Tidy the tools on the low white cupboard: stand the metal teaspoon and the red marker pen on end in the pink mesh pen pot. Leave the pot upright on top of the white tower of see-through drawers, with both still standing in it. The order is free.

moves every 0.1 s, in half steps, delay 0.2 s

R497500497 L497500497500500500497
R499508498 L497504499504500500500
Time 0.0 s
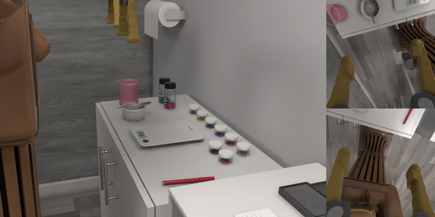C519 R484535471500600500532500405100e485463396 L464537556500600500532500405100e406437521

R504522494501502497490 L496516500512500501485
R518552486501502493500 L496540502524502505500
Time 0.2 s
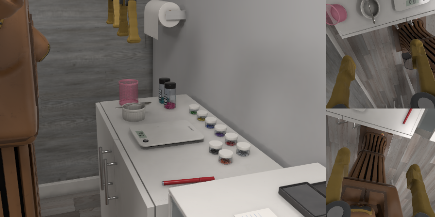C519 R484535471500600500532500405100e485463396 L464537556500600500532500405097e406437521

R528584474503504488482 L496566502538502507482
R540614467504506485500 L496588502552504509500
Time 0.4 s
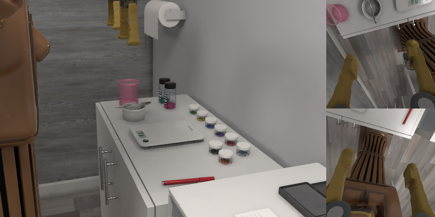C519 R485538471501600500532499405090e486464396 L464539556499600505532505405083e409438519

R543632463505508482500 L498602501560504511500
R534610469504506485500 L497584499552504509500e638580401
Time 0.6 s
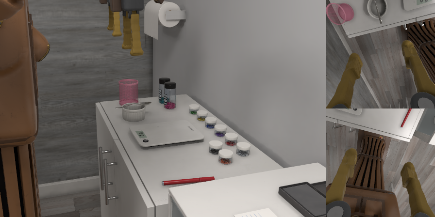C519 R488547468505600501530499405073e488467395 L464546557497598518531518407069e417439512

R518568481 L497552499e588558461
Le536526521
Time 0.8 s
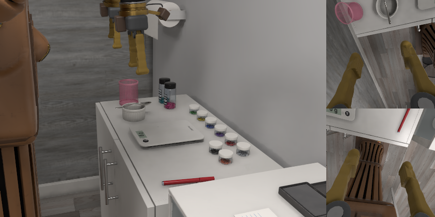C519 R492558465510599502528499404073e490470395 L464554557493594534529535411069e428445501

L494504501e508508562
R496498500 Le498502578
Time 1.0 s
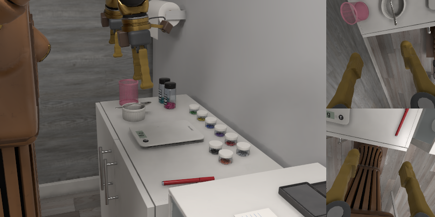C519 R493561464511599502528499404073e491471395 L464557557493592540528540413069e430447499

Le495504586
Le493506593
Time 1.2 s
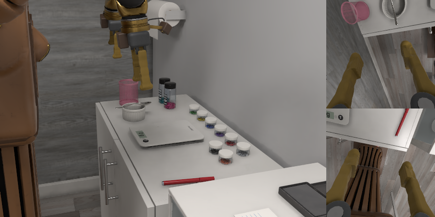C519 R493561464512599502528499404073e491471395 L464557557493592540529540413069e428445504

Le490510601
Le489516608
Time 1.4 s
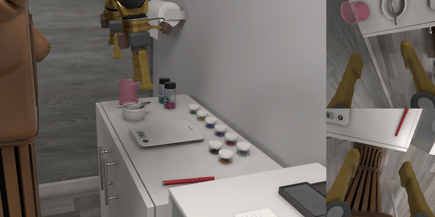C519 R493561464512599502528499404073e491471395 L464557557493592540528540413069e426444509

R504520494501502497483 L498514501511500500486e519530572
R520564480503504492500 L497550503530502504500e587560485
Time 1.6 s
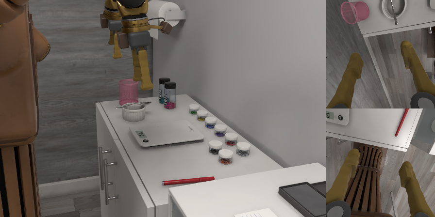C519 R493561464512599502528499404073e491471395 L464557557493592539528540413069e423444516

R527586472504506489500 L496568502538502507500e624580434
R522570475 L499556498531504506500e601570457
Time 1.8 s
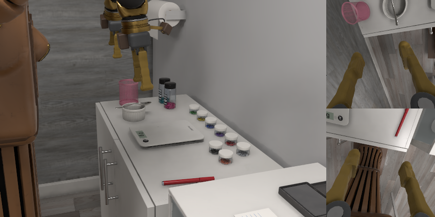C519 R494564464513599502527499404057e491472395 L464559557493589544529544415055e425445518

R509534485502502495500 Le548546520
Le510524572
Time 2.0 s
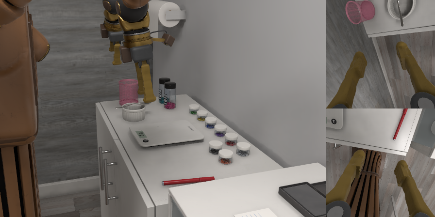C519 R497572461516599503525499403056e493476395 L464565557491584554526554420055e435451510

R497512499500500496483 L492514501504502498491e514530575
R517552484501502493500 L497552499516504497500e559564528
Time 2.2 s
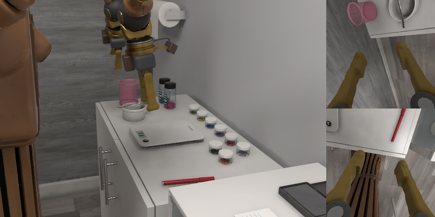C519 R497573461517598504525499403056e493476395 L464566557491582556526556421055e435451513

R536598468503506488480 L503594497526508495487e603606480
R547626459504508485500 L503626497528514490500e621638463
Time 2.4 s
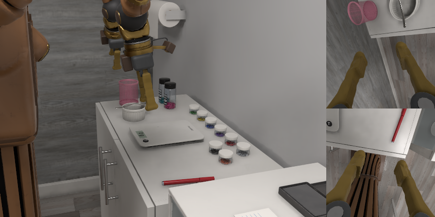C519 R498575460518598504525499403040e494477396 L464569558492581558526557422046e436453517

R549636458505508482500 L502636495521518484494e607650489
R546634460505508482500 L502636495516520482500e587652513
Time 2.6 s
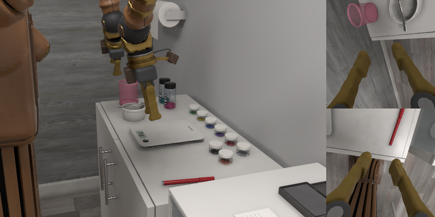C519 R502585457522597504523499403034e496482397 L465578558495576565525564427041e445462512

R540624462505506482500 L502624495512518482500
R532598468504504485500 L503598497511514484500
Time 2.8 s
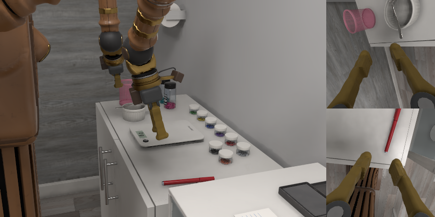C519 R506596454527596505521499402034e498490397 L465590557502573569524566429035e453474512

R522568475502504490500 L501568497508510490500
R509536485 L497536499
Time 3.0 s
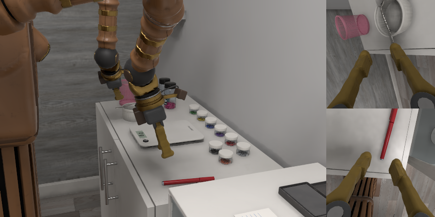C519 R510606451531595506519500402034e500497397 L466599557508570570523567430035e457484513

hold
hold
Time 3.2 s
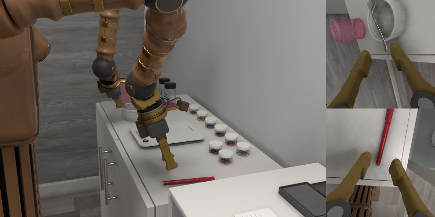C519 R511610450533594506518500402034e501500397 L466603557511569572523568431035e459489513

R497500497
hold
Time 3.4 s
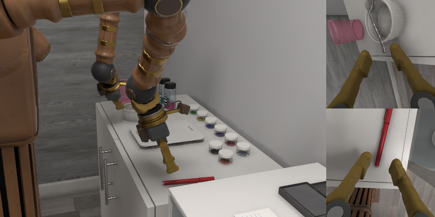C519 R512611450533594506518500402034e501501397 L466604557512569572523568431035e459490513

hold
hold
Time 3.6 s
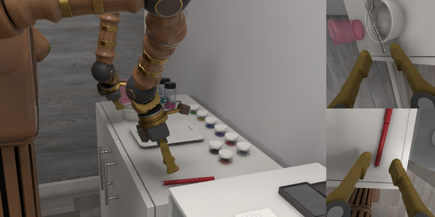C519 R512611450533594506518500402034e501501397 L466604557512569572523568431035e459490513

hold
R492498497 L491498500
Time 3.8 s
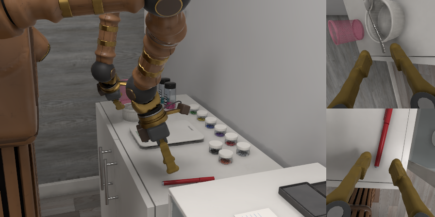C519 R512611450533594506518500402034e501501397 L466604557512569572523568431035e459490513

hold
hold
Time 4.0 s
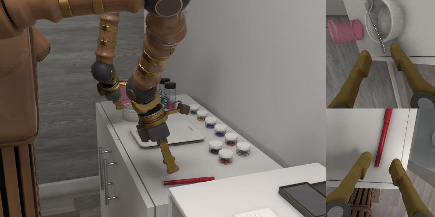C519 R512610450533594506518500402034e501501397 L466604557512569572523568431035e459490513

hold
hold
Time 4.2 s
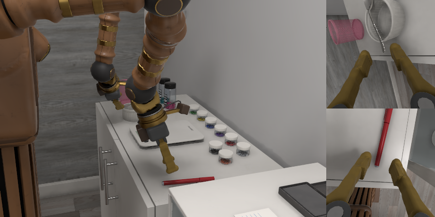C519 R511610450533594506518500402034e501501397 L466604557512569572523568431035e459490513

R497510497499500498503 L492506506510500502503
R497520497499498498496 L490514511520500506495e514556496
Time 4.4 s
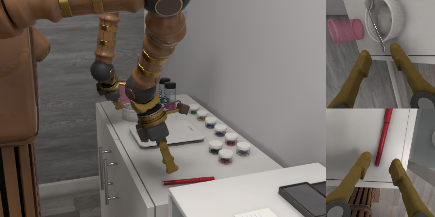C519 R511610450533594506518500402034e501501397 L466604557512569572523568431035e459490513

R497538497 L487530519536500512500e520592495
R497550497 L485540524544498515500e519616498
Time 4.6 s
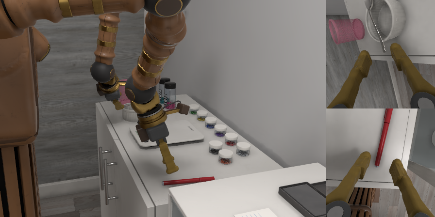C519 R511612450534594506518500402033e501502397 L465605558511566574523571434036e460492512

R495554498500498500500 L484540529539498513500e513614501
R495548498 L488532532528500509500
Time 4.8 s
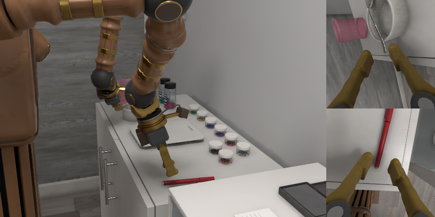C519 R511615450534594506519499402030e501505398 L465608560508557582520579442030e462500512

R497534497 L491522528
R495524498 L494514525
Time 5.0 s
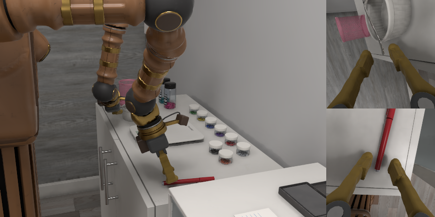C519 R511620450534594506519500402030e501509399 L464611562506549587517585451030e463508512

R497512497
R494506496500500500470 L496502506500500500470
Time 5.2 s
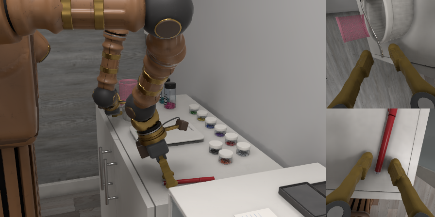C519 R512622450534594506519500402030e501511399 L463613565506547588516587453030e463511512

hold
hold
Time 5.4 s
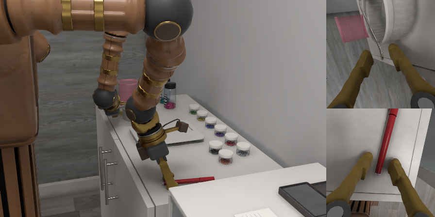C519 R511623450534594507520500402025e501511400 L463613566506547588516587453028e462511513

hold
R497500497
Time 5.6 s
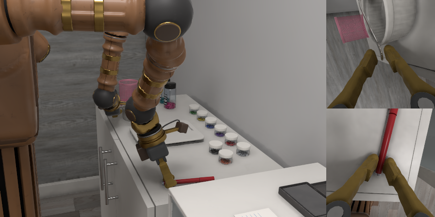C519 R511623450534594507519500402010e501511399 L463613565506547588516587453002e462511513

hold
R497498497 L497496499
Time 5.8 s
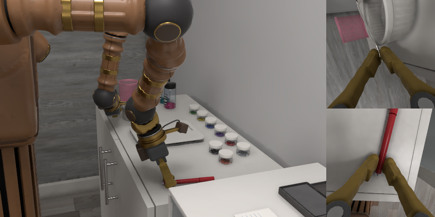C519 R511623450534594507519500402010e501511399 L463613565506547588516587453001e462511513

R497486497 L497484499
R495470498 L497470499
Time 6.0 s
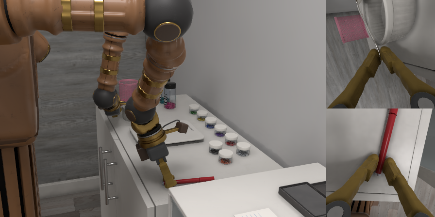C519 R511623450534594507519500402010e501511399 L463613565506547588516587453001e462511513

R495444498 L497444499
R495428498 L497426499
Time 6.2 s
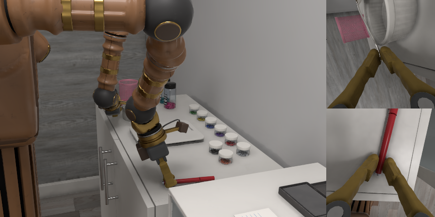C519 R511621450534594507520500402010e501510399 L464611566506547588516587453001e462509512

R497428497 L497424499
R495442498 L497438499
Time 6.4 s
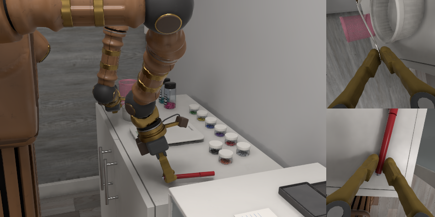C519 R511616450534594507520500402010e501505398 L464606566506547588516586452001e462504512

R495466498e499484494 L497462499
R495484498
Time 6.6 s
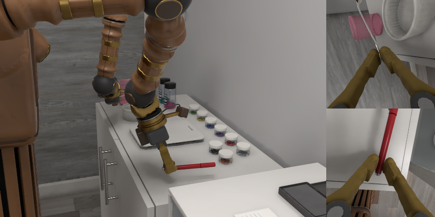C519 R511610450534594507520500402010e501500397 L464600565506547588516586452001e461498511

hold
hold
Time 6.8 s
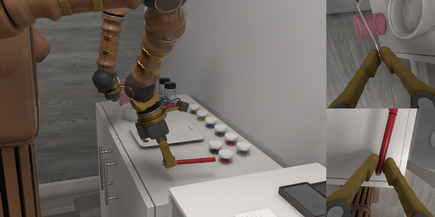C519 R511608450534594507519500402010e500499396 L464598565506547588516586452001e461496511

hold
R494490496502504505500 L492488501498500505500e497494517
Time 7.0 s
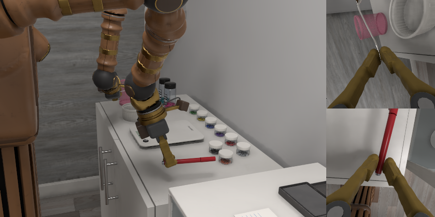C519 R511608450534594507520500402010e501499396 L464598565506547588516587453001e461496511

R493476494503510512500 L488476503495502513500e492476521
R490454492507518525500 L484456507489506529500
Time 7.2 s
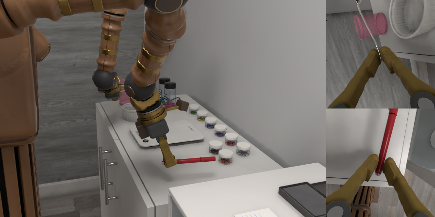C519 R511608450533594507519500402010e501499396 L464598566506547588515587452001e461496511

R487434491509526535500 L478442514483510540500
R487418491513530544500 L478430523479514551500
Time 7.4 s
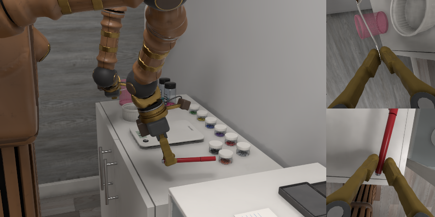C519 R511605449529596507515502401010e500497394 L463595566504550587510586450001e460491513

R490410492518534549500 L476424530477514556500
R494408492518536551500 L480424539478514558500
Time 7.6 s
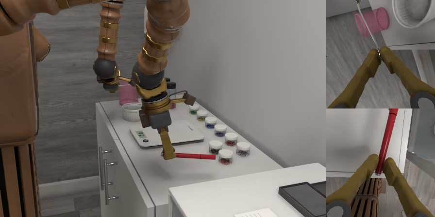C519 R510599449518598508506507400010e499492389 L461590568500555584496584445001e457483514

R500408491518536551500 L485426544478514558500e451434553
R505410487517536552500 L490428555478514558500
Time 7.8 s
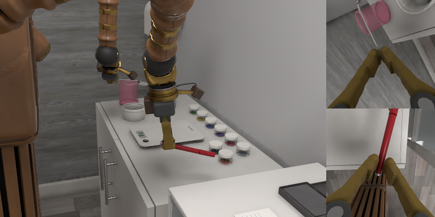C519 R510592448505599512495512401010e498489381 L460583571493560580480578440001e453475516

R511414484517536552500 L493432562476516559500
R515420480517536554500 L495438572476516559500
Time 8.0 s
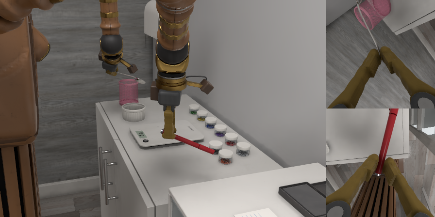C519 R510585447493598517482515403010e497489374 L459577575486563577466569437001e448468520

R519426474517536554500 L498444578477516561500
R524430470517536554500 L500452588479516560500
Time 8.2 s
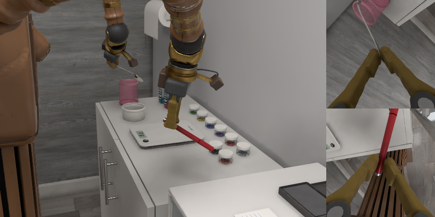C519 R512578446480595523470517406010e496491367 L459572580479565573452558434001e443464526

R528434465517534552500 L501458594477516561500e487546587
R530438465517534552500 L501464600477516561500e496564585
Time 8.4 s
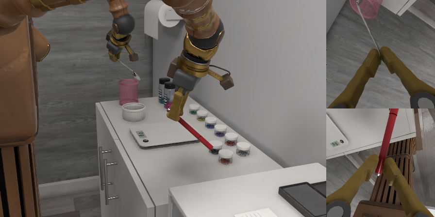C519 R514572444469590530458516411010e495494362 L460568587471566570441545433001e440464532

R531444462517536552500 L503470604476516559500e507582578
R533450461516536550500 L506478607478516558500e521600565
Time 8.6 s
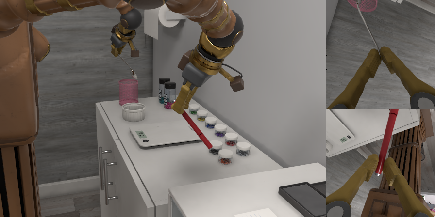C519 R517567441460583538448513416010e495496359 L460565595462565566432529433001e437466539

R535458460515534548500e511562506 L508484606481516555500
R527468464511526539500e512556512 L505490590485512544500
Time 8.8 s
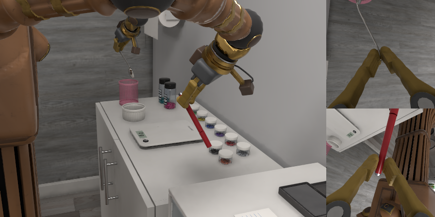C519 R520562438453575547438509422010e494499356 L461563604454562564425512434001e437471545

R518478472509518529500e512552517 L502494567491510533500
R507488481505510515500 L499498536495508518500
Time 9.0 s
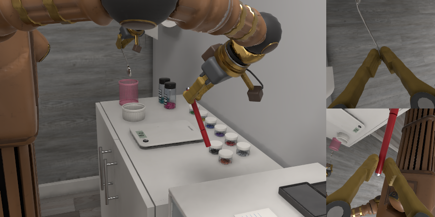C519 R523559435448567554430504429010e493503353 L462562613448559562423498437001e438477549

L496498515
hold
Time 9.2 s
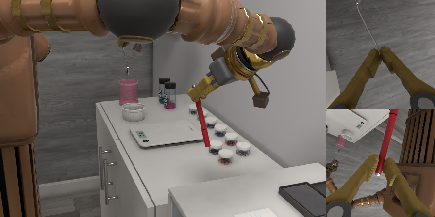C519 R524558433447562557427501431010e493506352 L462562617445556561422491438001e439481551

hold
hold
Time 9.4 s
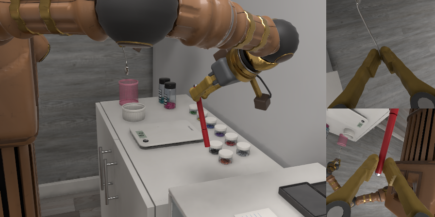C519 R524558433446562558427500432010e493506352 L462562618445556562421490439001e439482551

hold
hold
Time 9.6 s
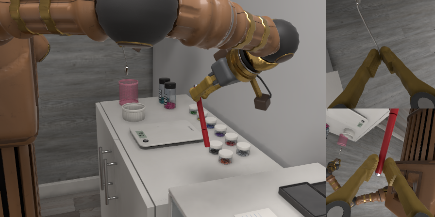C519 R524558433446562558427500432010e493506352 L462562618445556562421490440001e439482551

L497496497
L498496496
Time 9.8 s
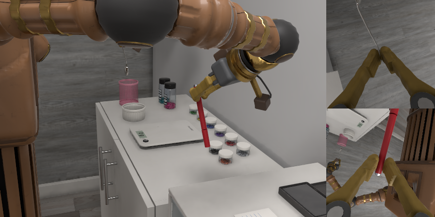C519 R524558433446562558427500432010e493506352 L462562618445556562421490440001e439482551

hold
L498498496
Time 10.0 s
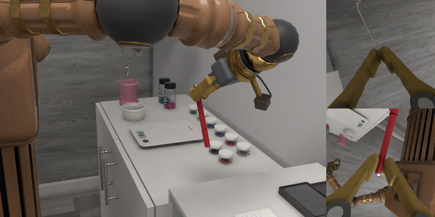C519 R524558433446562557427500432010e493506352 L462562618445556562421490440001e439482551

hold
hold
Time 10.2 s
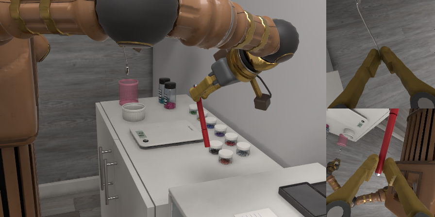C519 R524558433446562557427500432010e493506352 L463562618445556562421490440001e439482551

hold
hold
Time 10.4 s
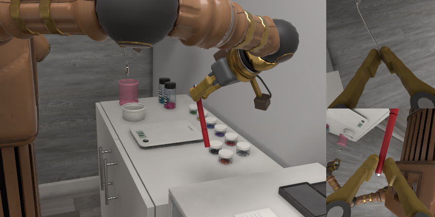C519 R524558433446562557427500432010e493506352 L463562618445556562421490440001e439482551

L496512500
L496532500501500502500
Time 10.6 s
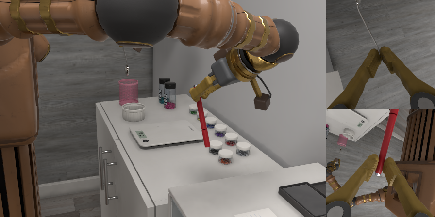C519 R524558433446562557427500432010e493506352 L463562618445556562421490440001e439482551

L494562501
L492586501
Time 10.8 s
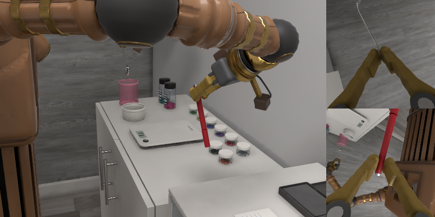C519 R524558433446562557427500432010e493506352 L463564618445556562421490439001e440483551

L492602501
L492604501
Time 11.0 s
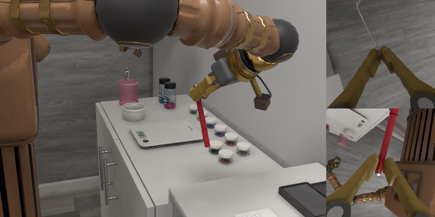C519 R524558433447562557427500432010e493506352 L463571618444555562421489439001e442489551

L494592501
L495574498
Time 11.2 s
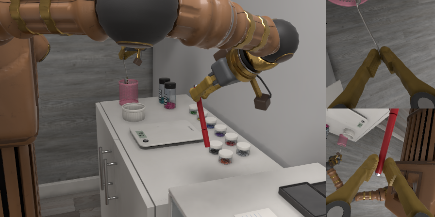C519 R524558433447562557427500432010e493506352 L462580618444555562421489439001e444496551

L495550498
L494532496
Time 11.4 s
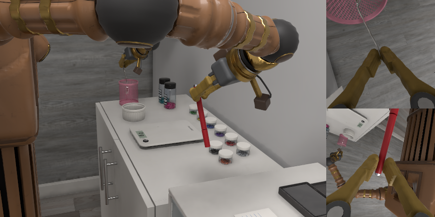C519 R524558433447562557427500432010e493506352 L462587619444555562421489439001e445502551

L494514496
L494504496500500500524
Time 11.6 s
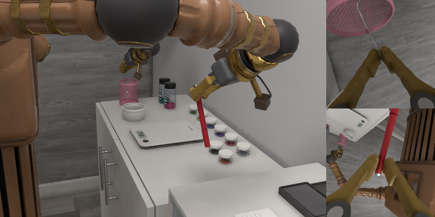C519 R524558433446562557427500432010e493506352 L462591619445555562421489439001e446505551

hold
hold
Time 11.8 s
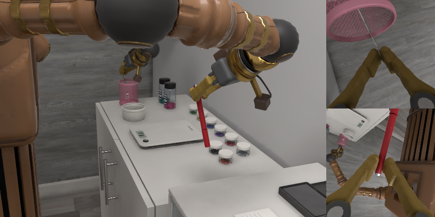C519 R524558433446562557427500432010e493506352 L462592618445555562421489439001e446506551

hold
L494496496499500498500
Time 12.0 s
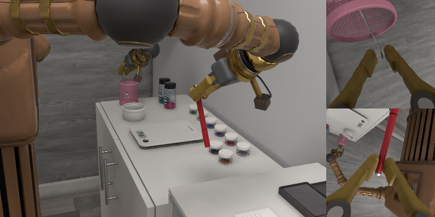C519 R524558433446562557427500432010e493506352 L462592618444556562421489439030e446506551

L499496492495500494500
L505498487489498485525
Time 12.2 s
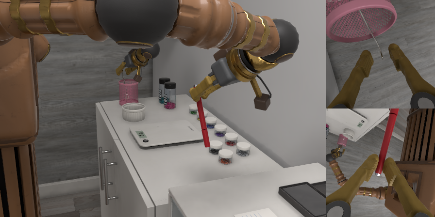C519 R524558433446562557427500432010e493506352 L462592618444556562421489439030e446506551

L513498479480498476500
L518498472472496467540e476490529
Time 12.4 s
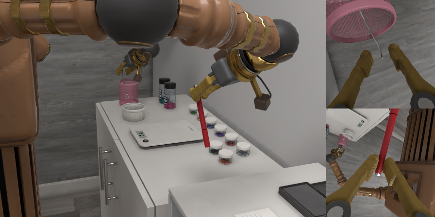C519 R524558433446562557427500432010e493506352 L463592618446559560421490439040e445504552

L522498466465496461536e464484538
L522496466461496458534
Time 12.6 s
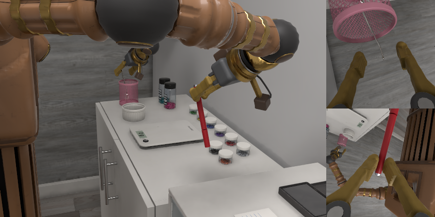C519 R524558433446562557427500432010e493506352 L465592616450567555421492439066e443501554

L524496465461496458500
L525494467463496457500
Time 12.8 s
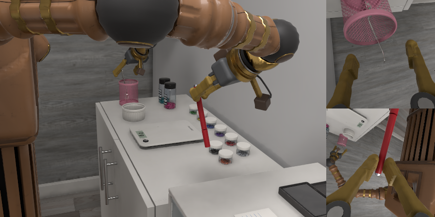C519 R524558433446562557427500432010e493506352 L467592613458578547421494439100e438496558

L522494470468496464500
L515494476476496471500
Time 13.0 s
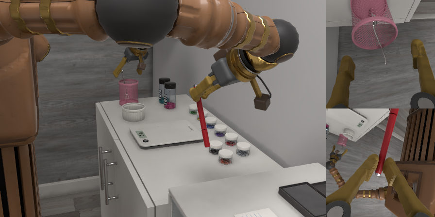C519 R524558433446562557427500432010e493506352 L469592610467587537421497438100e433493561

hold
L500496491492498493500
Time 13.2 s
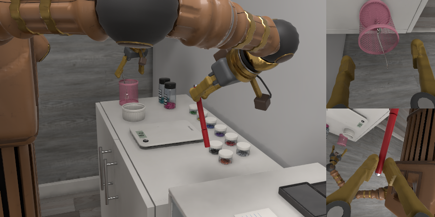C519 R524558433446562557427500432010e493506352 L471592608475592530422499438100e429491564

hold
hold
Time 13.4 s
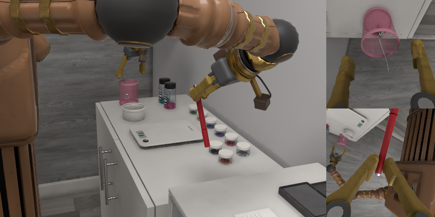C519 R524558433446562557427500432010e493506352 L472592607478594527422500437100e428491565

hold
hold
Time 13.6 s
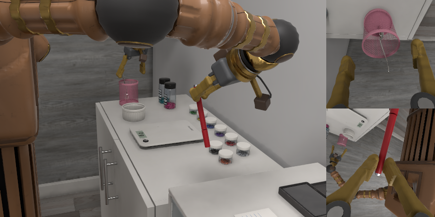C519 R524558433446562557427500432010e493506352 L472592608478594526422500437100e427491565

hold
L492510501
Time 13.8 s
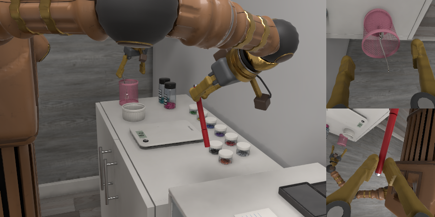C519 R524558433446562557427500432010e493506352 L472592608478594526422499437100e427491565

L491526504
L486544508
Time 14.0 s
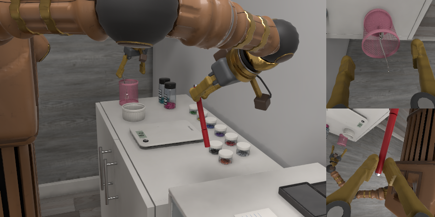C519 R524558433446562557427500432010e493506352 L472592608478594526422499437100e427491565

L483554510
L480556513
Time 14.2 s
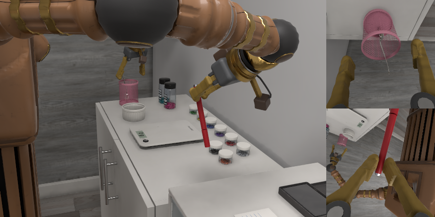C519 R524558433447562557427500432010e493506352 L471596608478594526422499437100e428494566

L477554512
L481544511
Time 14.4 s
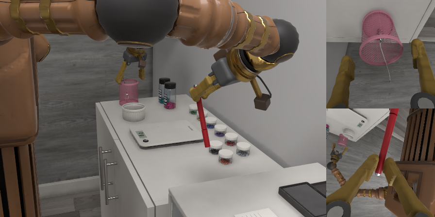C519 R524558433446562557427500432010e493506352 L470601609478594526422499437100e429497566

L484534507
L488520503
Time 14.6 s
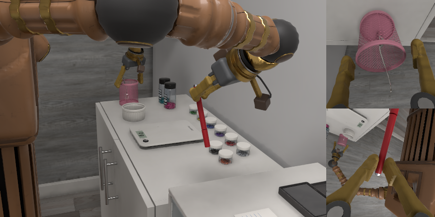C519 R524558433447562557427500432010e493506352 L469605611478594526422499437100e429501566

hold
hold
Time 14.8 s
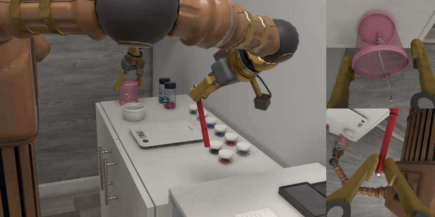C519 R524558433446562557427500432010e493506352 L468608611478594526423499437100e429503567

hold
L495494498502502499460
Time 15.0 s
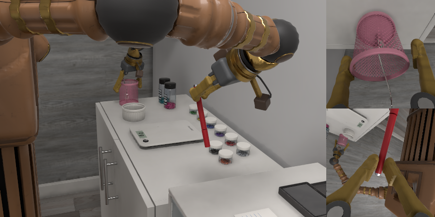C519 R524558433446562557427500432010e493506352 L468608611478594526422499437100e429503567

hold
hold
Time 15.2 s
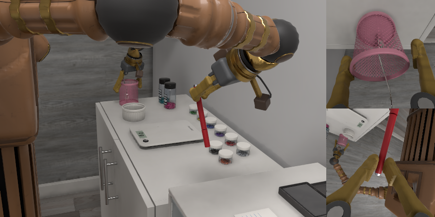C519 R524558433446562557427500432010e493506352 L468608611478594526422499437098e429503567

hold
L495492498
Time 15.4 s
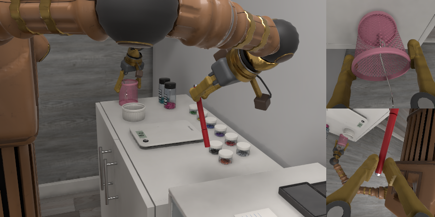C519 R524558433446562557427500432010e493506352 L468608611479594526422500437089e429503567

L497482497
L497466497
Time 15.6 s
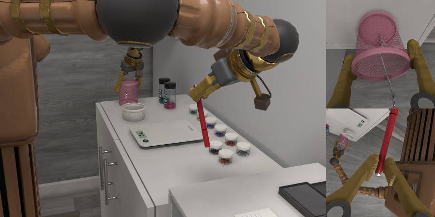C519 R524558433446562557427500432010e493506352 L468608612479594526422500437089e429503567

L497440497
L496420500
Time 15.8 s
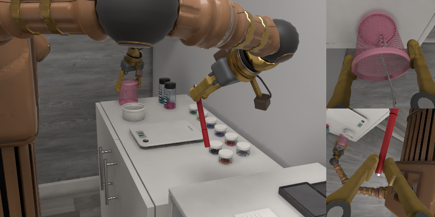C519 R524558433446562557427500432010e493506352 L468607611479594526422500438089e429501567

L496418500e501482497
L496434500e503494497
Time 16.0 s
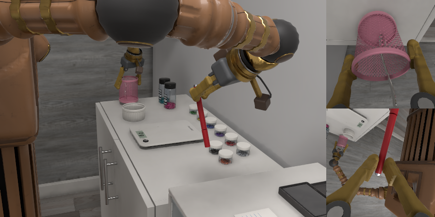C519 R524558433446562557427500432010e493506352 L469601611479594527422500438090e428497567

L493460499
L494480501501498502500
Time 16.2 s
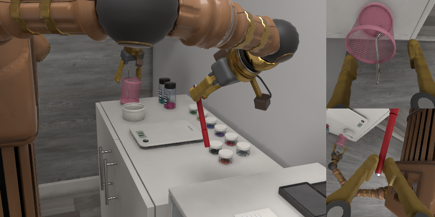C519 R524558433446562557427500432010e493506352 L469595611479594527422500438090e425493567

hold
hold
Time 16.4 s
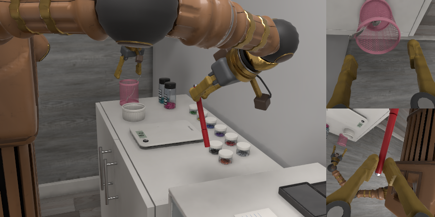C519 R524558433446562557427500432010e493506352 L468593612479594526422500437090e425492567

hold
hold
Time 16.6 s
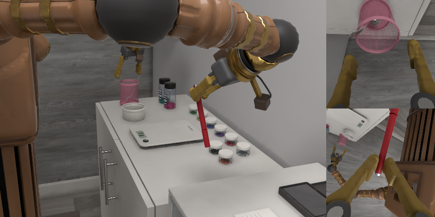C519 R524558433446562557427500432010e493506352 L469593612478594526422500437090e425492567

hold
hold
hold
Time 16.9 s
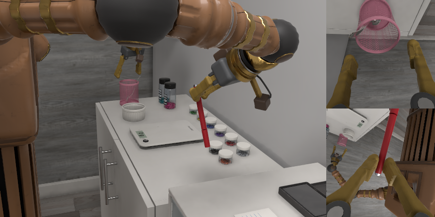C519 R524558433446562557427500432010e493506352 L469593612478594526422500437089e425492567

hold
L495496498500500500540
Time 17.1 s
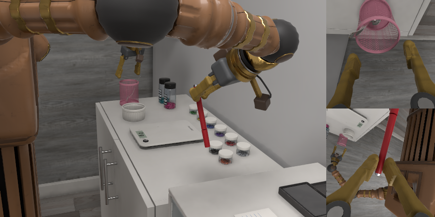C519 R524558433446562557427500432010e493506352 L469593612478594526422500437060e425492567

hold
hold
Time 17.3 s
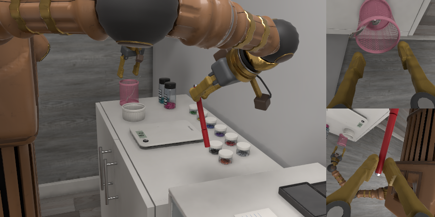C519 R524558433446562557427500432010e493506352 L469593612478594526422500437060e425492567

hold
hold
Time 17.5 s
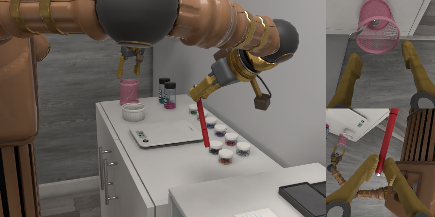C519 R524558433446562557427500432010e493506352 L469593612478594526422499437090e425492567

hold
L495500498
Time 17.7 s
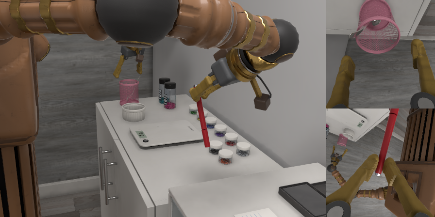C519 R524558433446562557427500432010e493506352 L469593612478594526422499437100e425492567

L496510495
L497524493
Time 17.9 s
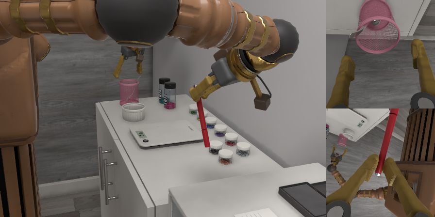C519 R524558433446562557427500432010e493506352 L469593612478594526422499437100e425492567

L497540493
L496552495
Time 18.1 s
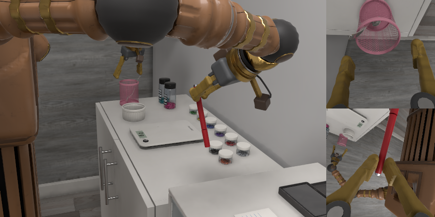C519 R524558433446562557427500432010e493506352 L469595611478594526422499437100e426493567

L494556496
L492554497
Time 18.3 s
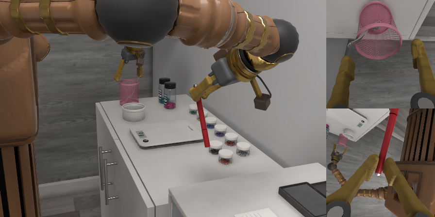C519 R524558433446562557427500432010e493506352 L469599611478594526422499437100e427496567

L494542496
L495530498
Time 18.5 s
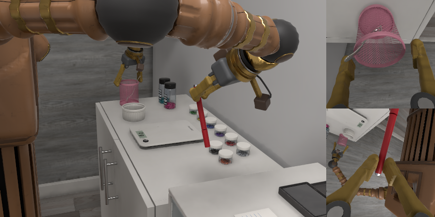C519 R524558433447562557427500432010e493506352 L469604611478594526422499437100e429500567

hold
L495504498
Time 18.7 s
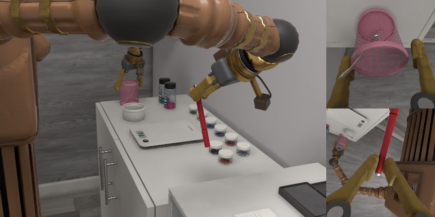C519 R524558433446562557427500432010e493506352 L469607611478594526423499437100e430503566

hold
L494496496502502499460
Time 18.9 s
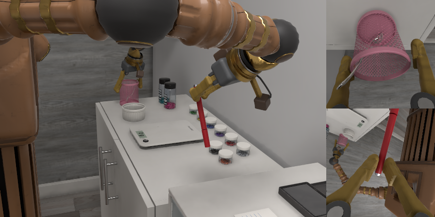C519 R524558433446562557427500432010e493506352 L469608611478594526423499437100e430503566

hold
hold
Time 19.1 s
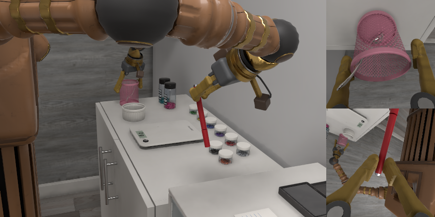C519 R524558433446562557427500432010e493506352 L469609611478594526422499437100e430503566

hold
hold
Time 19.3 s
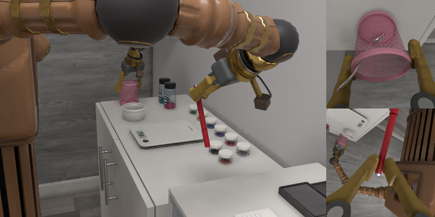C519 R524558433446562557427500432010e493506352 L469609611478594526422500437091e430503566

L496486500
L496472500
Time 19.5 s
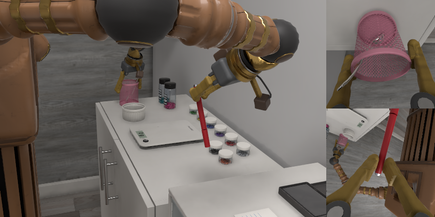C519 R524558433446562557427500432010e493506352 L469609611478594526422500437090e430503566

L497444499
L497420497
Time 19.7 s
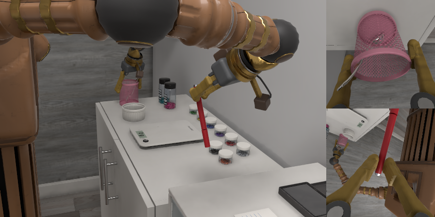C519 R524558433446562557427500432010e493506352 L469608611479594526422500437090e430502566

L498414496
L494426496
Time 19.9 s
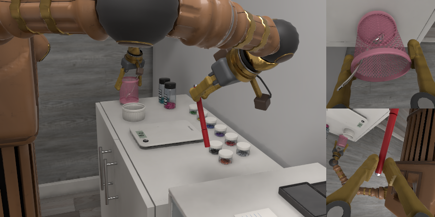C519 R524558433446562557427500432010e493506352 L469602611479594526422500438090e428498567

L494452496e509506496
L493474499
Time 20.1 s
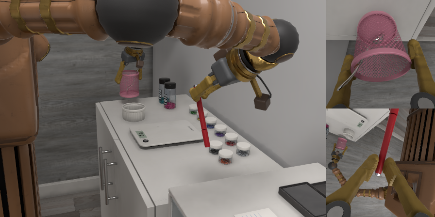C519 R524558433446562557427500432010e493506352 L469596611479594526422500438090e427493567

hold
hold
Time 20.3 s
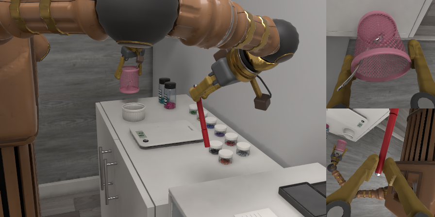C519 R524558433446562557427500432010e493506352 L469593611479594526422500437090e425492567

hold
L501490482
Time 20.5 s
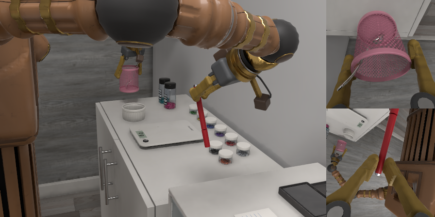C519 R524558433446562557427500432010e493506352 L469593611479594526422500437090e425492567

L508484464500498500500
L523474430500496500500
L538470404501492502500
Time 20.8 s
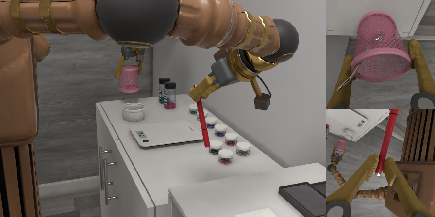C519 R524558433446562557427500432010e493506352 L469593610479594526422500437090e426491566

L553472380503492501500
L563480367503492501500e575508438
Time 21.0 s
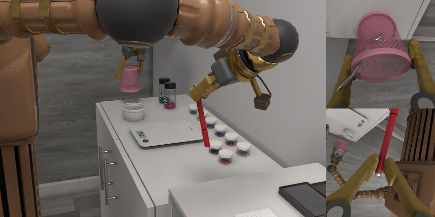C519 R524558433446562557427500432010e493506352 L472591604478594526423500436090e428487564

L571488361500492500500e580522433
L573494360500492500500
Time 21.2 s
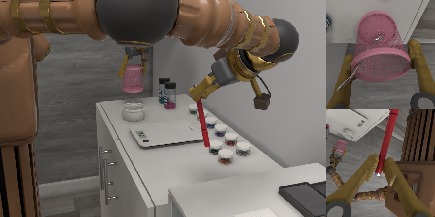C519 R524558433446562557427500432010e493506352 L476589595477594526425500434090e433485559

L573500360500490500500
L569504355499490498500
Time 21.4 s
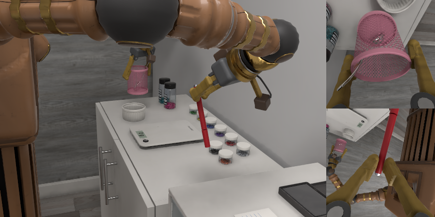C519 R524558433446562557427500432010e493506352 L483588583477594526426500433090e438484554

L563502353499492498500
L557502349499492498500
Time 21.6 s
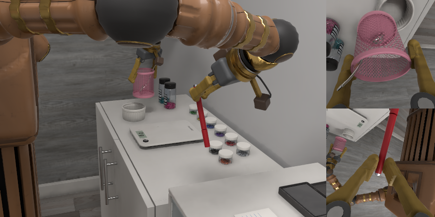C519 R524558433446562557427500432010e493506352 L489588572476594525428500431090e444485547

L554498346500492500500e566554413
L552498347500490500500e560560414
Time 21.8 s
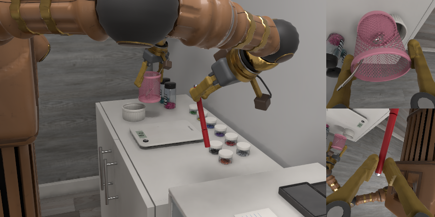C519 R524558433446562557427500432010e493506352 L494589560475594524430500429090e448485540

L548502347500490500500e557566411
L541508348499490498500e553570408
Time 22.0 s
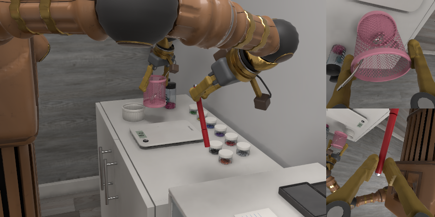C519 R524558433446562557427500432010e493506352 L499589547475594524431500427090e452487533

L534516347499492498500e549578408
L528522347499492498500
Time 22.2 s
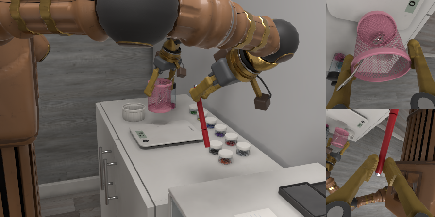C519 R524558433446562557427500432010e493506352 L504589535474594523434500425090e456489526

L522528348500492500500
L517534348500490500500
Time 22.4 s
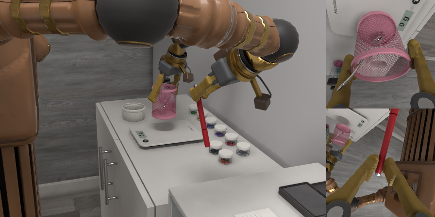C519 R524558433446562557427500432010e493506352 L507591522473594522436500423090e459493519

L513540354500492500500
L509544369499494498500
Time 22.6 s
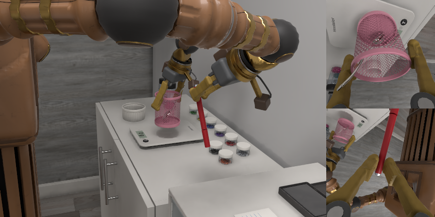C519 R524558433446562557427500432010e493506352 L509593510473594522438500422090e461498511

L504546397499496498500
L500546428
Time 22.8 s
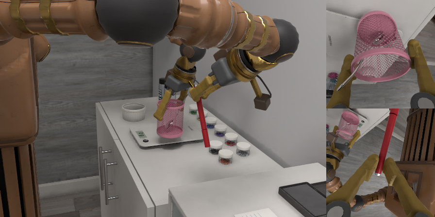C519 R524558433447562557427500432010e493506352 L511597498472593521440500420090e463504503

L496542458e495618460
L493536479
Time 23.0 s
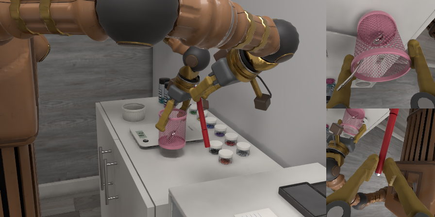C519 R524558433446562557427500432010e493506352 L512601489471594521441500420090e463510497

L488526492
L486516502
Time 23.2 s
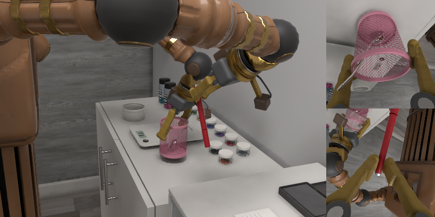C519 R524558433446562557427500432010e493506352 L513605485471594520441499420090e463516496

hold
hold
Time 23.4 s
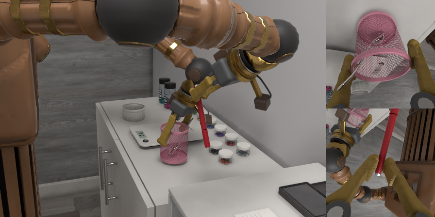C519 R524558433446562557427500432010e493506352 L513608485471594520441499419090e463518495

hold
L486496502502500499514
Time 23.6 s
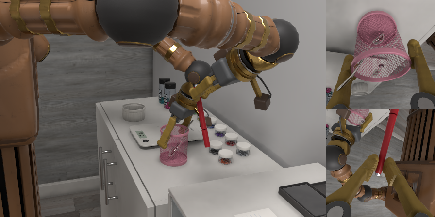C519 R524558433446562557427500432010e493506352 L513609485472594520441500419090e463518495

hold
hold
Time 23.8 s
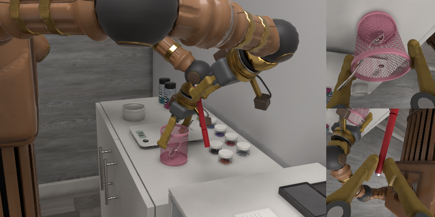C519 R524558433446562557427500432010e493506352 L513609485472594520441500419090e463518495

hold
L486492504500500500500
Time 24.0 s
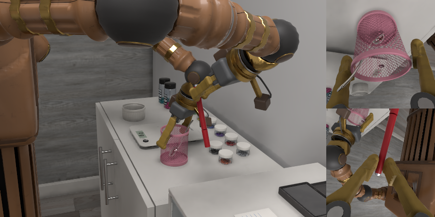C519 R524558433446562557427500432010e493506352 L513609485472594521441500419100e463519495

L488480503
L488462503
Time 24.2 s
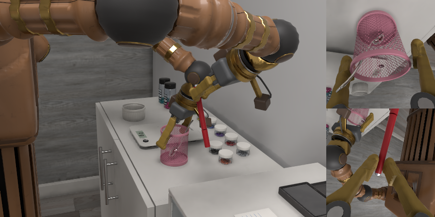C519 R524558433446562557427500432010e493506352 L513609485472594521441500419100e463519495

L490430502
R494498501 L487402501
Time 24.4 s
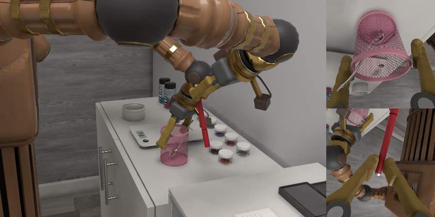C519 R524558433446562557427500432010e493506352 L513608485471594521441500419100e463517495

R489498514500498500500 L482384504499500498500
R481500535500494500500e527528556 L473382512
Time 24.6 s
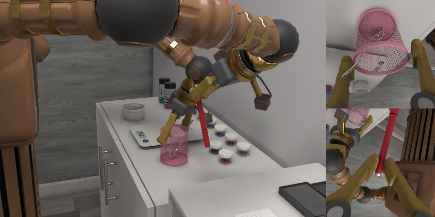C519 R524558433446562557427500432010e493506352 L514602485472594521441500419100e463510497

R468502571501488502500 L457400541498494496500
R457504605501484502500 L444422571498490495500e483424580
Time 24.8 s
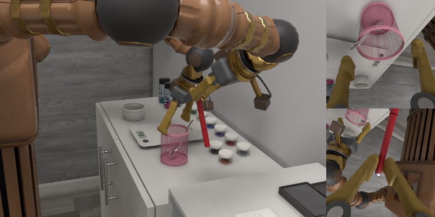C519 R524558434446562557427500431010e494507353 L513593485473594520441501419100e462500499

R448504633501482502500e543534630 L429444604497484493500e470426608
R443502646501480502500e538534643 L413460624494482492500
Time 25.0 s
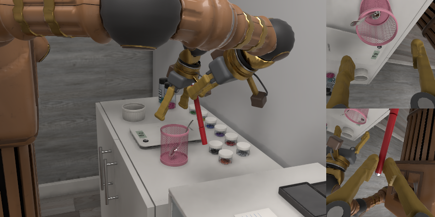C519 R522558440444561555430500429010e496508358 L510584489474594520442501418100e460490505

R443504646500482500500 L402468634494480492500
R446510638502486499500e524540651 L398468634493480490500
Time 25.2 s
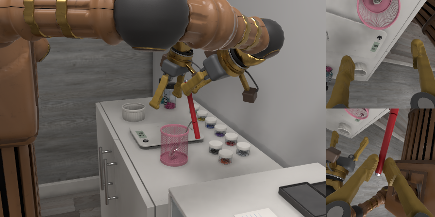C519 R518559451440561552434499425010e499510367 L505580497475595518446502416100e456481515

R450520623502490499500e510548634 L396470634496480491500
R455528606 L396472634495480489500
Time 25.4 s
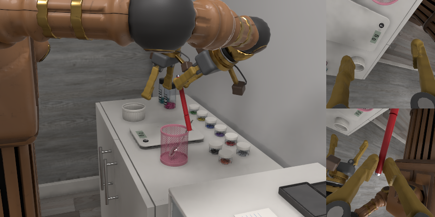C519 R514559463437561548439499421010e501512377 L497578508477596514451501413100e450474525

R464524580 L399472635496480491500e419472607
R473520556 L400474635496480491500
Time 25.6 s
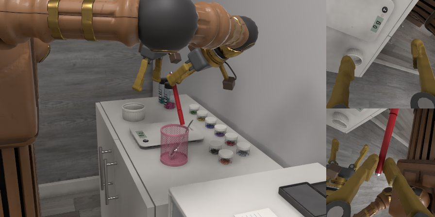C519 R510561474435560546441499419010e502515385 L489575519479597512456501410100e442467534

R483510532 L400474635496480491500
L405474626496482491500
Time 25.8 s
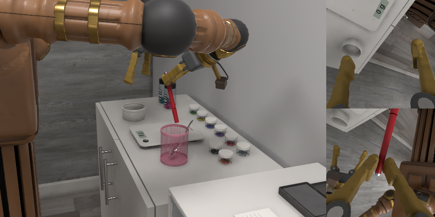C519 R507563481435560546442499419010e502517390 L481573530482598509461501408100e433464542

L421478603497486493500
L440484575498490496500
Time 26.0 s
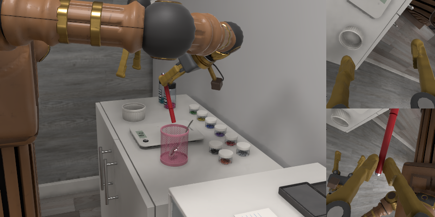C519 R506564483435560546442500419010e502518391 L473571541485599506466501406100e423461550

L463490545
hold
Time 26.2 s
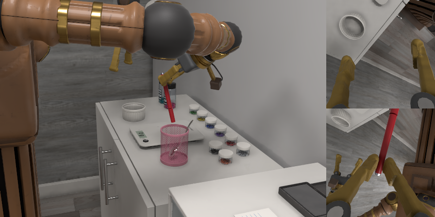C519 R506564484435560547441500419010e502518391 L467569549487599504470500405100e415460554

hold
hold
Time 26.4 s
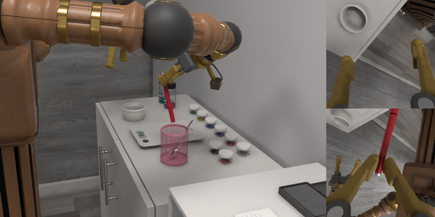C519 R506564484435560547441500419010e502518391 L465568553487599503472500404100e413460555

hold
hold
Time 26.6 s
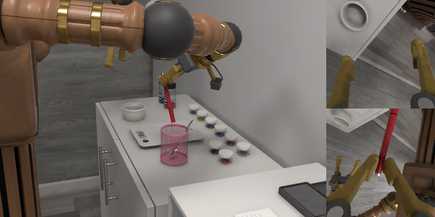C519 R506564484435560547441500419010e502518391 L464568554487599504472500404100e413460555

hold
L496498500
R497498497 L495498502
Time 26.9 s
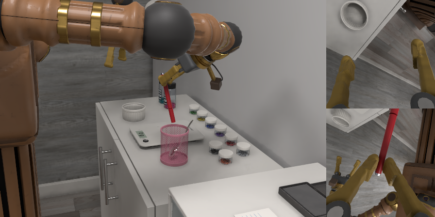C519 R506564484435560547441500419010e502518391 L464568554487599504472500404100e413460555

Le524524509
hold
hold
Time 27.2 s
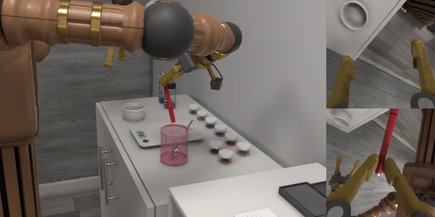C519 R506564484435560547441500419010e502518391 L464568554487599504472500404100e413460556

hold
hold
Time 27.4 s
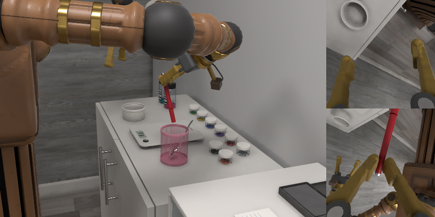C519 R506564484435560547441500419010e502517391 L464568554487599504472500404100e412461556

R495516498
R495536498
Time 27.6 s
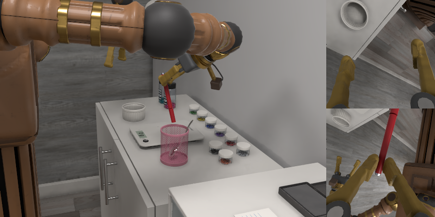C519 R506564484435560547441500419010e502517391 L464568554487599504472500404100e412461556

R495568498
R497588497
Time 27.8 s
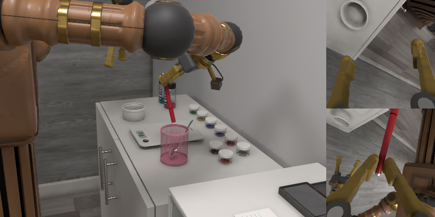C519 R506565484435560547441500419010e502519392 L464568554487599504472500404100e412461556

R497602497
R497602497
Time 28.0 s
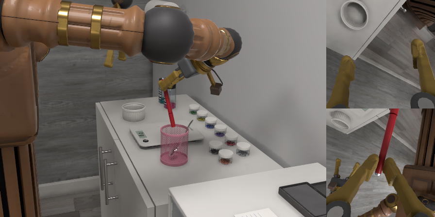C519 R506571484435560547441500419010e501522393 L464568554487599504472500404100e412461556

R496590495
R494574496
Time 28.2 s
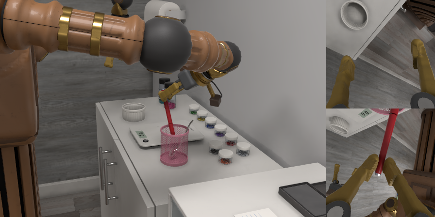C519 R507579484435560547442500419010e500527395 L464568554487599504472500404100e412461556

R494552496
R493534499
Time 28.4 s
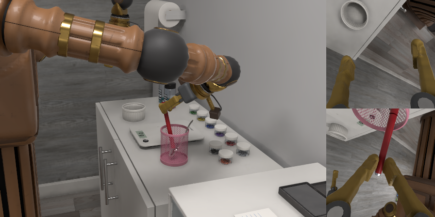C519 R507587484435560547442500419010e499531396 L464568554487599504472500404100e412461556

hold
R495506498499500498520
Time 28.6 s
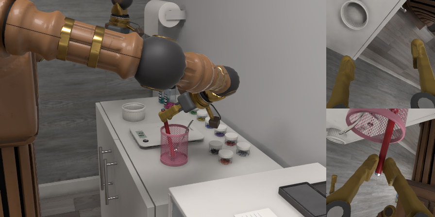C519 R507592484435560547441500419010e499533397 L464568554487599504472500404100e412461556

hold
hold
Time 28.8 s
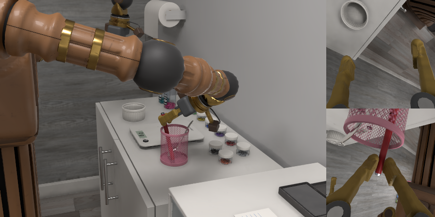C519 R507593484435560547441500419010e498534398 L464568554487599504472500404100e412461556

R494496496500500500500
R496494495499500498500
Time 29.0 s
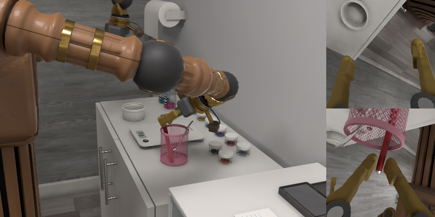C519 R507593484435560547441500419029e498534398 L464568554487599504472500404100e412461556

R506488493494500492500
R517480490487500480500
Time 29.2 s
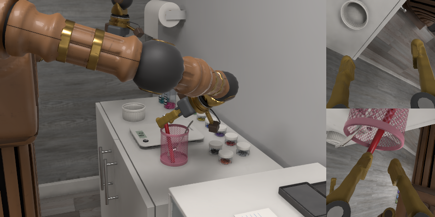C519 R507593484435560547442500419030e498534398 L464568554487599504472500404100e412461556

R532466488476500467500
R544460485467500456540e506422539
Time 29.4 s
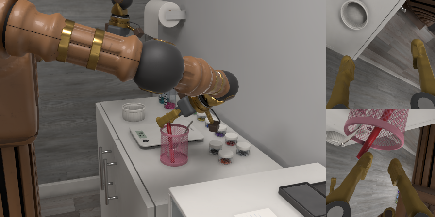C519 R507593483436562546442500419030e499532398 L464568554487599504472500404100e412461556

R547462483464500448540e504416544
R546472481461500447540e498420554
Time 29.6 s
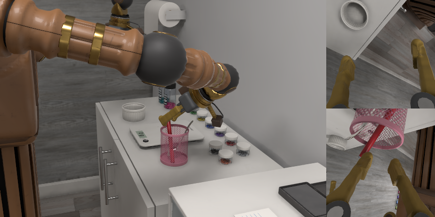C519 R510590483443571541442500419030e500525398 L464568554487599504472500404100e412461556

R538482483466500454540e493442553
R528488485472500462533
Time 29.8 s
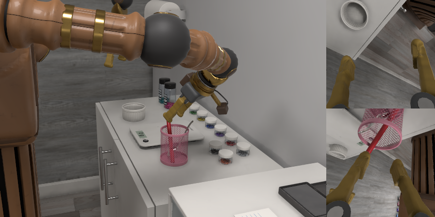C519 R515587481454582533441500419057e501516399 L464568554487599504472500404100e412461556

hold
R504496494492500486500
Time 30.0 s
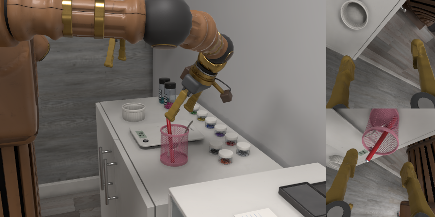C519 R518586480465590525441500419093e501511401 L464568554487599504472500404100e413460556

hold
R497498497499500498500
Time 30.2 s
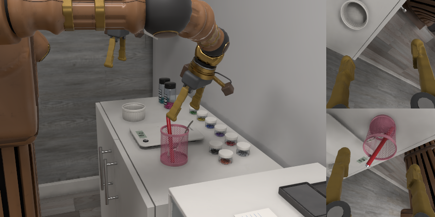C519 R520586480471594520441500419100e501509402 L464568554487599504472500404100e412461556

hold
hold
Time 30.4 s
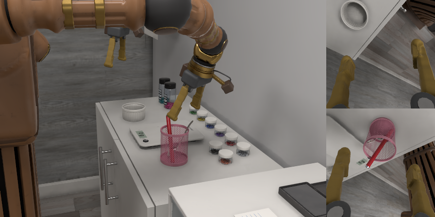C519 R520586480472594520441500419100e501508402 L464568554487599504472500404100e412461556

hold
R491512500
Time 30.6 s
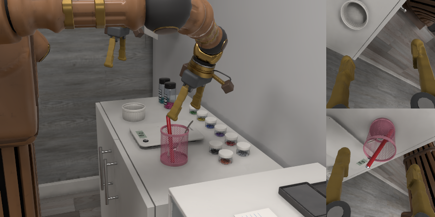C519 R520586480472594520441500419100e501508402 L464568554487599504472500404100e412461556

R486528504
R478550510
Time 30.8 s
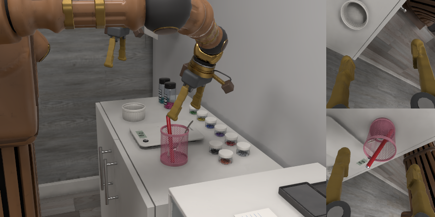C519 R520586480472594520441500419100e501509402 L464568554487599504472500404100e412461556

R473564512
R471570513
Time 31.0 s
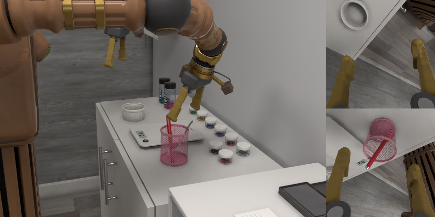C519 R519588480472594520441500419100e500511404 L464568554487599504472500404100e412461556

R473568514
R477562512
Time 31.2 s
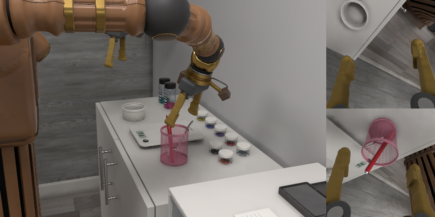C519 R517594482472594520441499419100e500514405 L464568554487599504472500404100e412461556

R478556510
R481546506
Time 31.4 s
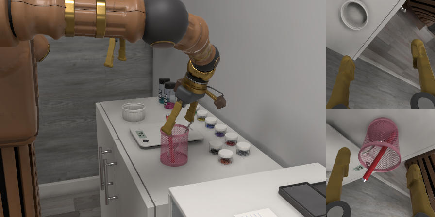C519 R516600483472594520441499419100e500518407 L464568554487599504472500404100e412461556

R486536504
hold
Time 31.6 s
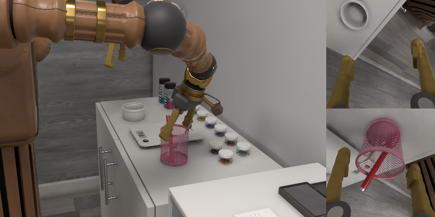C519 R514604484472594520441499419100e499520409 L464568554487599504472500404100e412461556

R493508499
R495500498
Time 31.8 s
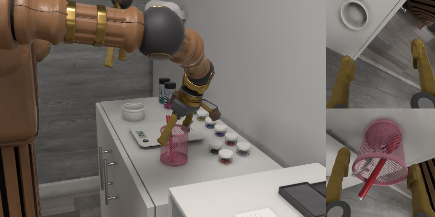C519 R513608485472594520441499419100e498522410 L464568554487599504472500404100e412461556

hold
hold
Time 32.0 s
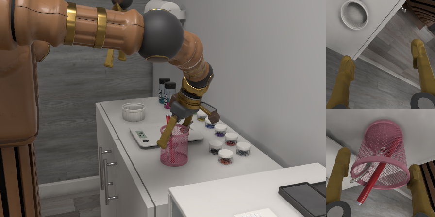C519 R513608485472594520441500419100e498522410 L464568554487599504472500404100e412461556

R495498498499500498460
hold
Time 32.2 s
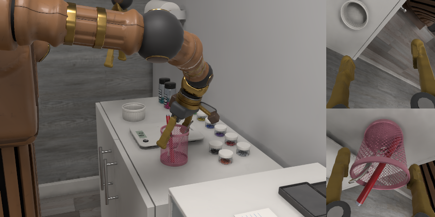C519 R513608485472594520441500419100e498522410 L464568554487599504472500404100e412461556

hold
R497496497
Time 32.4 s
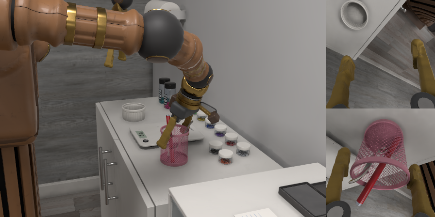C519 R513609485472594520441500419096e498522410 L464568554487599504472500404100e412461556

hold
hold
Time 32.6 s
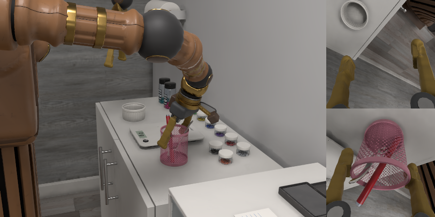C519 R513609485472594520441500419090e498522410 L464568554487599504472500404100e412461556

R497488497
R494474496
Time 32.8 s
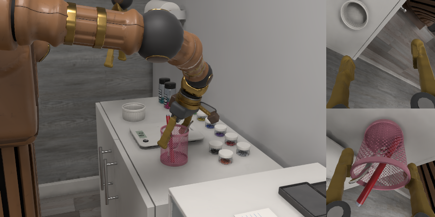C519 R513609485472594520441500419090e498522410 L464568554487599504472500404100e412461556

R496452495
R497426497
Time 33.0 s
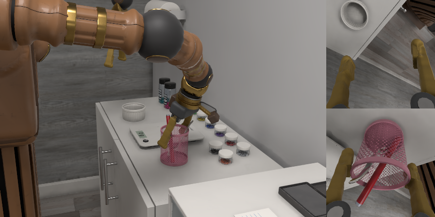C519 R513608485472594520441500419090e499522410 L464568554487599504472500404100e412461556

R497416497500500500500
R497424497
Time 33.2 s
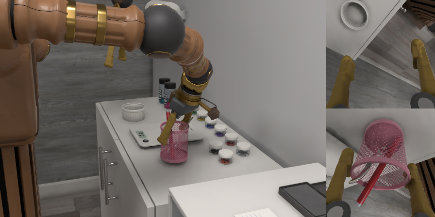C519 R513603485473594520441500419090e499518408 L464568554487599504472500404100e412461556

R496448495
hold
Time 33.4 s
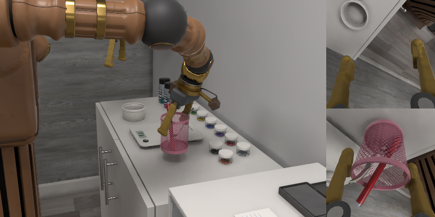C519 R513596485472594520441500419090e500514407 L464568554487599504472500404100e412461556

hold
hold
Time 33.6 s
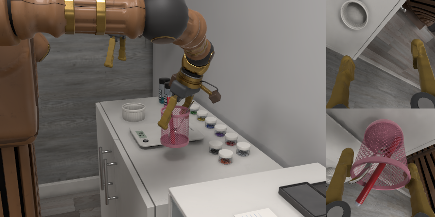C519 R513593485472594520441500419090e500513406 L464568554487599504472500404100e412461556

hold
R499490483
R501484462
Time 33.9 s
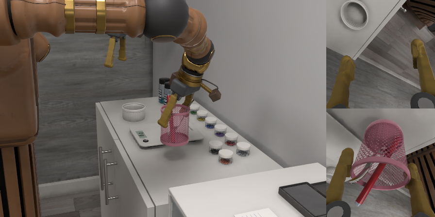C519 R513593485472594520441500419090e500512406 L464568554487599504472500404100e412461556

R511470427
R519460395
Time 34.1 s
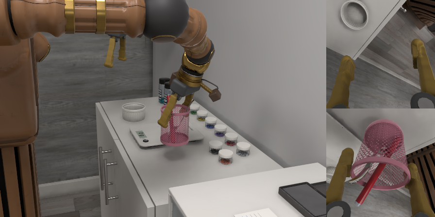C519 R513592484472594520441500419090e500512404 L464568554487599504472500404100e412461556

R525452370e508478405
R526450357e502478396
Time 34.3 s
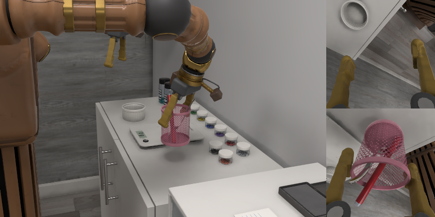C519 R514590478472594520441500419090e501509397 L464568554487599504472500404100e412461556

R528450352e495482397
R529454349e488484400
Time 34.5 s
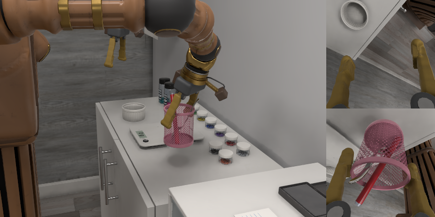C519 R517586467473594520441500419090e502506386 L464568554487599504472500404100e412461556

R530464348e483498403
R530478348e480506412
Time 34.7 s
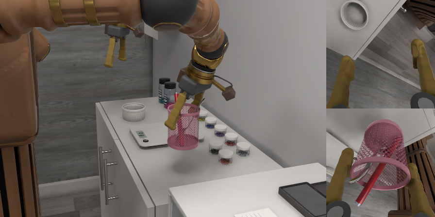C519 R519583456473594520441501419090e500503375 L464568554487599504472500404100e412461556

R532488347e477512418
R532496347
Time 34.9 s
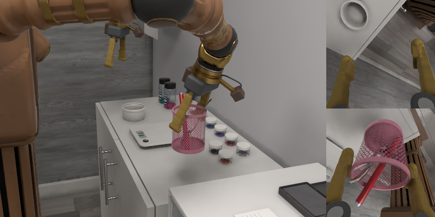C519 R522580444473594521441501419090e498502365 L464568554487599504472500404100e412461556

R530504353
R526510363
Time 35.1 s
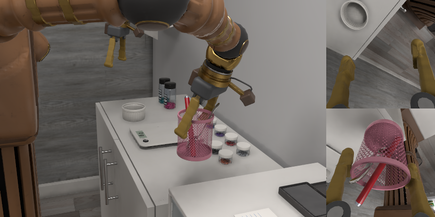C519 R525579431473594521441501419090e495502357 L464568554487599504472500404100e412461556

R519522386
R513534413
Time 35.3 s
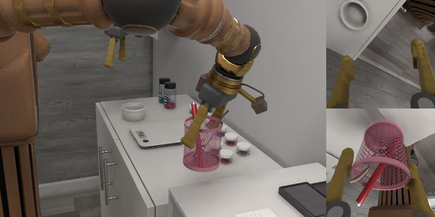C519 R527580420472594520441500419090e492503350 L464568554487599504472500404100e412461556

R508540444
R504536470
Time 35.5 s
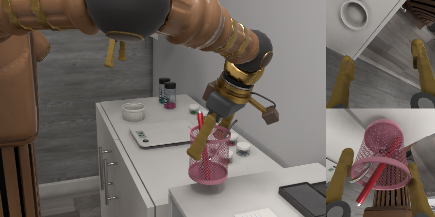C519 R529581410472594520441500419090e490505346 L464568554487599504472500404100e412461556

R501526487
R498516495
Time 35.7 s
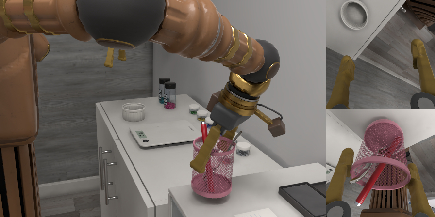C519 R530585406472594520441500419090e489506345 L464568554487599504472500404100e412461556

R497508497
hold
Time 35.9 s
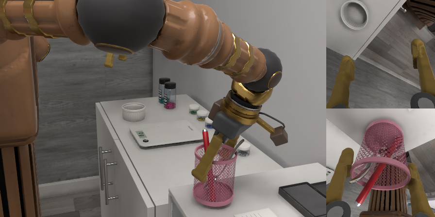C519 R531587405472594520441500419090e489507346 L464568554487599504472500404100e412461556

hold
hold
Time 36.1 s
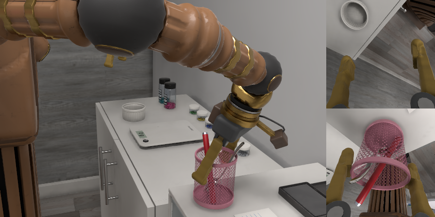C519 R531588405472594520441500419090e490507346 L464568554487599504472500404100e412460556

hold
R495496498500500500514
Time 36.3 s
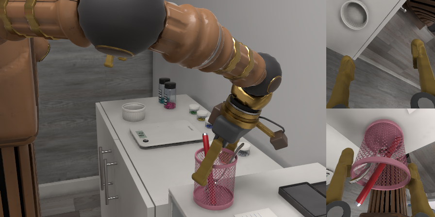C519 R531588405472594520441500419090e490507346 L464568554487599504472500404100e412460556

hold
hold
R497498497
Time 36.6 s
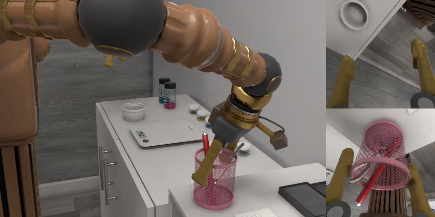C519 R531588405472594520441500419098e489507346 L464568554487599504472500404100e412460556

R498494496
R501482493
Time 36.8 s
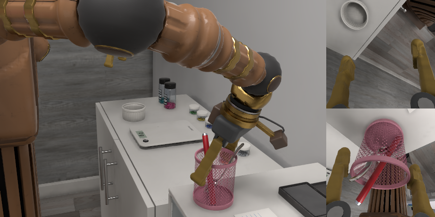C519 R530588405472594520441500419100e489507346 L464568554487599504472500404100e412460556

R508462488
R515438485
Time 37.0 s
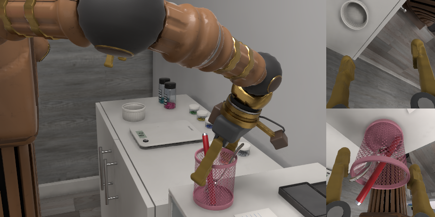C519 R531588405472594520441500419100e489507346 L464568554487599504472500404100e412461556

R519416478
R520400471
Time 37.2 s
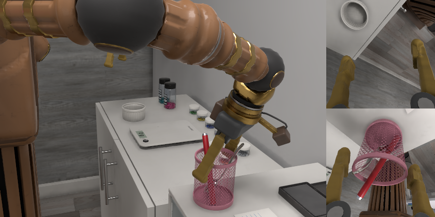C519 R532584404472594520441500419100e489506345 L464568554487599504472500404100e412461556

R520392461
R518390448
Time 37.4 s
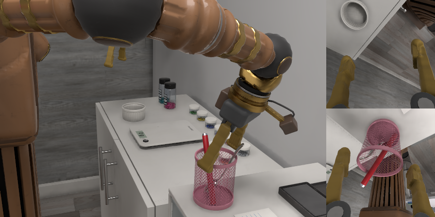C519 R534576402473594520441500419100e488503344 L464568554487599504472500404100e412461556

R513402446
R507422453
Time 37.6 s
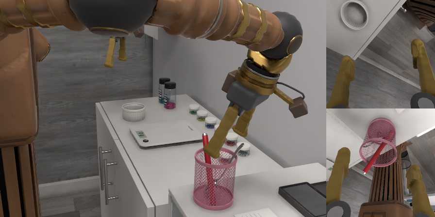C519 R536567399473594520441500419100e486500342 L464568554487599504472500404100e412461556

R502448466
R498472481
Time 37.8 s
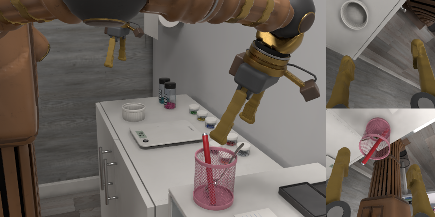C519 R537560394473594520441500419100e485498341 L464568554487599504472500404100e412461556

hold
hold
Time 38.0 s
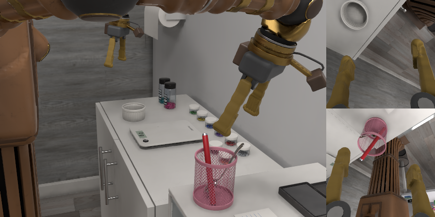C519 R538557392473594520441500419100e484497340 L464568554487599504472500404100e412461556

hold
hold
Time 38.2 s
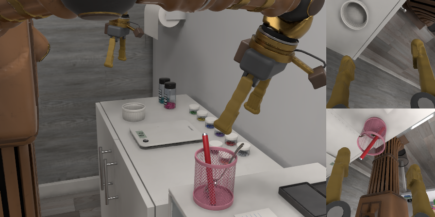C519 R538556392472594520441500419100e484497340 L464568554487599504472500404100e412461556

hold
hold
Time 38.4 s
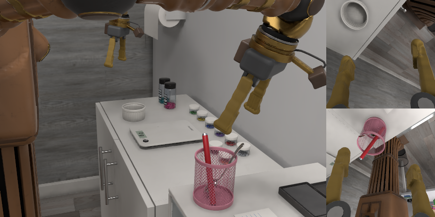C519 R538556392472594520441500419100e484497340 L464568554487599504472500404100e412461556

hold
hold
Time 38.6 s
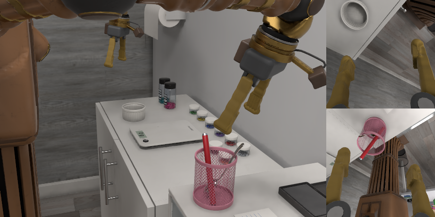C519 R538556392472594520441500419100e484497340 L464568554487599504472500404100e412461556

hold
hold
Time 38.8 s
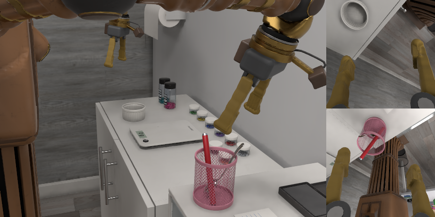C519 R538557392472594520441500419100e484497340 L464568554487599504472500404100e412460556

done
